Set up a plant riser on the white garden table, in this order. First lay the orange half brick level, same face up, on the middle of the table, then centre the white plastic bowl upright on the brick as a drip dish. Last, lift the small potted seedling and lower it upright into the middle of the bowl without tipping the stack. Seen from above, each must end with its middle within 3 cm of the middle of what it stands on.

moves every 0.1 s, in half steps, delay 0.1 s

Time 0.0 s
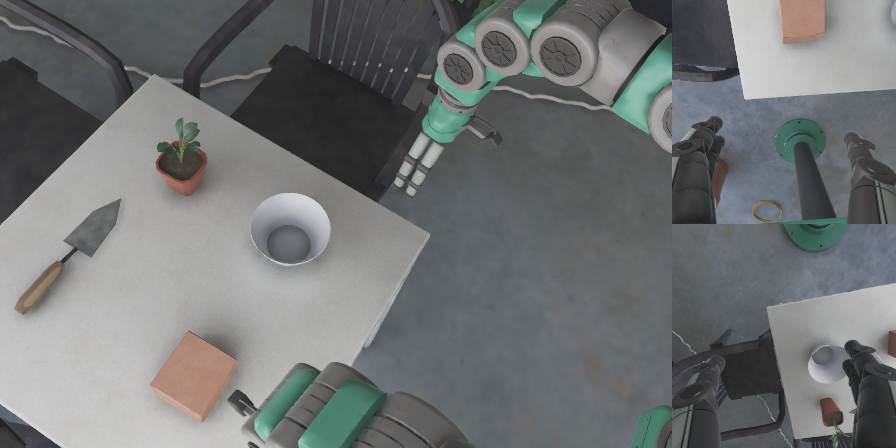C563 R561709390500600500438500422126t500425646i512574647m488574647e606620350 L507713277500600500562500578126t500575645i512426647m488426647e551614242

hold
R487506490t500503501i500498501m500498501 L491502490
R468514473503498503500t500506503i500495502m500495502 L479500473
R447522455504498506500t500502501i500499501m500499501 L461500455
R431528444505498509500t500498499i500501499m500501499 L450500439
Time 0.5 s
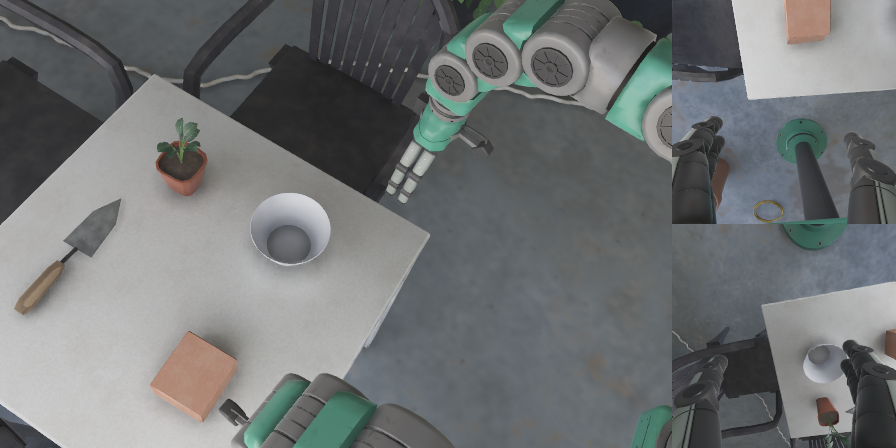C563 R557711386499600501438500421125t500429647i512571648m488571648e604620348 L504713273500600500562500578126t500575645i512426647m488426647e550614240

R421534435507496509500 L443502430
R419536430507496509500 L441500429
R418534432506496511500 L449500441
R418536432507496514500 L463500454
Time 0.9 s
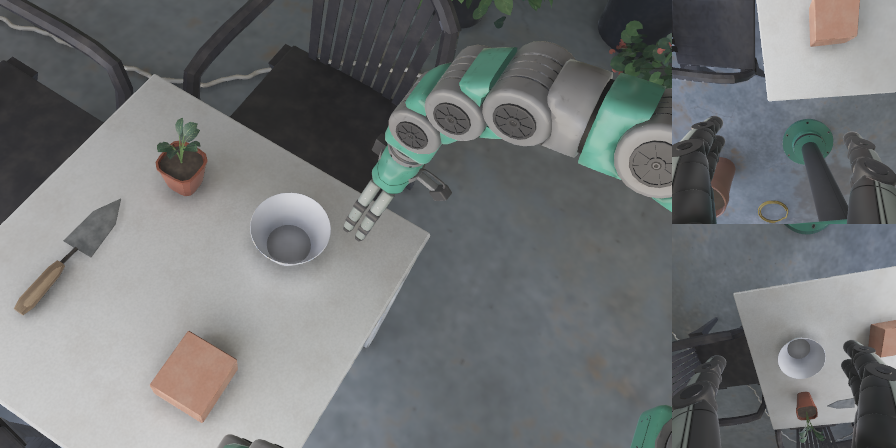C563 R540718373493600506440500420126t500426646i512573647m488573647e595622340 L492713259500600500562500578126t500575645i512426647m488426647e541615230

R420536433507496514500 L479500473
R420534433507496514500 L490500489
R420532433507496514500
R418532434509496515500
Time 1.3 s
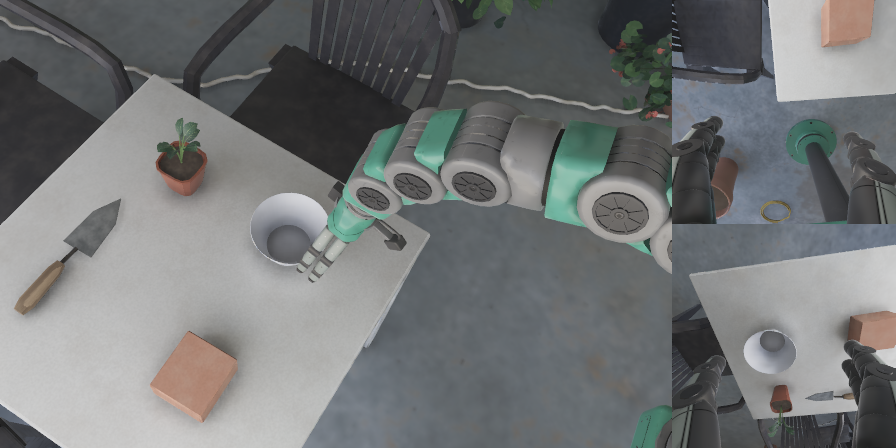C563 R522726358484598511442499418126t500426646i512573647m488573647e585626329 L488714254500600500562500578126t500575645i512426647m488426647e537616226

R420534433509496515500
R419536430507494514500
R420538433507496514500
R420538433509496515500
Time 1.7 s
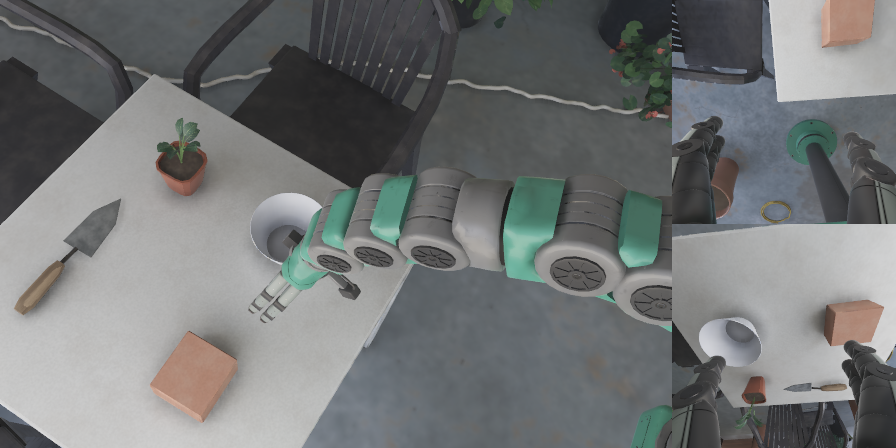C563 R505733344475595516445499416126t500426646i512573647m488573647e574631317 L488713254500600500562500578126t500575645i512426647m488426647e538616226

R422536433508496512500
R418534432508494512500
R420538433507496514500
R420540433507496514500
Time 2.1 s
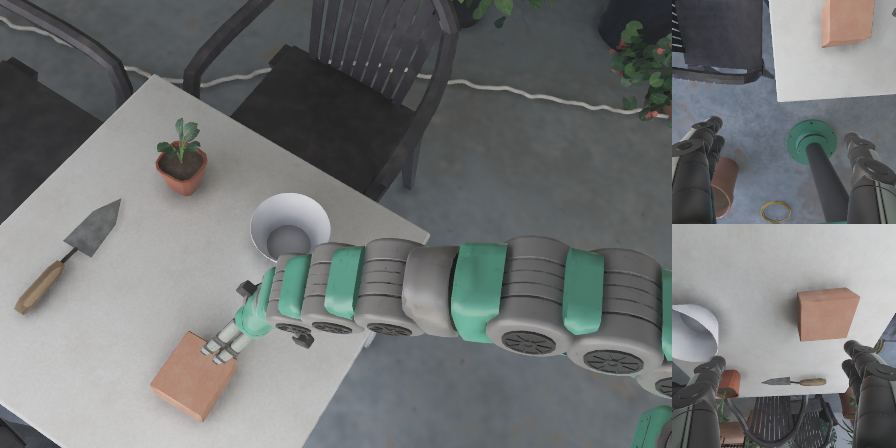C563 R487741330467592520448500415126t500426646i512573647m488573647e563640304 L488713254500600500562500578126t500575645i512426647m488426647e538616226

R426548440507496514500
R436568446508496512500
R458574462505496509500
R478564480503496508500
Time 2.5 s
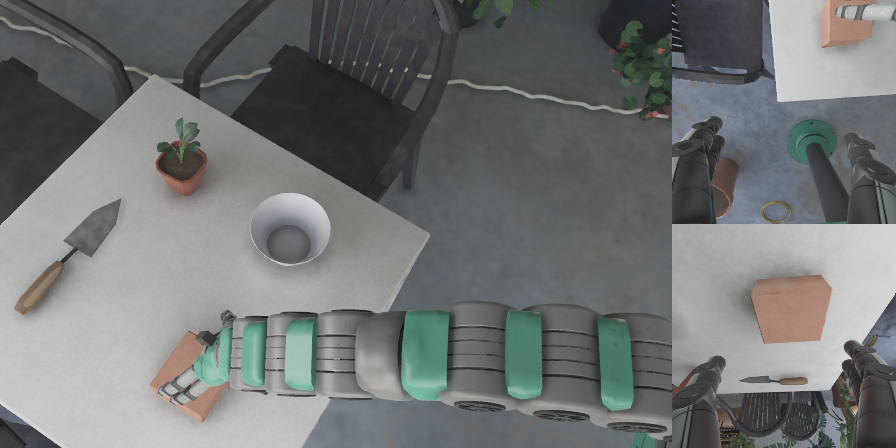C563 R473753318460588524450501414126t500426646i512573647m488573647e552653293 L488713254500600500562500578126t500575645i512426647m488426647e538616226

R492544494
R498520499
R499504502501500503500
hold
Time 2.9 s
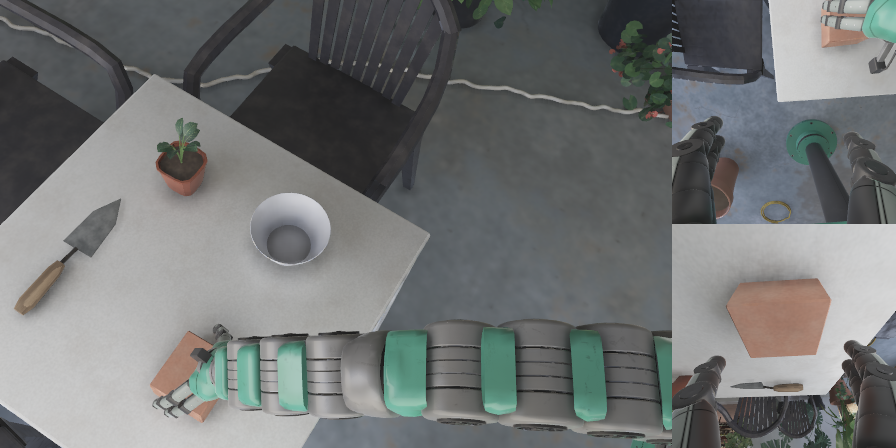C563 R471760316457587524450500413126t500426646i512573647m488573647e549660291 L488713254500600500562500578126t500575645i512426647m488426647e538616226

hold
R500502500
R501518503
R500538504
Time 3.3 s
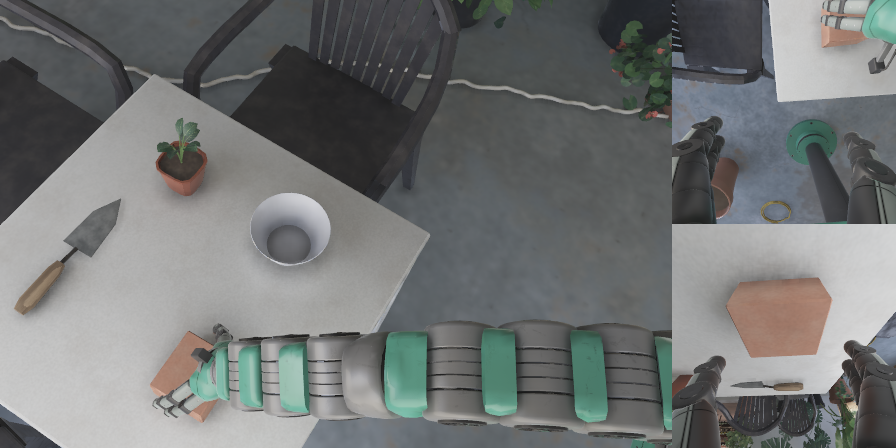C563 R471761316457587525450500413126t500426646i512573647m488573647e550661290 L488713254500600500562500578126t500575645i512426647m488426647e538616226

R501554503
R502558501
R502550501
R502534501
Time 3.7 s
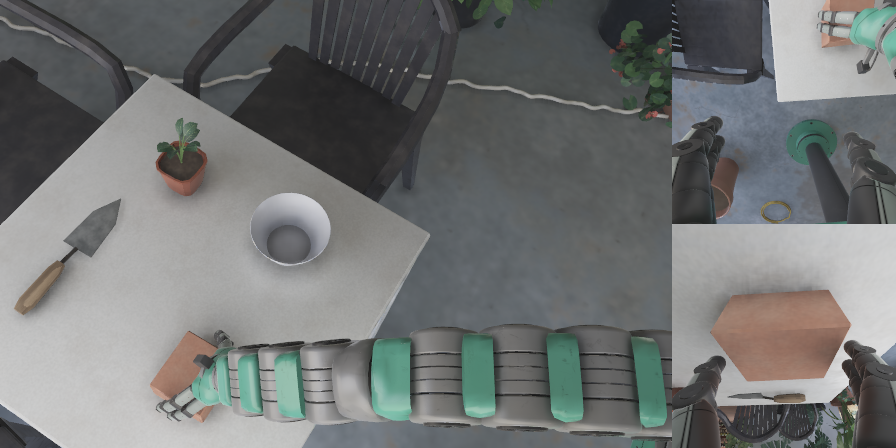C563 R471772317457587525450500413126t500426646i512573647m488573647e548668291 L488713254500600500562500578126t500575645i512426647m488426647e538616226

R500516500
R500504500
hold
hold
Rt500502500i500497500m500497500
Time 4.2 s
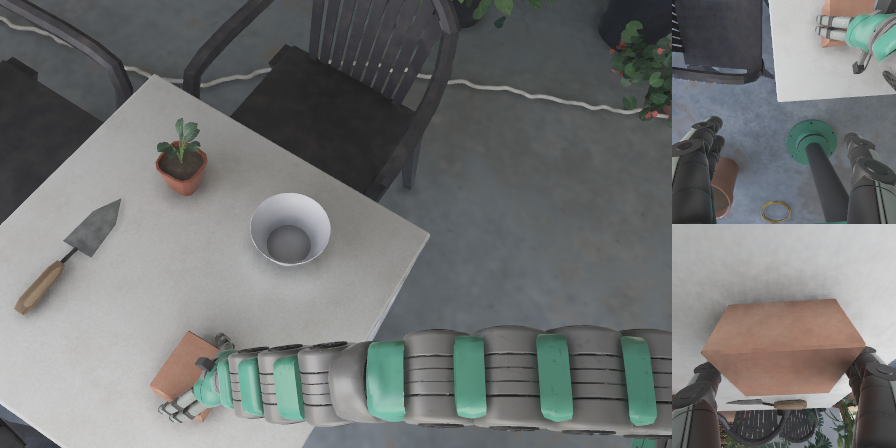C563 R471775317457587525450500413126t500426646i512573647m488573647e547671292 L488713254500600500562500578126t500575645i512426647m488426647e538616226

Rt500508500i500492500m500492500
Rt500511500i500488500m500488500
Rt500510500i500489500m500489500
Rt500508500i500489500m500489500
Ri500502500m500502500
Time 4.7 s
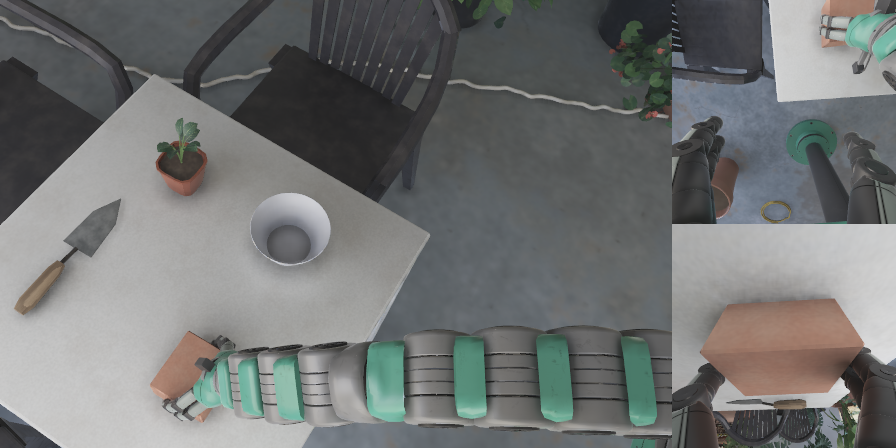C563 R471775317457587525451500413107t500437646i512561647m488561647e547671292 L488713254500600500562500578126t500575645i512426647m488426647e538616226

Rt500504502i500494501m500494501
Rt500515503i500485502m500485502
R500496500t500523503i500476502m500476502
R499476506
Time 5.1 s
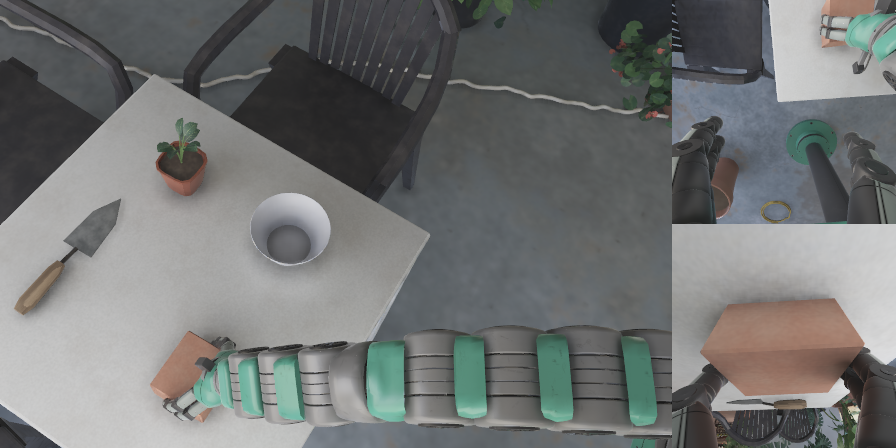C563 R471775317457587525450500413106t500438647i512561647m488561647e547671292 L488713254500600500562500578126t500575645i512426647m488426647e538616226

R497452518t500526501i500475501m500475501
R488442547
R485446579
R483462595
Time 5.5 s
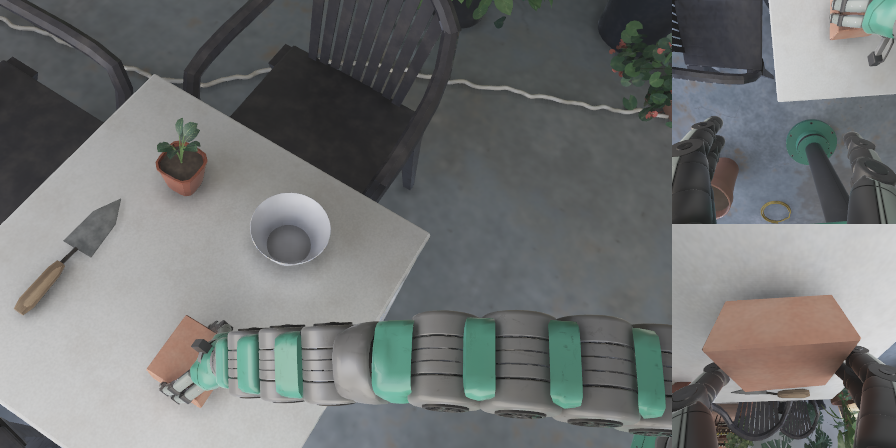C563 R470767324457587525451500413104t500438647i512560647m488560647e548667295 L488713254500600500562500578126t500575645i512426647m488426647e538616226

R477476599
R479494604
R478498606
R480504602
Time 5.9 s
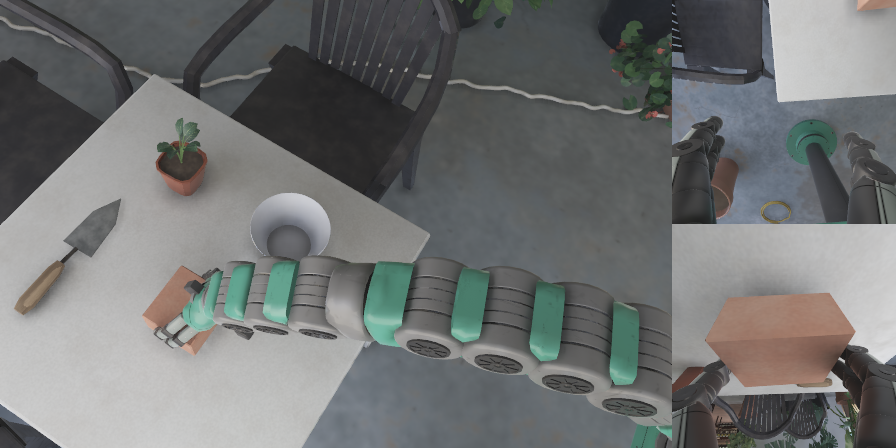C563 R465763346457587524451500413104t500438647i512559647m488559647e547669311 L488713254500600500562500578126t500575645i512426647m488426647e538616226

R482508597
R483514573
R492522549
R495510522
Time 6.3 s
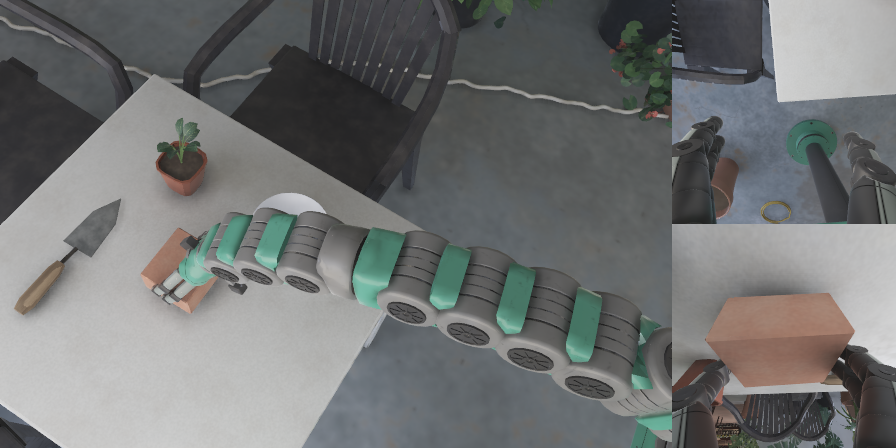C563 R461767364457587524451500413104t500438647i512559647m488559647e545680325 L488713254500600500562500578126t500575645i512426647m488426647e538616226

R499504506
hold
hold
R499502497
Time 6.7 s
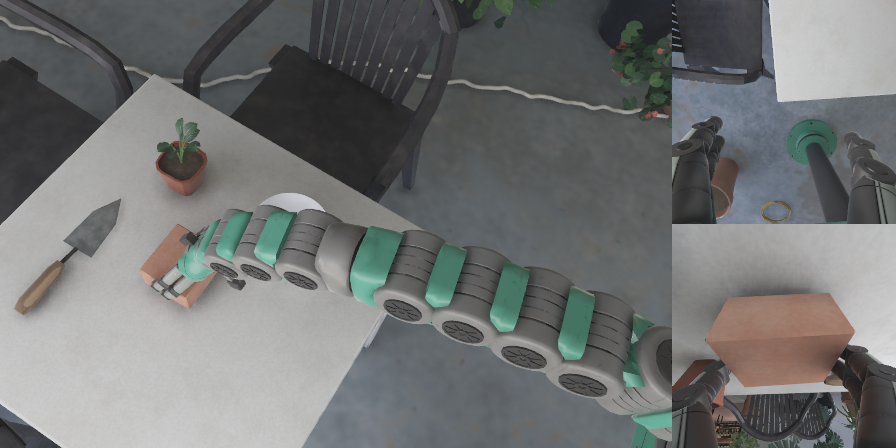C563 R461769366457587525451500413104t500438647i512559647m488559647e545683327 L488713254500600500562500578126t500575645i512426647m488426647e538616226

R497510497
R497514497
R499512497
R501504498
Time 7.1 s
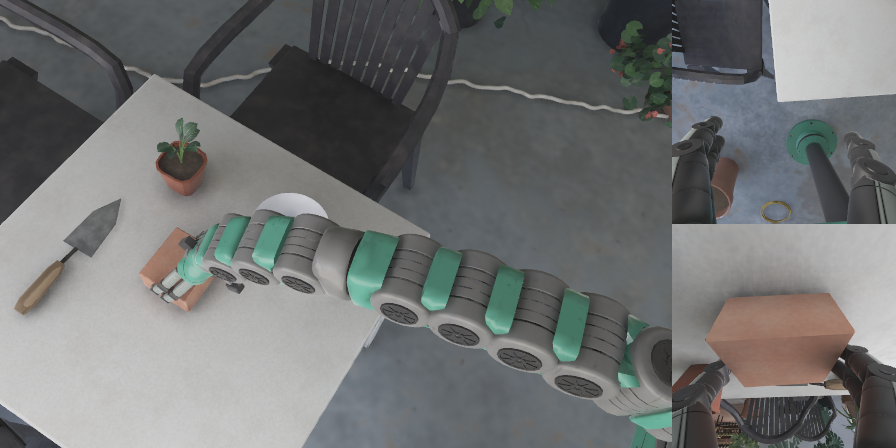C563 R460772365457587525451500413104t500438647i512559647m488559647e544685326 L488713254500600500562500578126t500575645i512426647m488426647e538616226

hold
hold
R500504500t500514502i500489501m500489501
Rt500501500i500500501m500500501
Rt500499500i500501500m500501500
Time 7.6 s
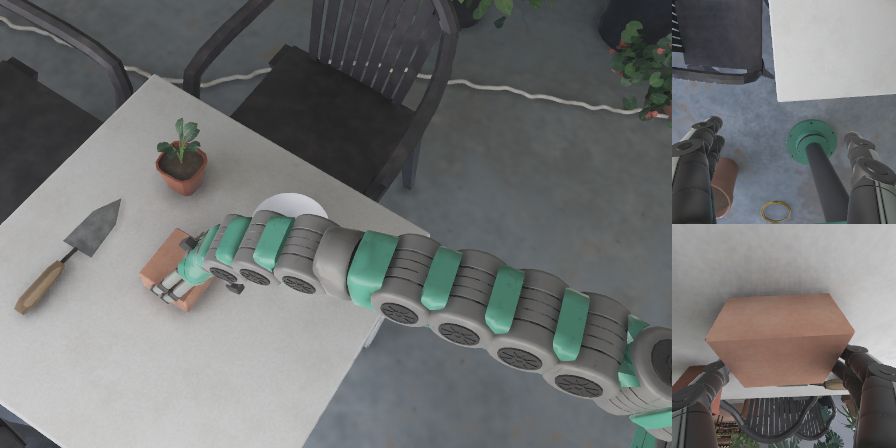C563 R460772365456586524450499413105t500437646i512559647m488559647e544686327 L488713254500600500562500578126t500575645i512426647m488426647e538616226

Rt500499500i500501500m500501500
Rt500499500i500502500m500502500
Rt500498500m500503500
Rt500495500i500508500m500509500
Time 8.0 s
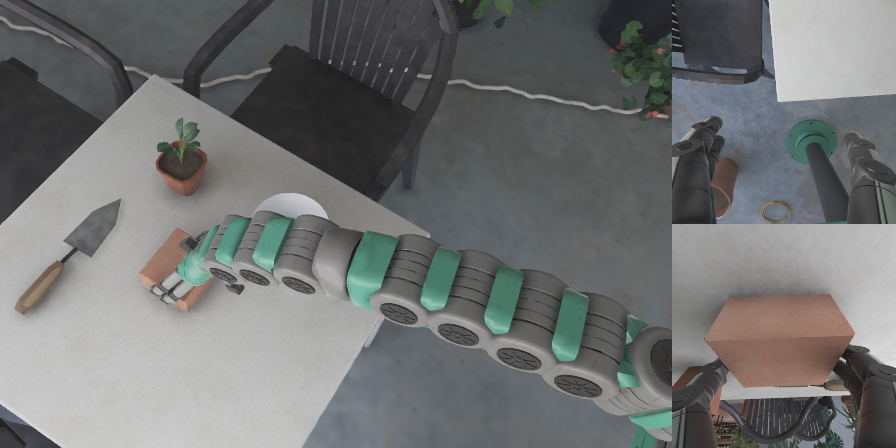C563 R460772365456587524451500413110t500434646i512561647m488561647e544686326 L488713254500600500562500578126t500575645i512426647m488426647e538616226

Rt500493500i500508500
Rt500496500
hold
Rt500501500
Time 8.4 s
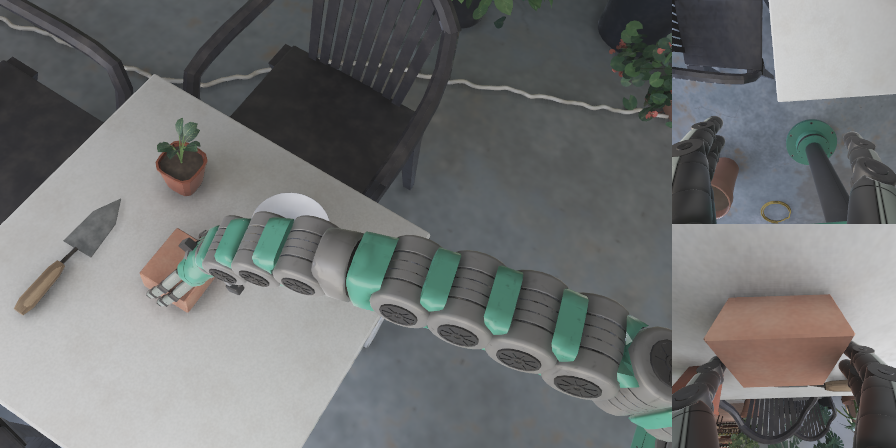C563 R460772365457587525451500413125t500428646i512570647m488570647e544686326 L488713254500600500562500578126t500575645i512426647m488426647e538616226

hold
R500486500
R500458500
R500438500
R500438500
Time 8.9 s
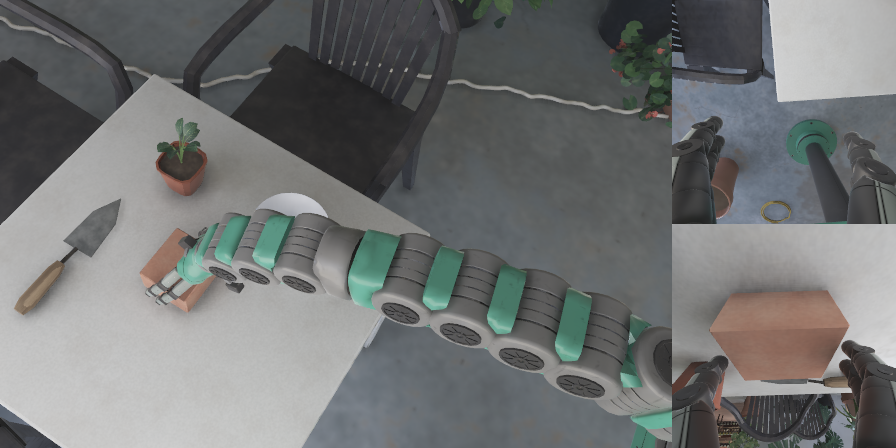C563 R460768365456586525451500413124t500429646i512570647m488570647e544683326 L488713254500600500562500578126t500575645i512426647m488426647e538616226

R500454500
hold
R500494500
hold
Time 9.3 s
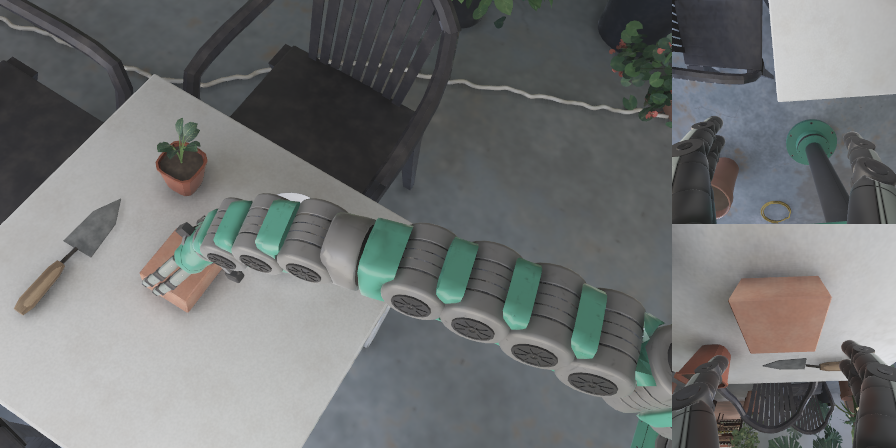C563 R460759365456587525450500413124t500429646i512570647m488570647e545676326 L488713254500600500562500578126t500575645i512426647m488426647e538616226

hold
R510480507496502500500t500505500i500495500m500495500
R527460514489506500500t500511500i500490500m500489500
R555460528480510500500t500511500i500489500m500489500
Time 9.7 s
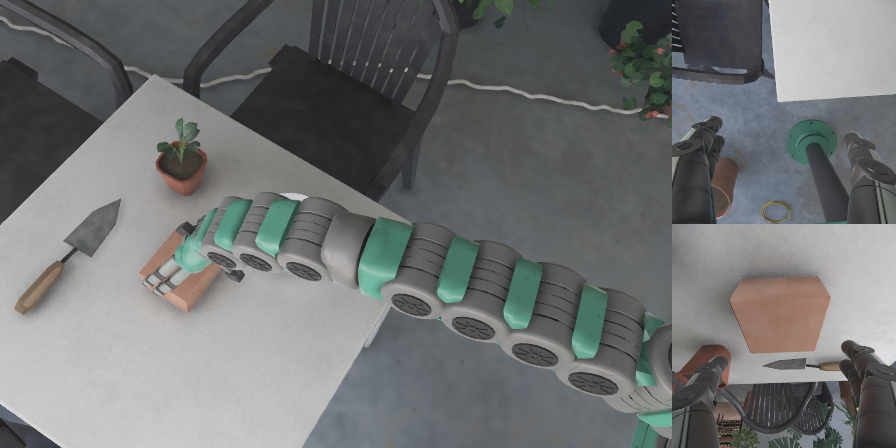C563 R461757366457587524450499413122t500430646i512569647m488569647e546675326 L488713254500600500562500578126t500575645i512426647m488426647e538616226

R582478538475512498500t500508499i500490499m500490499
R596490546472512499500t500505499i500490499m500489499
R597496547470512498500t500505500i500489500m500489500
R597500548468514499500t500506500i500488500m500488500
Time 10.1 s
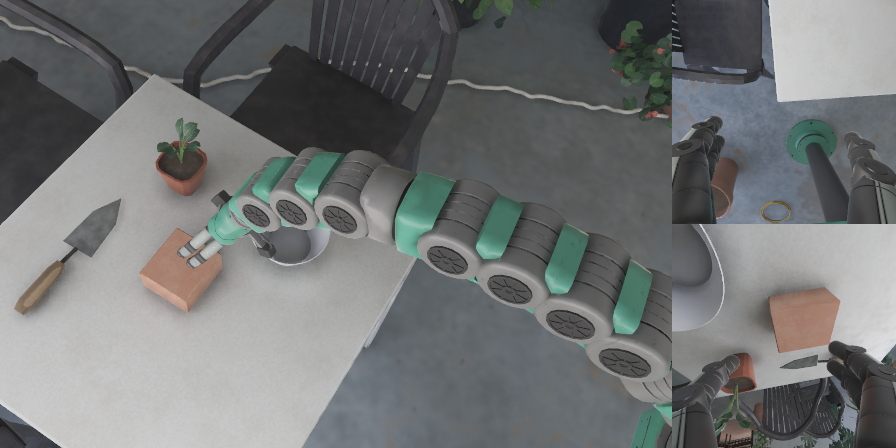C563 R476751373457589514443485419095t500442646i512555647m488554646e557663336 L488713254500600500562500578126t500575645i512426647m488426647e537616226

R597500547466514498500t500508500i500488500m500487500
R599504547467514496500t500508500i500488500m500488500
R599504549467514496500t500509500i500488500m500488500
R599502549466514498500t500509500i500488500m500488500
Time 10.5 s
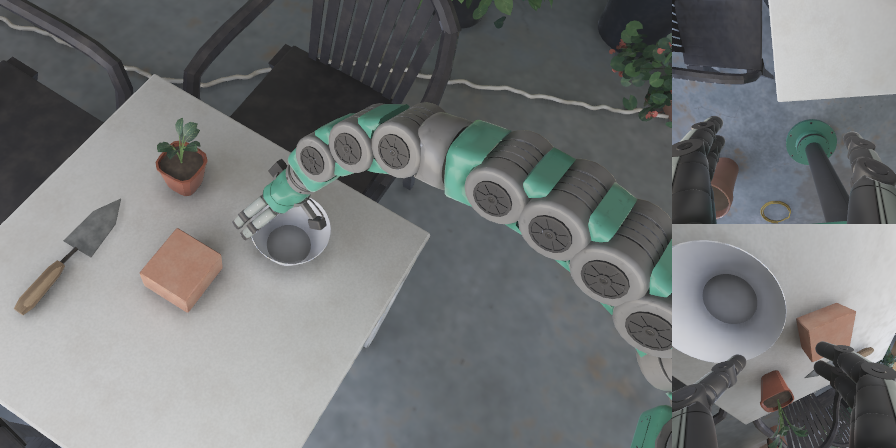C563 R497751382458591497435468431072t500450646i512540647m488539646e572658352 L488713254500600500562500578126t500575645i512426647m488426647e537616226

R599502549468514499500t500509500i500488500m500488500
R597510548470512498500t500509500i500490500m500495500
R591518546475512498500t500512500i500495500m500495500
R564530532479510498500t500512500i500496500
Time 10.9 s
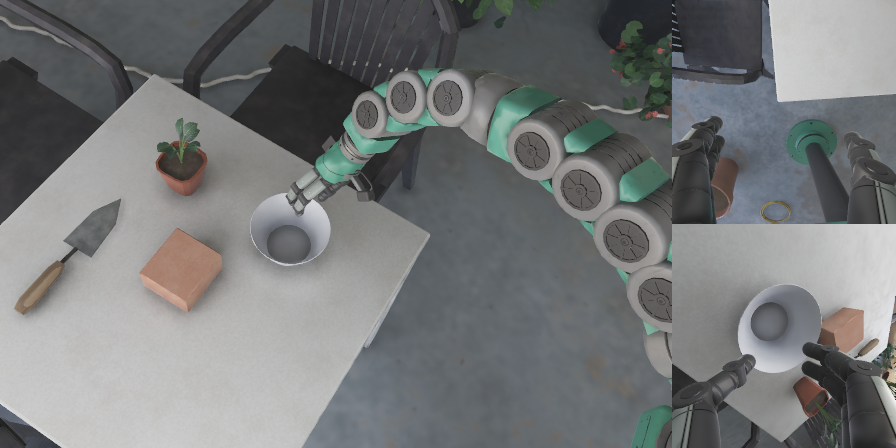C563 R518752392457588481429454447048t500461646i512527647m488526647e588659367 L488713254500600500562500578126t500575645i512426647m488426647e538616226

R536538518486506498500t500505500i500499500m500499500
R515528505t500506499i500494499m500493499
R504510500t500503500i500499500m500499500
R500500500500500500500t500504499i500498499m500498499
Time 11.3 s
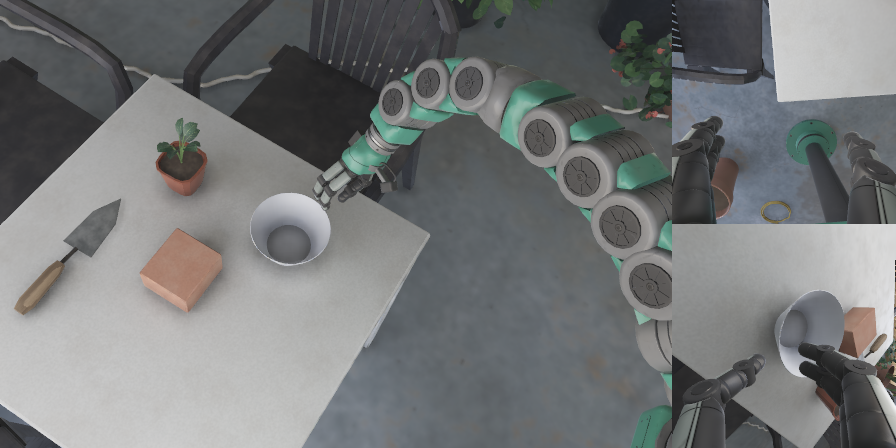C563 R527758396457586474426449455034t500471646i512523646m488523646e594666373 L488713254500600500562500578126t500575645i512426647m488426647e538616226

Rt500510497i500494498m500494498
R498502499t500502500i500502500m500501500
R493516495i500503501m500503501
R491532492
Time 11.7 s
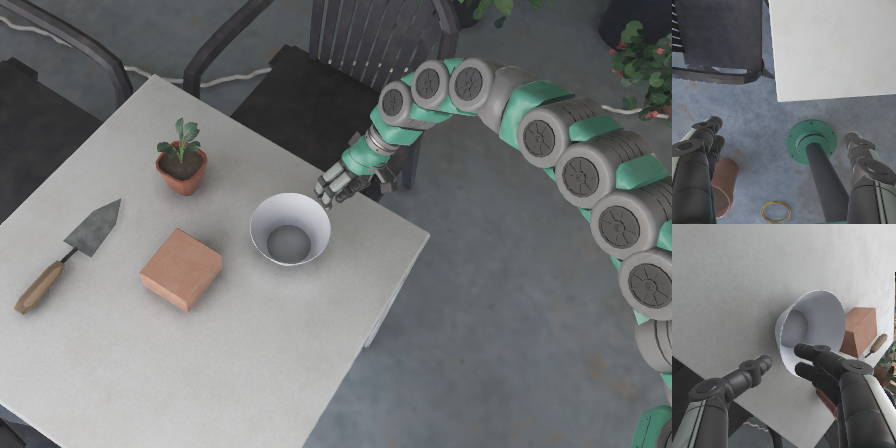C563 R527758396456586474426449455025t500478644i512520646m488520645e593666373 L488713254500600500562500578126t500575645i512426647m488426647e538616226

R487544490
R484546491
R486540492
R492528494
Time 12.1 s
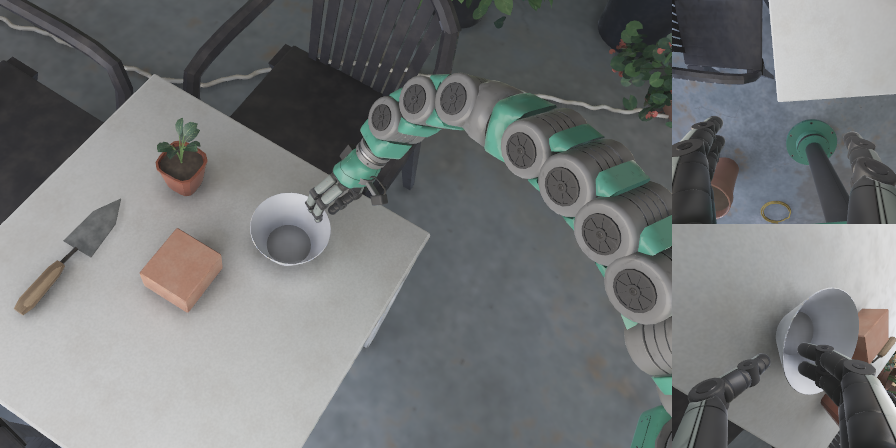C563 R524767394457586474426449455029t500476645i512522646m488523646e590672373 L488713254500600500562500578126t500575645i512426647m488426647e538616226

R494514498
hold
hold
hold
Rt500505500i500495500m500496500
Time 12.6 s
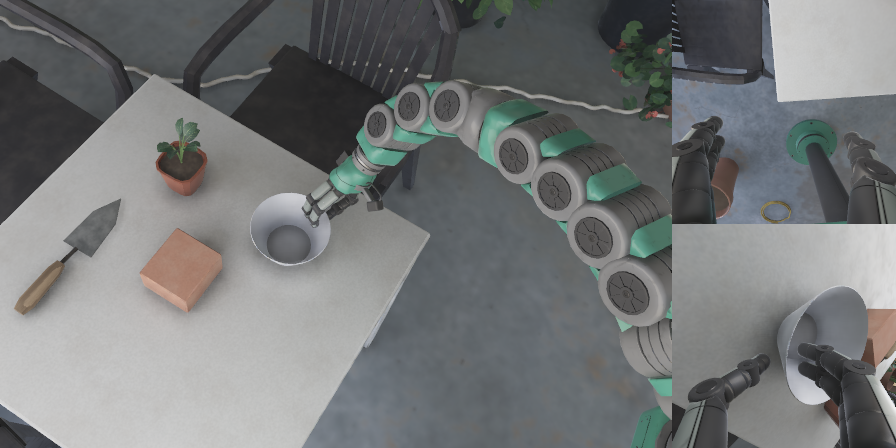C563 R523770394457586474426449455029t500476645i512522646m488523646e588675373 L488713254500600500562500578126t500575645i512426647m488426647e538616226

hold
Rt500505500m500495500
Rt500505500i500495500m500495500
Rt500504500i500495500m500496500
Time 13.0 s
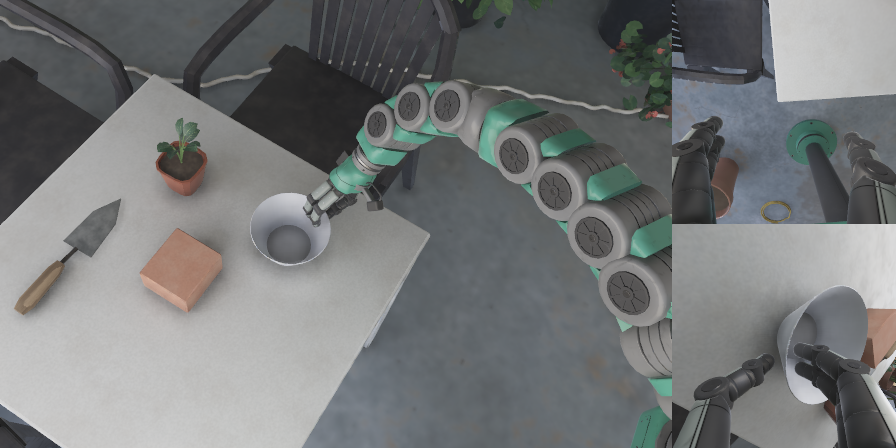C563 R523770394457586474426449455020t500482645i512518646m488519646e588675373 L488713254500600500562500578126t500575645i512426647m488426647e538616226

Rt500505500i500495500m500495500
Rt500505500i500495500m500495500
Rt500505500i500495500m500495500
Rt500505500i500495500m500495500
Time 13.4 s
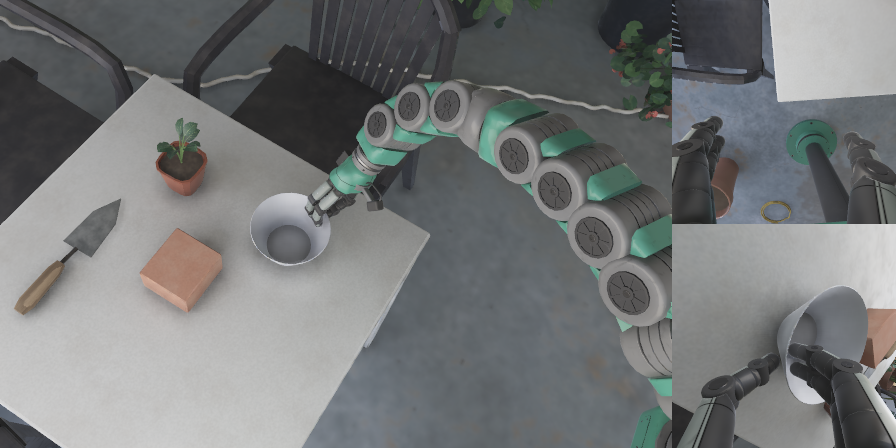C563 R523770394457586474426449455008t500488645i512512647m488513646e588675373 L488713254500600500562500578126t500575645i512426647m488426647e538616226

Rt500505500i500495500m500495500
Rt500505500i500495500m500495500
Rt500504498i500496498m500496498
Rt500513493i500490495m500490495
Rt500521487i500484491m500483491
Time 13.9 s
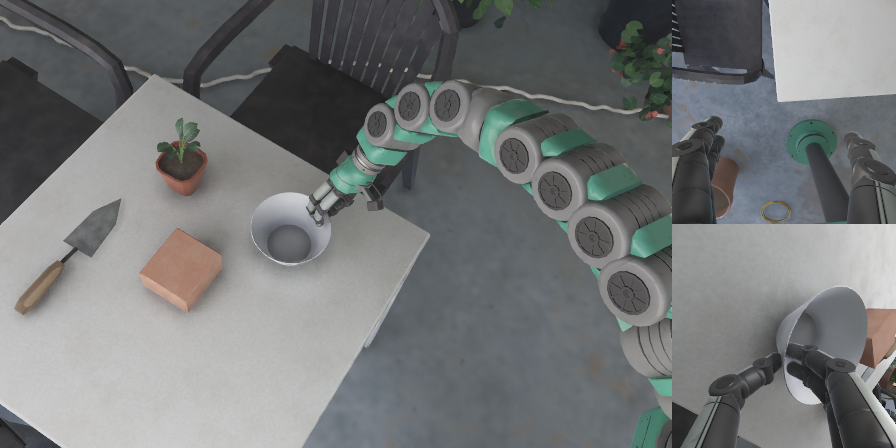C563 R523770394457586474426449455001t500491646i512508647m488510647e588674373 L488713254500600500562500578126t500575645i512426647m488426647e538616226

R500486500t500522487i500483491m500483491
R498462499t500522487i500482491m500482491
R488438493500502500500
R473422486500506500500
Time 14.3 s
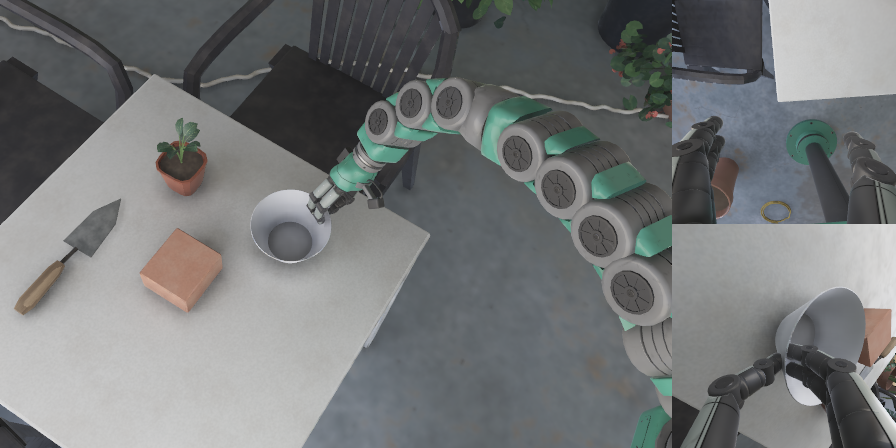C563 R523766394456586474426449455000t500493645i512507646m488509646e589672372 L488713254500600500562500578126t500575645i512426647m488426647e538616226

R453422477498510499500
R434434467498512499500
R420456459500514500500
R412472455499514502500
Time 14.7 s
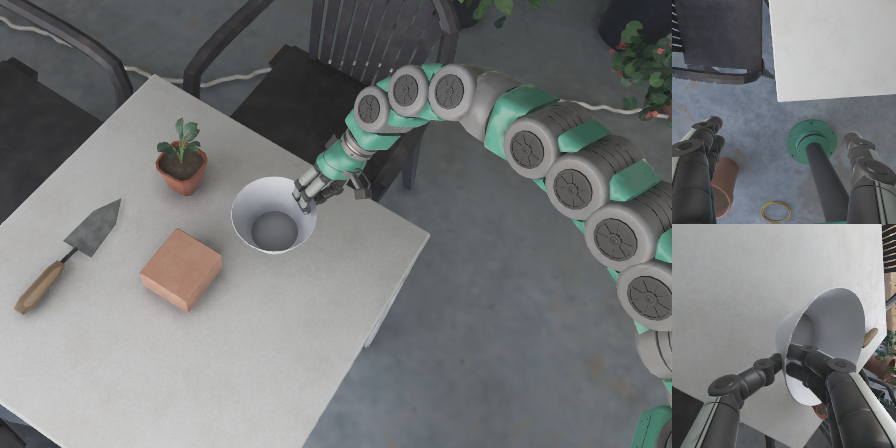C563 R513751389455586477423450460000t500493645i512507646m488509646e585661366 L488713254500600500562500578126t500575645i512426647m488426647e538616226

R410484457499514502500
R406490455501514503500
R408496456501516503500
R409500454500514500500
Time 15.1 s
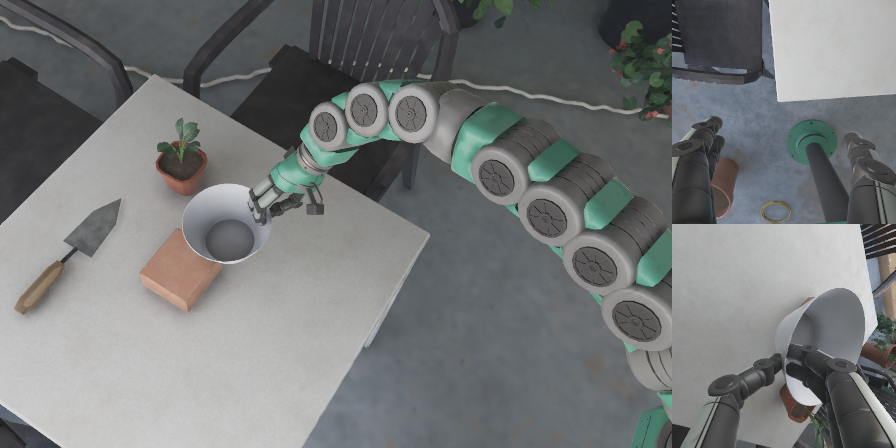C563 R494746380453586481420450469000t500493645i512507646m488509646e573662357 L488713254500600500562500578126t500575645i512426647m488426647e538616226

R423510462500512500500
R445522472501508503500
R470520485
R488510497501502503500
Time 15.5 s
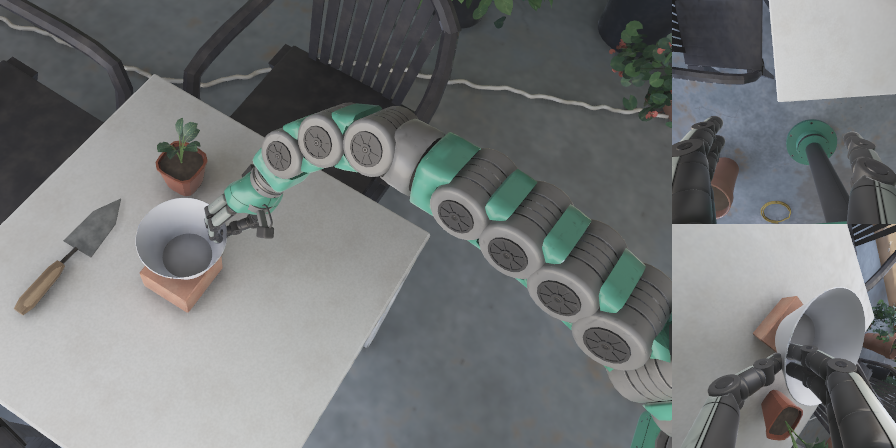C563 R478749371452587485417450475000t500493645i512507646m488509646e561668348 L488713254500600500562500578126t500575645i512426647m488426647e538616226

hold
hold
hold
R500512500
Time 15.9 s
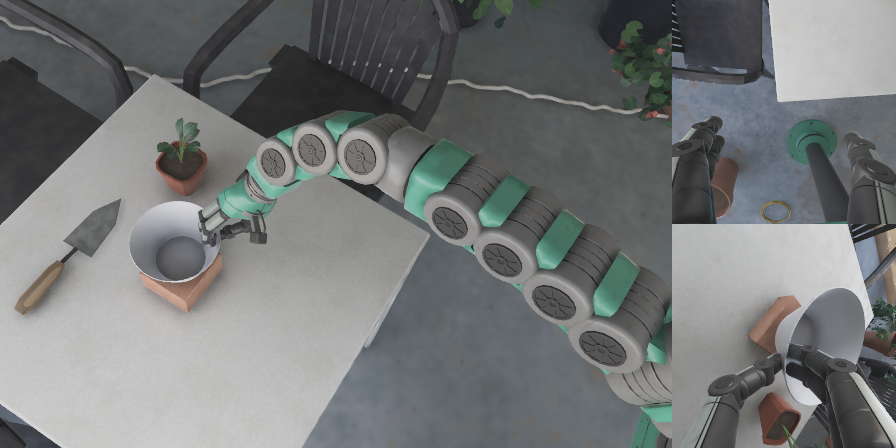C563 R476750371451586486417449476000t500493644i512507646m488509646e560670348 L488713254500600500562500578126t500575645i512426647m488426647e538616226

R500522500
R501524498
R501520498
R500512500
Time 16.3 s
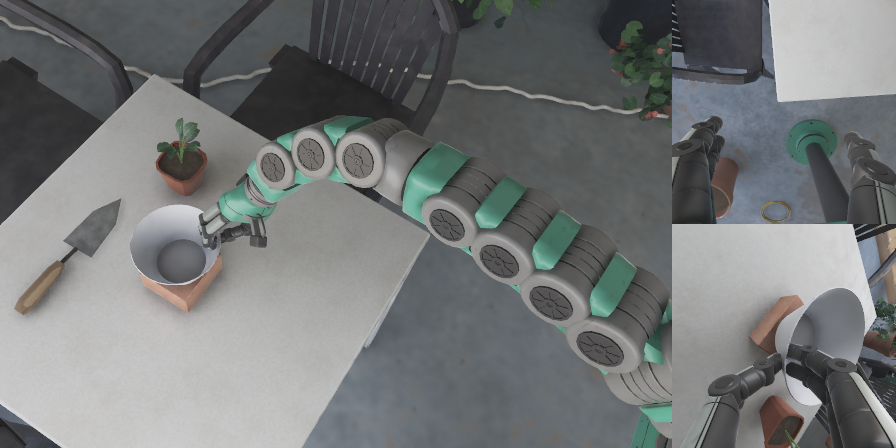C563 R476753371451586486417449476000t500493645i512507646m488509646e560672348 L488713254500600500562500578126t500575645i512426647m488426647e538616226

hold
R500502500
hold
hold
hold
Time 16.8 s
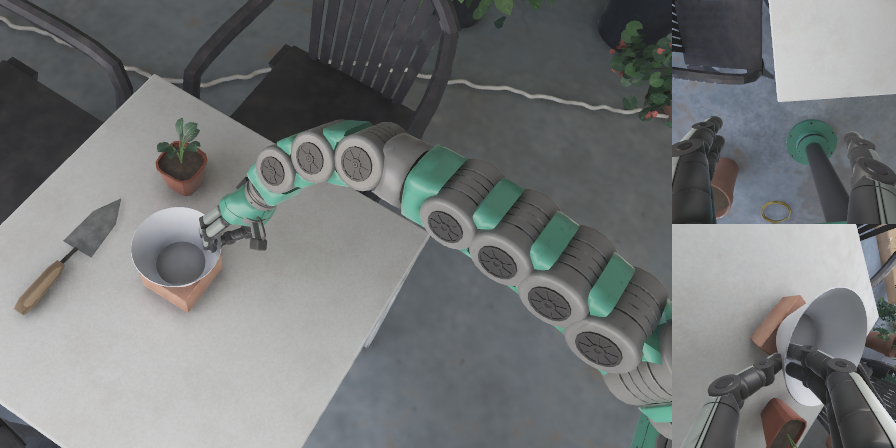C563 R476755371451586486417449476000t500493645i512507646m488509646e560673348 L488713254500600500562500578126t500575645i512426647m488426647e538616226

Rt500511495i500491496m500491496
Rt500499500i500499500m500499500
Ri500501500m500501500
Rt500499500i500501500m500501500
Rt500499500i500502500m500502500
Rt500498500i500503500m500503500
Rt500491500i500509500m500508500
Ri500508500m500507500
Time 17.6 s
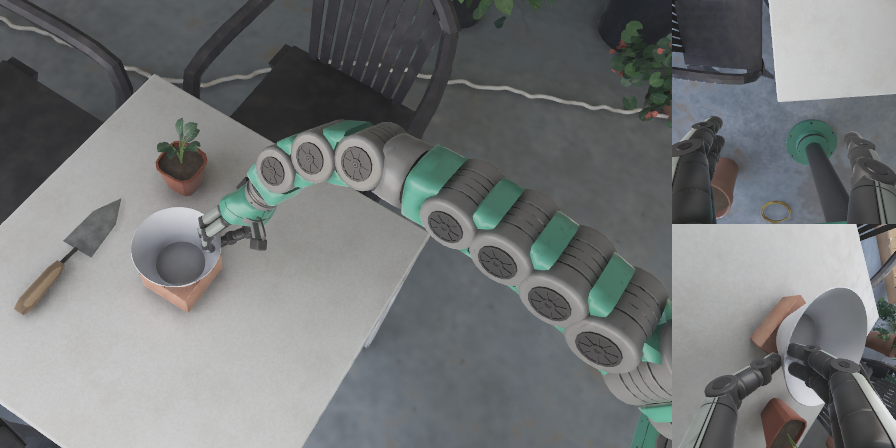C563 R476755371451586486417449476006t500489645i512511647m488512646e560673348 L488713254500600500562500578126t500575645i512426647m488426647e538616226

Ri500505500m500504500
hold
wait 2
R509476504t500494500i500506500m500506500
R517450512504500502500t500489500i500512500m500511500
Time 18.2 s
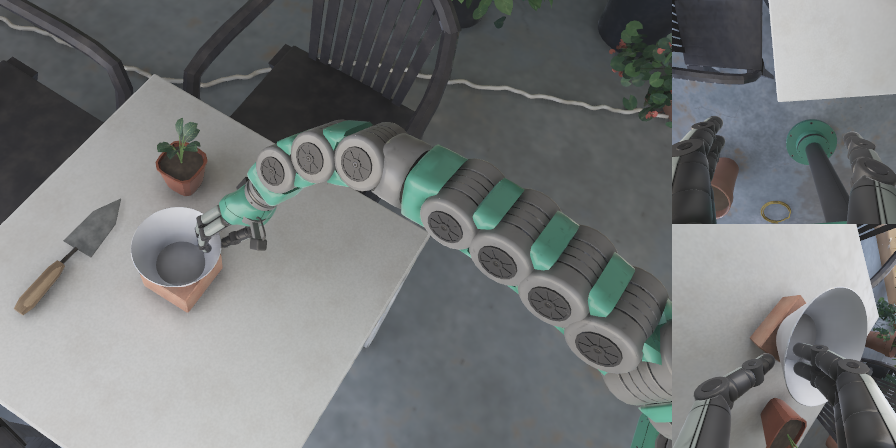C563 R476755371451586486417449476019t500481645i512518647m488518647e560673348 L488713254500600500562500578126t500575645i512426647m488426647e538616226

R516438522514494502500t500484500i500516500m500516500
R512440532526488505500t500483500i500518500m500518500
R503452543533486505500t500482500i500518500m500518500
R495470548533486505500t500482500i500518500m500519500
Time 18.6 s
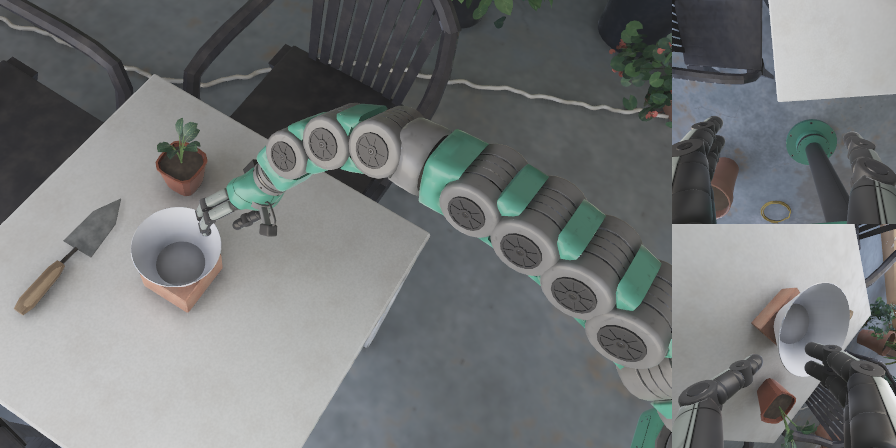C563 R479744375449586493420450467051t500465645i512533647m488533647e564662348 L488713254500600500562500578126t500575645i512426647m488426647e537616226

R488484552533486505500t500482500i500518500m500518500
R486494553533486505500t500485500i500516500m500516500
R483502549534486506500
R481504548534488506500
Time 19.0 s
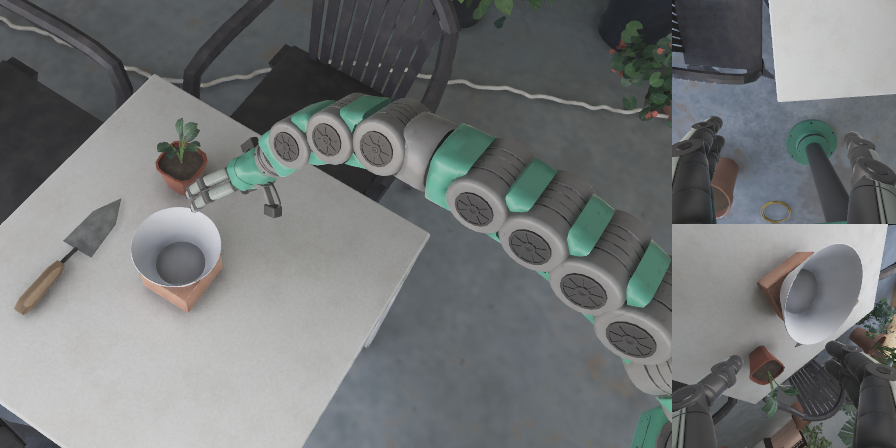C563 R477739386446584507426457448095t500443646i512555647m488555647e565660348 L488713254500600500562500578126t500575645i512426647m488426647e538616226

R481508548534488508500
R479510548534486508500
R482516547534486506500
R482520547534488506500
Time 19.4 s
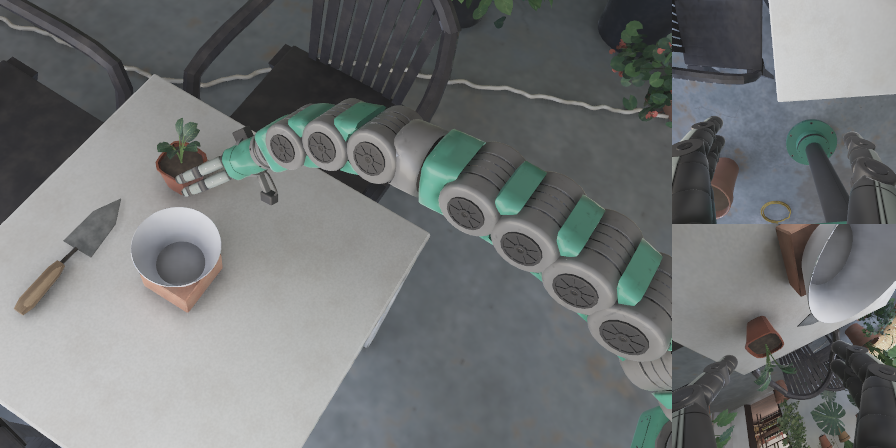C563 R473740397441578521434469431103t500439646i512560647m488560647e563664349 L488713254500600500562500578126t500575645i512426647m488426647e538616226

R483528545534488508500
R481534540534486508500
R481546533534486508500
R485556529532486507500
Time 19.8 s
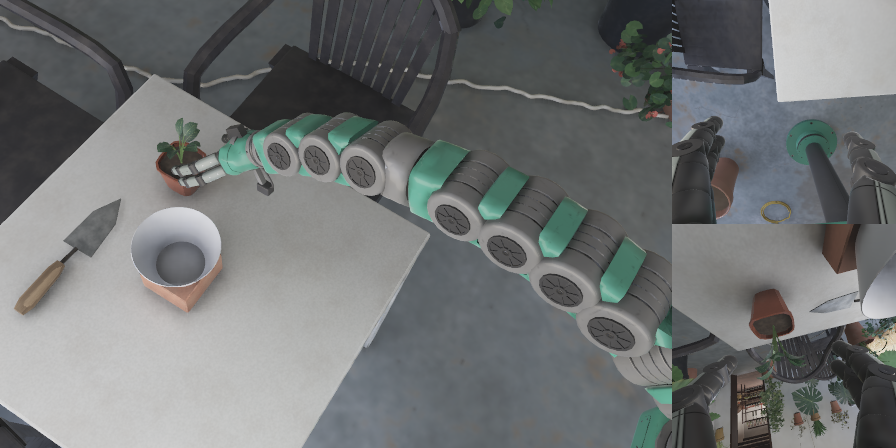C563 R468745407435568533443485419104t500439646i512560647m488560647e562673351 L488713254500600500562500578126t500575645i512426647m488426647e538616226

R490556518527490507500
R494544508521494507500
R497524503512496503500
hold
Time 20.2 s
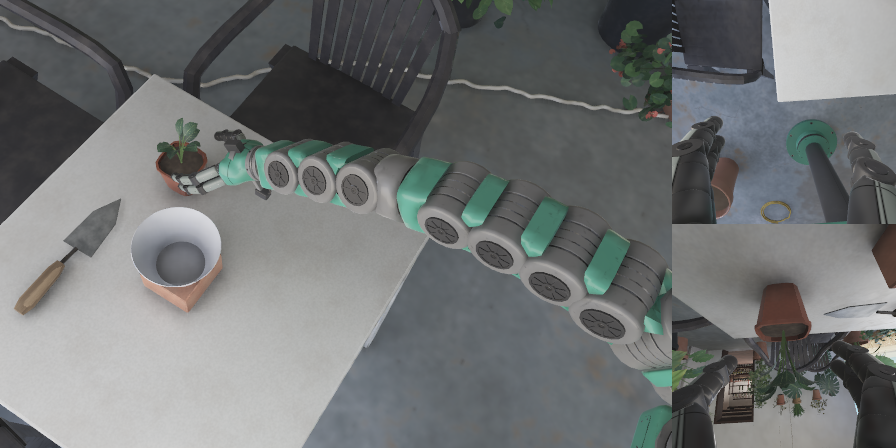C563 R466755412429558540450499413104t500439646i512560647m488560647e561684353 L488713254500600500562500578126t500575645i512426647m488426647e538616226

R499502502
hold
L501500498
R500500500
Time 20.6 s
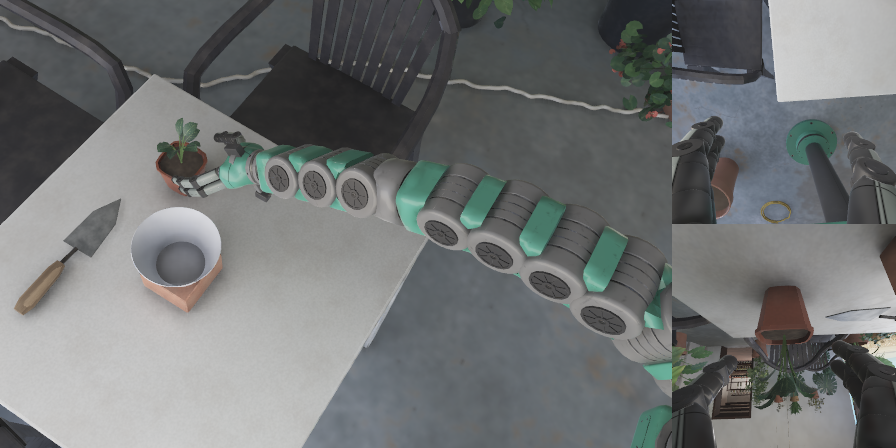C563 R466757412429557540451500413104t500439646i512560647m488560647e562685354 L488713254500600500562500578126t500575645i512426647m488426647e538616226

R492506503 L500500500
R480520511e479536493
R469536515
R467548521500502500500
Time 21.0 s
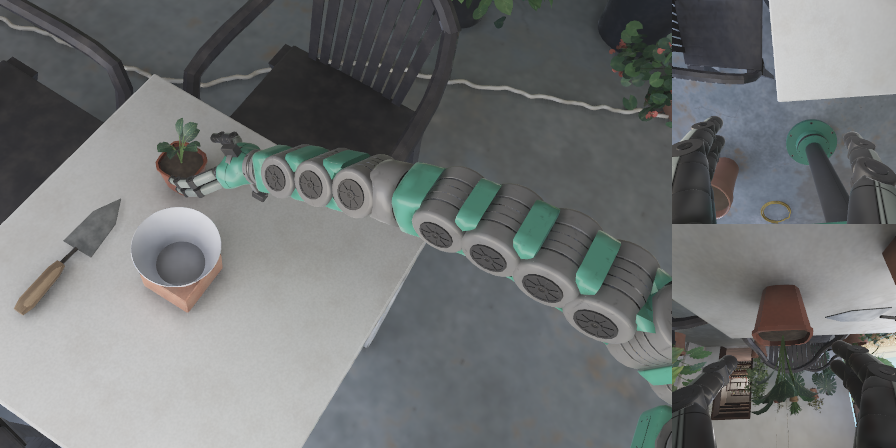C563 R463758413429557540451500413104t500439646i512560647m488560647e559688354 L488713253500600500562500578126t500575645i512426647m488426647e538616226

R464542522e476594496 L500500500
R471536516
R482524512
hold
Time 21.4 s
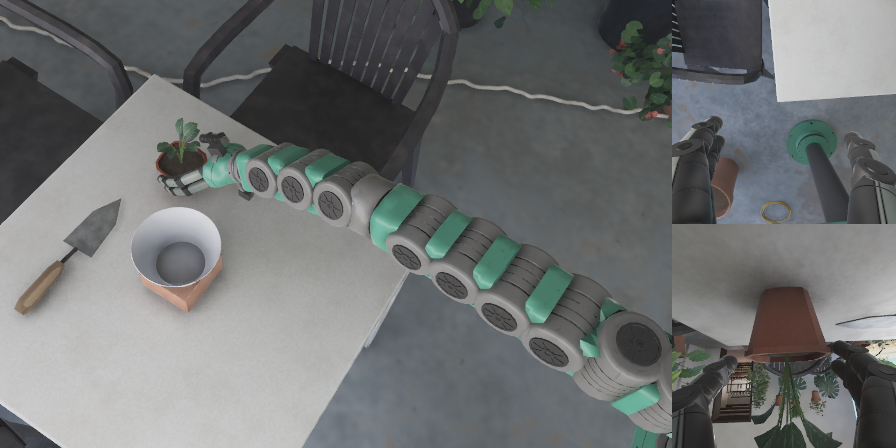C563 R457767417429558540451500413104t500439646i512560647m488560647e554707353 L488713254500600500562500578126t500575645i512426647m488426647e538616226

R497506501
R498498499
hold
Rt500505500i500497500m500497500
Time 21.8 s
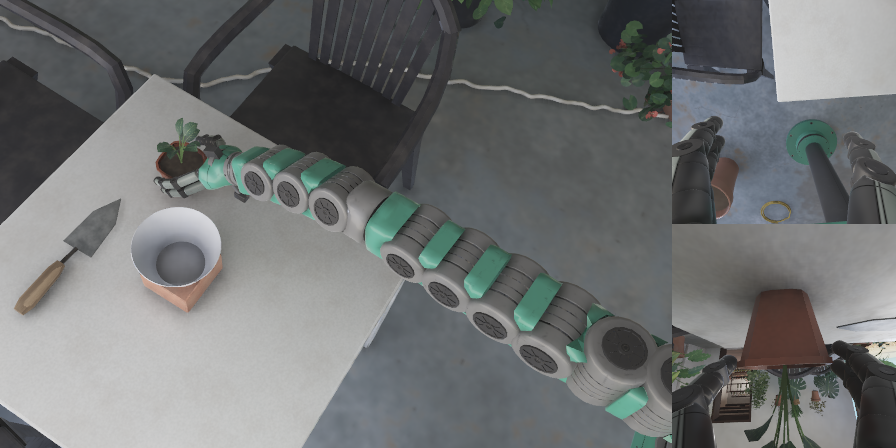C563 R456768418429558540450500413104t500439646i512560647m488560647e554711352 L488713254500600500562500578126t500575645i512426647m488426647e538616226

Rt500511500i500492500m500491500
Rt500512500i500490500m500489500
Ri500490500m500489500
Rt500504500i500490500m500489500
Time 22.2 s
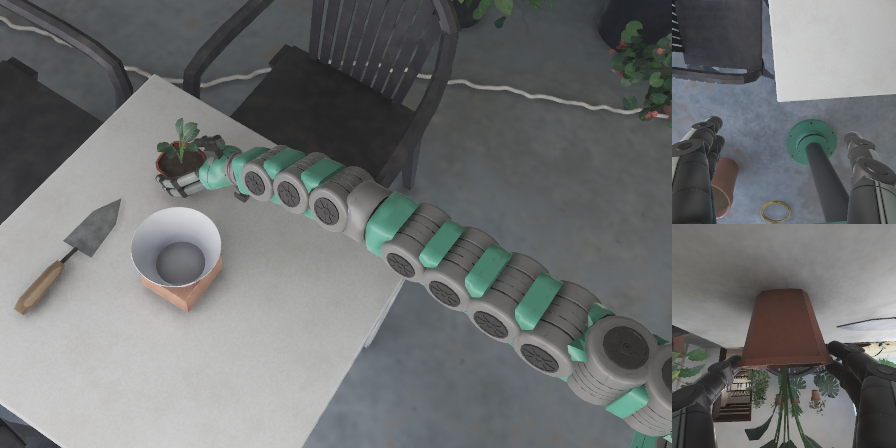C563 R456768418429557541450500413087t500449646i512553647m488553647e554711352 L488713254500600500562500578126t500575645i512426647m488426647e538616226

Rt500503500i500489500m500501500
Rt500492500i500495500
Rt500503501m500495500
Rt500516499i500490499m500485499
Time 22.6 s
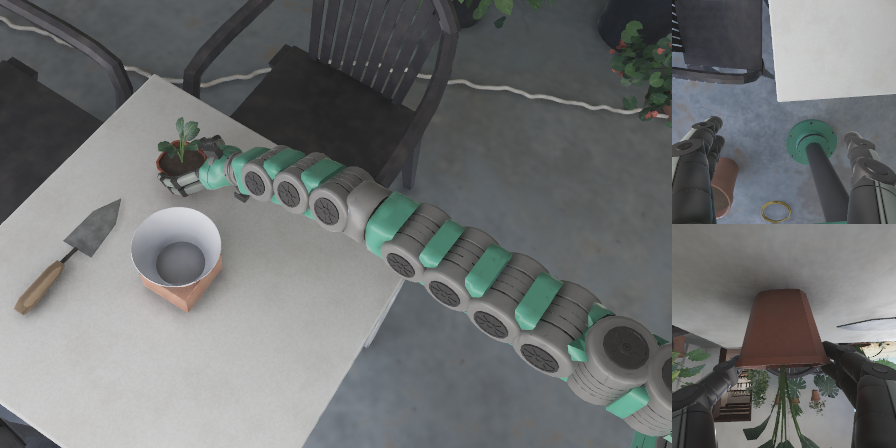C563 R456768418429557541450500413082t500449646i512546647m488550647e554711352 L488713254500600500562500578126t500575645i512426647m488426647e538616226

Rt500527497i500482498m500478498
R500490500i500481497
R500464500t500527496i500477496m500476497
R500432500
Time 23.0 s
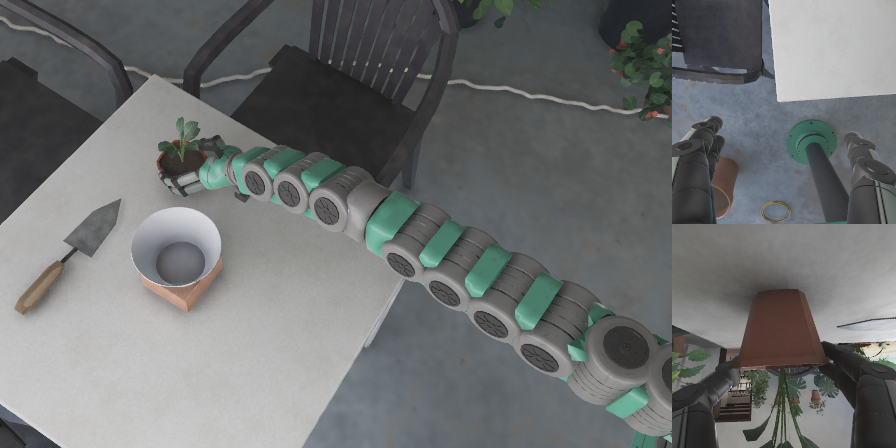C563 R456768418429557541450500413076t500452646i512544647m488546647e554710353 L488713254500600500562500578126t500575645i512426647m488426647e538616226

R500408500
R499392497m500477497
R500386491
R502398475
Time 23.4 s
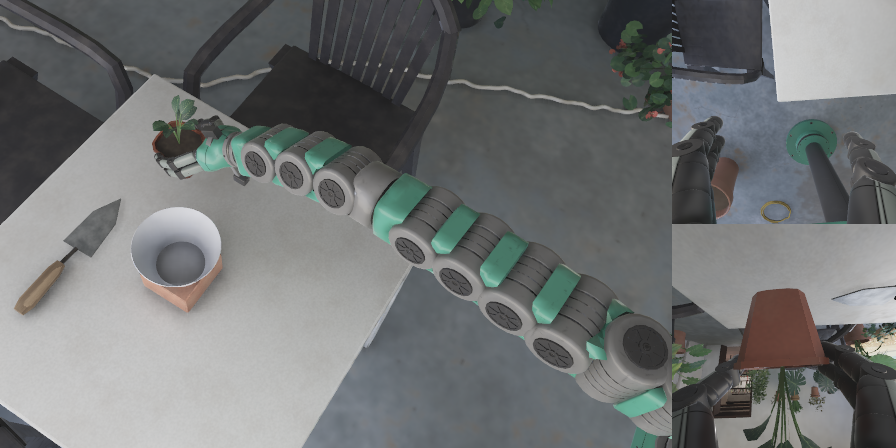C563 R456750418429557541450500413076t500451646i512543647m488545647e555695352 L488713254500600500562500578126t500575645i512426647m488426647e538616226

R505414454
R507440433
R506458411
R507478398e507440424
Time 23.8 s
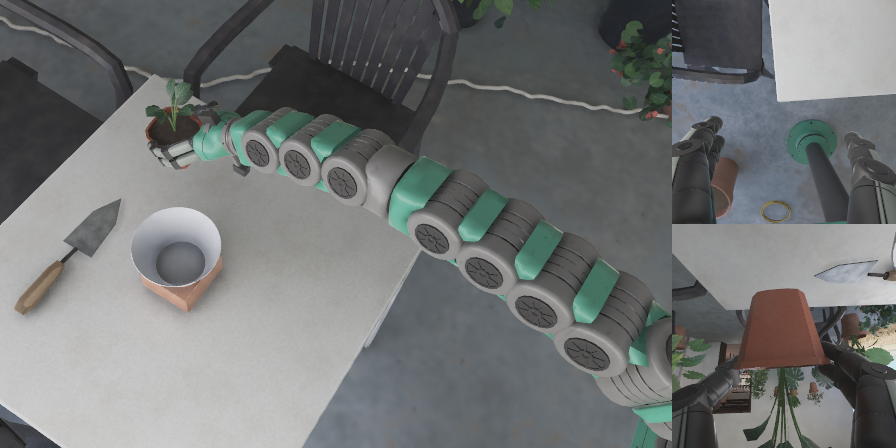C563 R457732408429557541450500413076t500451646i512543647m488545647e557675345 L488713254500600500562500578126t500575645i512426647m488426647e538616226

R506494396e507458424
R507498398e509466430
R506500407e510476437 L500500500
R504500415e511490439
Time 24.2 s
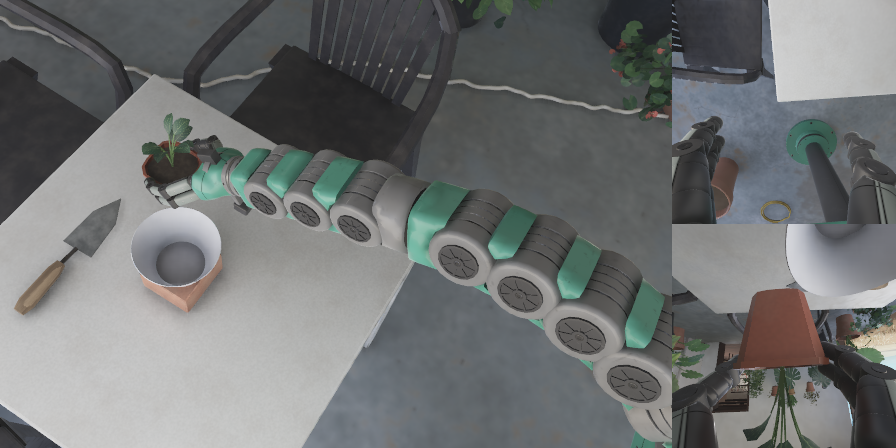C563 R459729387428557541450500413076t500451646i512543647m488545647e559664331 L488713254500600500562500578126t500575645i512426647m488426647e538616226

R504502421e511500439
R503506432e509510443
R504512445e508516451
R504514467e503514468
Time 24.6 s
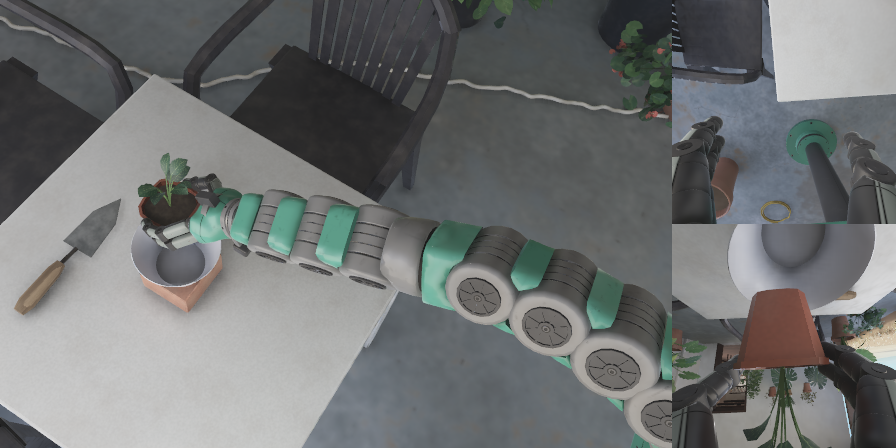C563 R460729370428557540451500413076t500451646i512543647m488545647e562663319 L488713254500600500562500578126t500575645i512426647m488426647e538616226

R502508486e500508485
Re498502495
hold
hold
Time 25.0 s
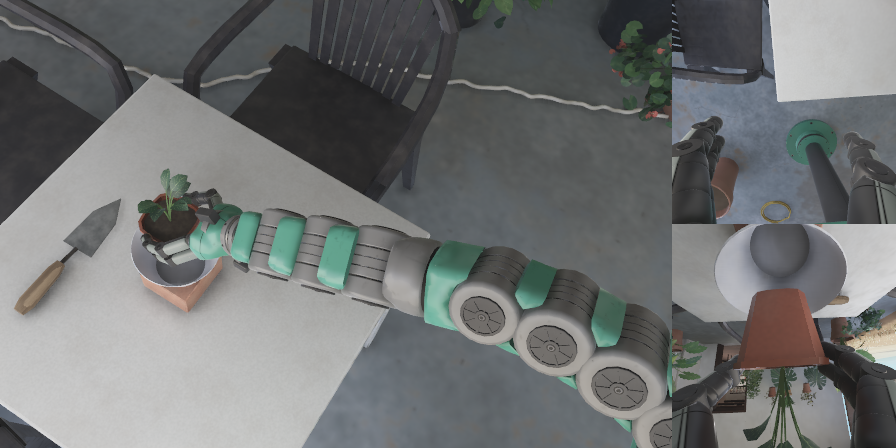C563 R460731366429557541450500413076t500451646i512543647m488545647e563665315 L488713254500600500562500578126t500575645i512426647m488426647e538616226

R497522501
R495544502
R495562502 L500500500
R498566499
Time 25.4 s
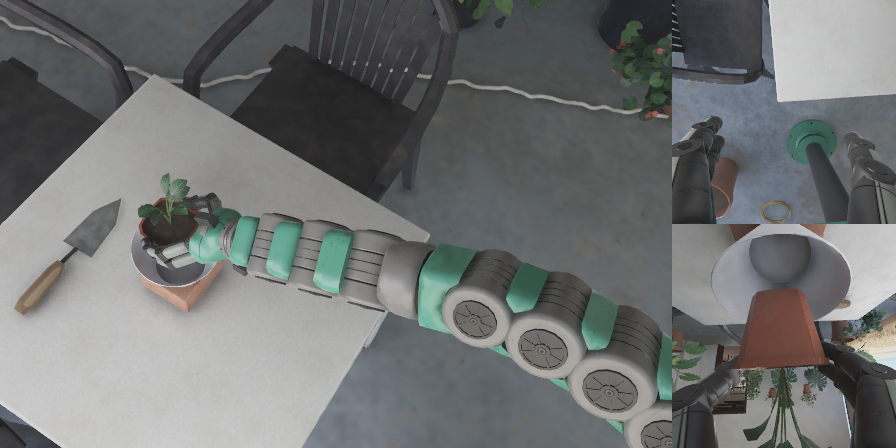C563 R460736366429558541450500413076t500451646i512543647m488545647e561668315 L488713254500600500562500578126t500575645i512426647m488426647e538616226

R502564501
R502554501
R500536500
R499524497
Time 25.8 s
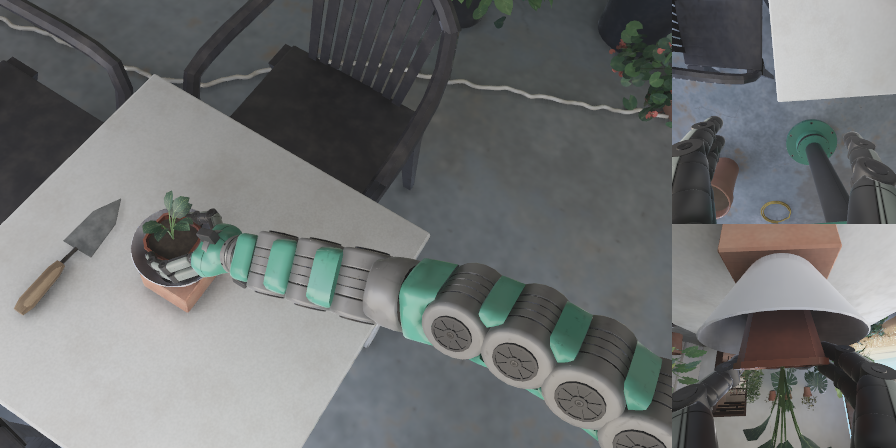C563 R459749367429558541450500413076t500451646i512543647m488545647e558678314 L488713254500600500562500578126t500575645i512426647m488426647e538616226

R501512498
R500504500
hold
hold
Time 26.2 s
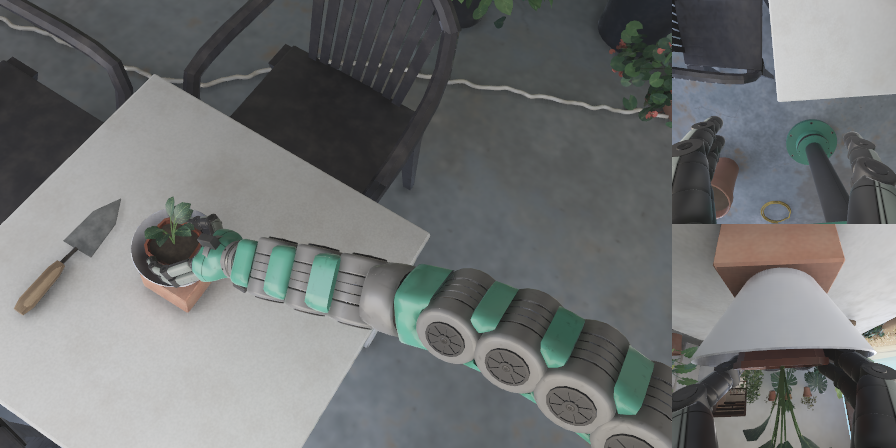C563 R459752366429557541450500413076t500451646i512543647m488545647e557680314 L488713254500600500562500578126t500575645i512426647m488426647e538616226

Rt500521498i500483498m500483498
R500502500t500507500i500494500m500494500
Rt500499500i500501500m500501500
Rt500499500i500501500m500501500
Rt500499500i500502500m500502500
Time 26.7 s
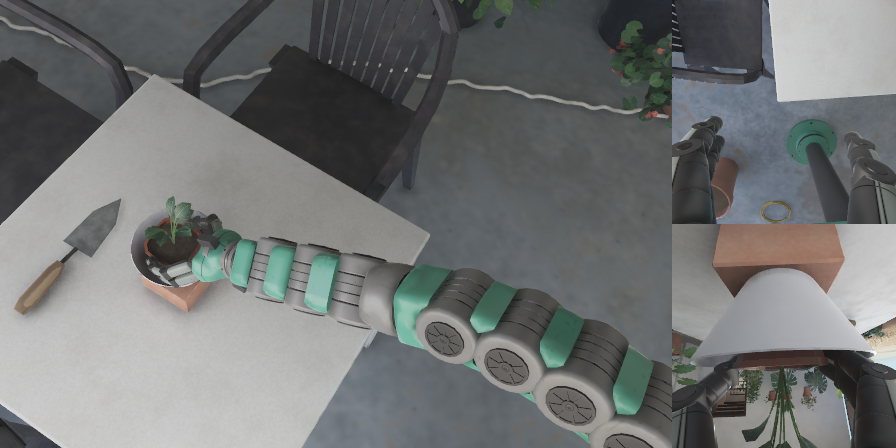C563 R459752366429557541450500413079t500449645i512545647m488546647e557680314 L488713254500600500562500578126t500575645i512426647m488426647e538616226

Rt500499500i500502500m500502500
Rt500497500i500504500m500504500
Rt500497500
Rt500498500
Rt500501500i500502500
R500498500t500501500i500502500
R500486500
R503470499
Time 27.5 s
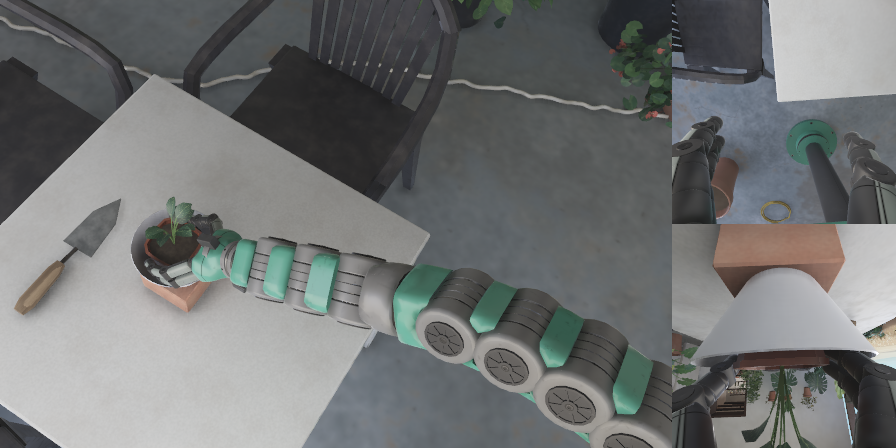C563 R459752366429557541450500413086t500446645i512549647m488551647e557680314 L488713254500600500562500578126t500575645i512426647m488426647e538616226

R515450491i500502500
R527438483t500501500
R529450482
R525476487e532482492
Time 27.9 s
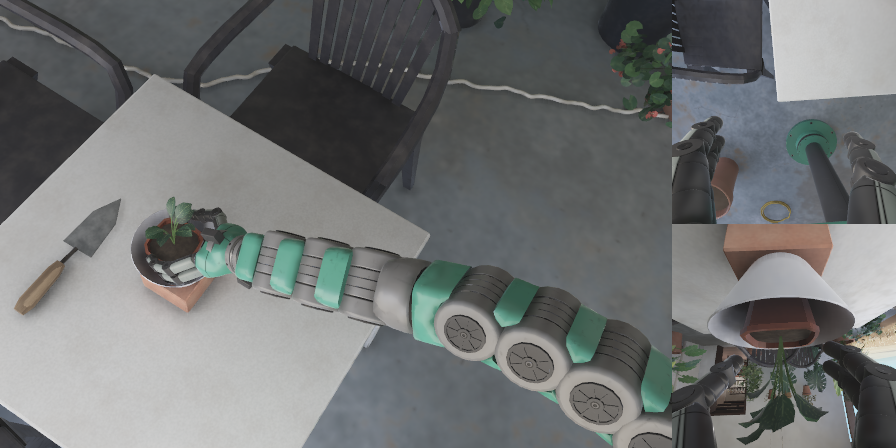C563 R462743365429557540451500413087t500446645i512550647m488551647e563674312 L488713254500600500562500578126t500575645i512426647m488426647e538616226

R522484490e526480505
R522486490e526476516
R521482487e527470523
R521484487e526468526
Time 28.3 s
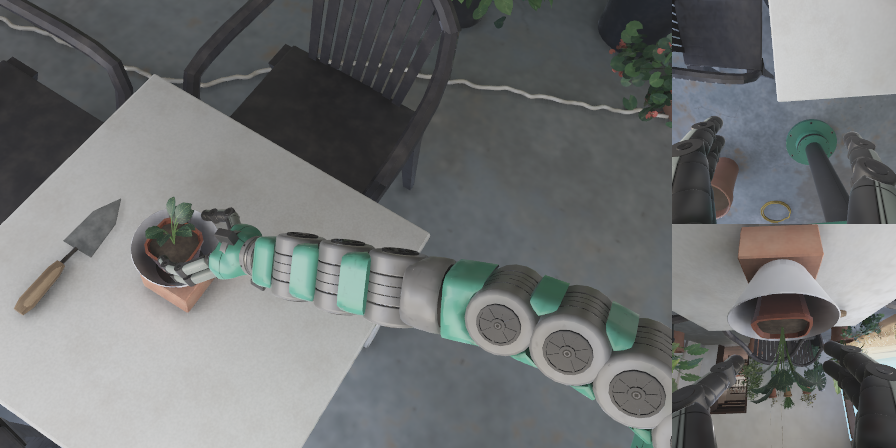C563 R467738362429557541450500413087t500447645i512551647m488551647e569670313 L488713254500600500562500578126t500575645i512426647m488426647e538616226

R523478488e528466530
R535472480498500499500e542458538
R549462478e557452544
R550456471e556452542
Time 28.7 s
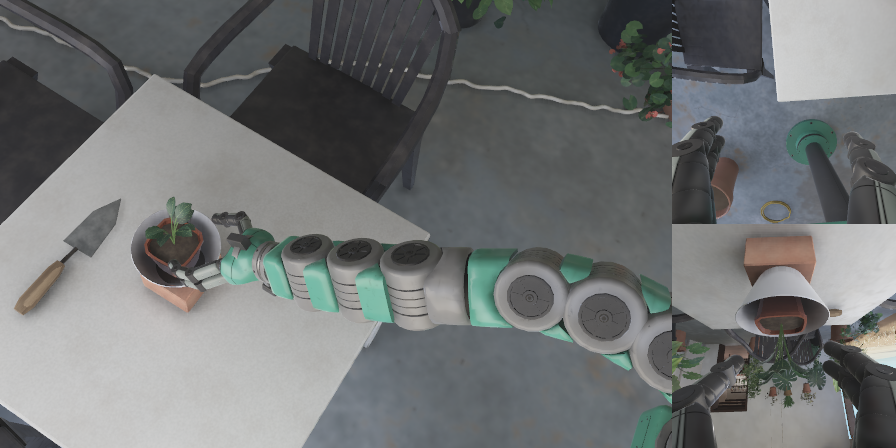C563 R473734359429557542450501414087t500447645i512551647m488551647e577664318 L488713254500600500562500578126t500575645i512426647m488426647e538616226

R543462477e545458533
R532476486e530466522
R518488495
hold
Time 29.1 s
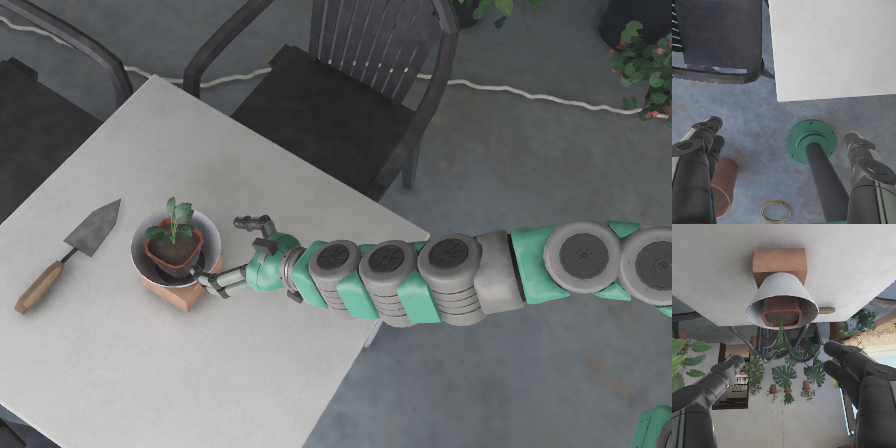C563 R481726353429556541450500413087t500447645i512551647m488551647e587656325 L488713254500600500562500578126t500575645i512426647m488426647e538616226

hold
hold
R500502500
hold
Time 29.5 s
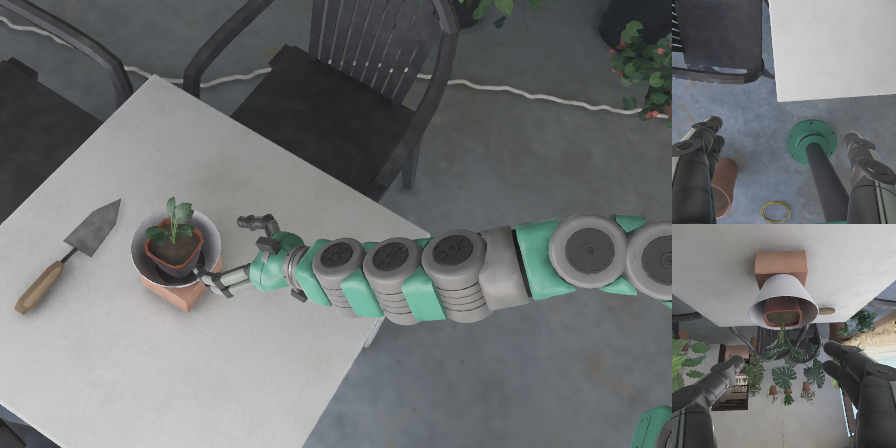C563 R482726353429557541450500413087t500447645i512551647m488551647e587655325 L488713254500600500562500578126t500575645i512426647m488426647e538616226

R501502498
hold
hold
hold
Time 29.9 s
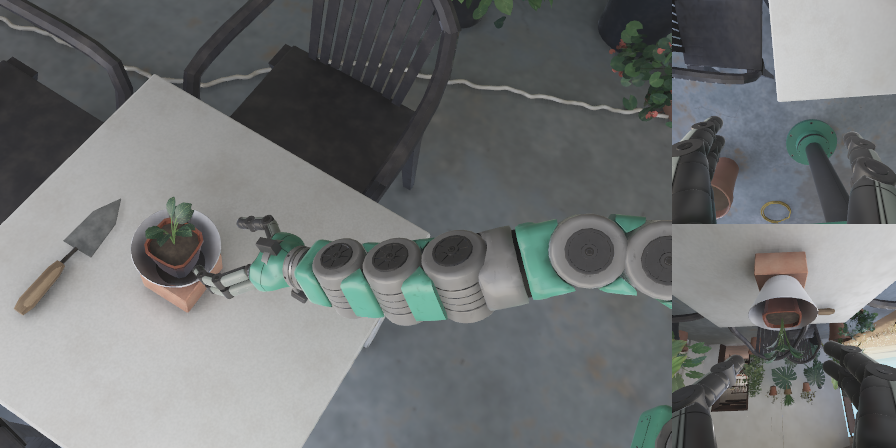C563 R482726353429557541450500413087t500447645i512551647m488551647e587655325 L488713254500600500562500578126t500575645i512426647m488426647e538616226

hold
hold
hold
hold
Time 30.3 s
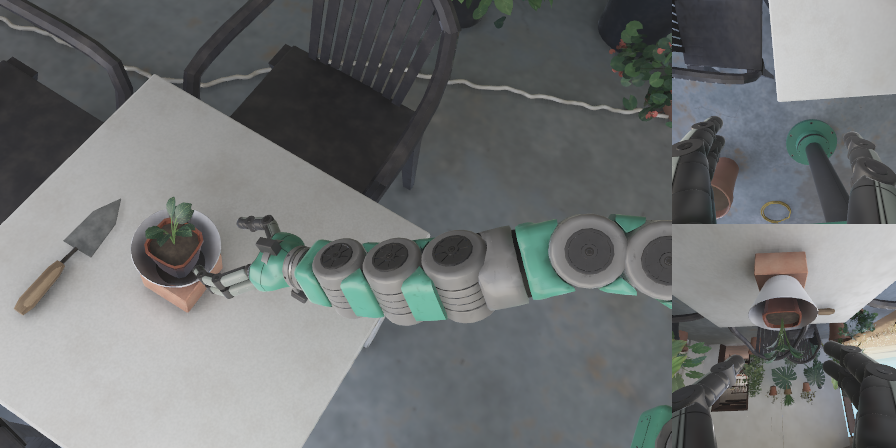C563 R482726353429557541450500413087t500447645i512551647m488551647e587655325 L488713254500600500562500578126t500575645i512426647m488426647e538616226

hold
hold
hold
hold
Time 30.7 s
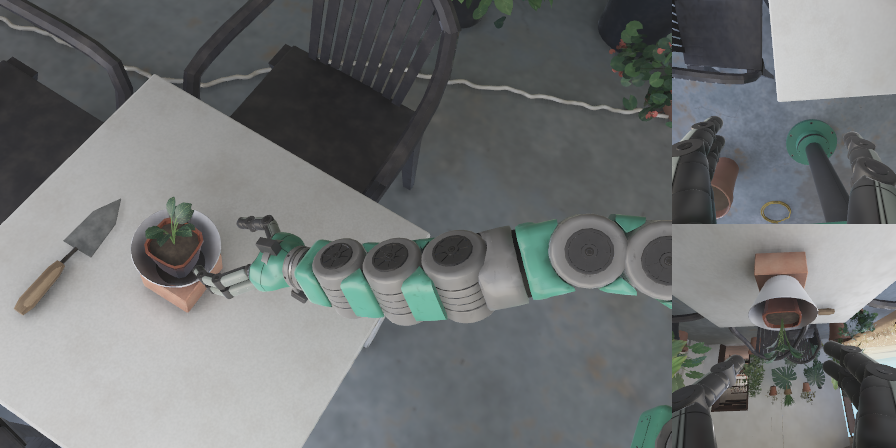C563 R482726353429557541450500413087t500447645i512551647m488551647e587655325 L488713254500600500562500578126t500575645i512426647m488426647e538616226

done
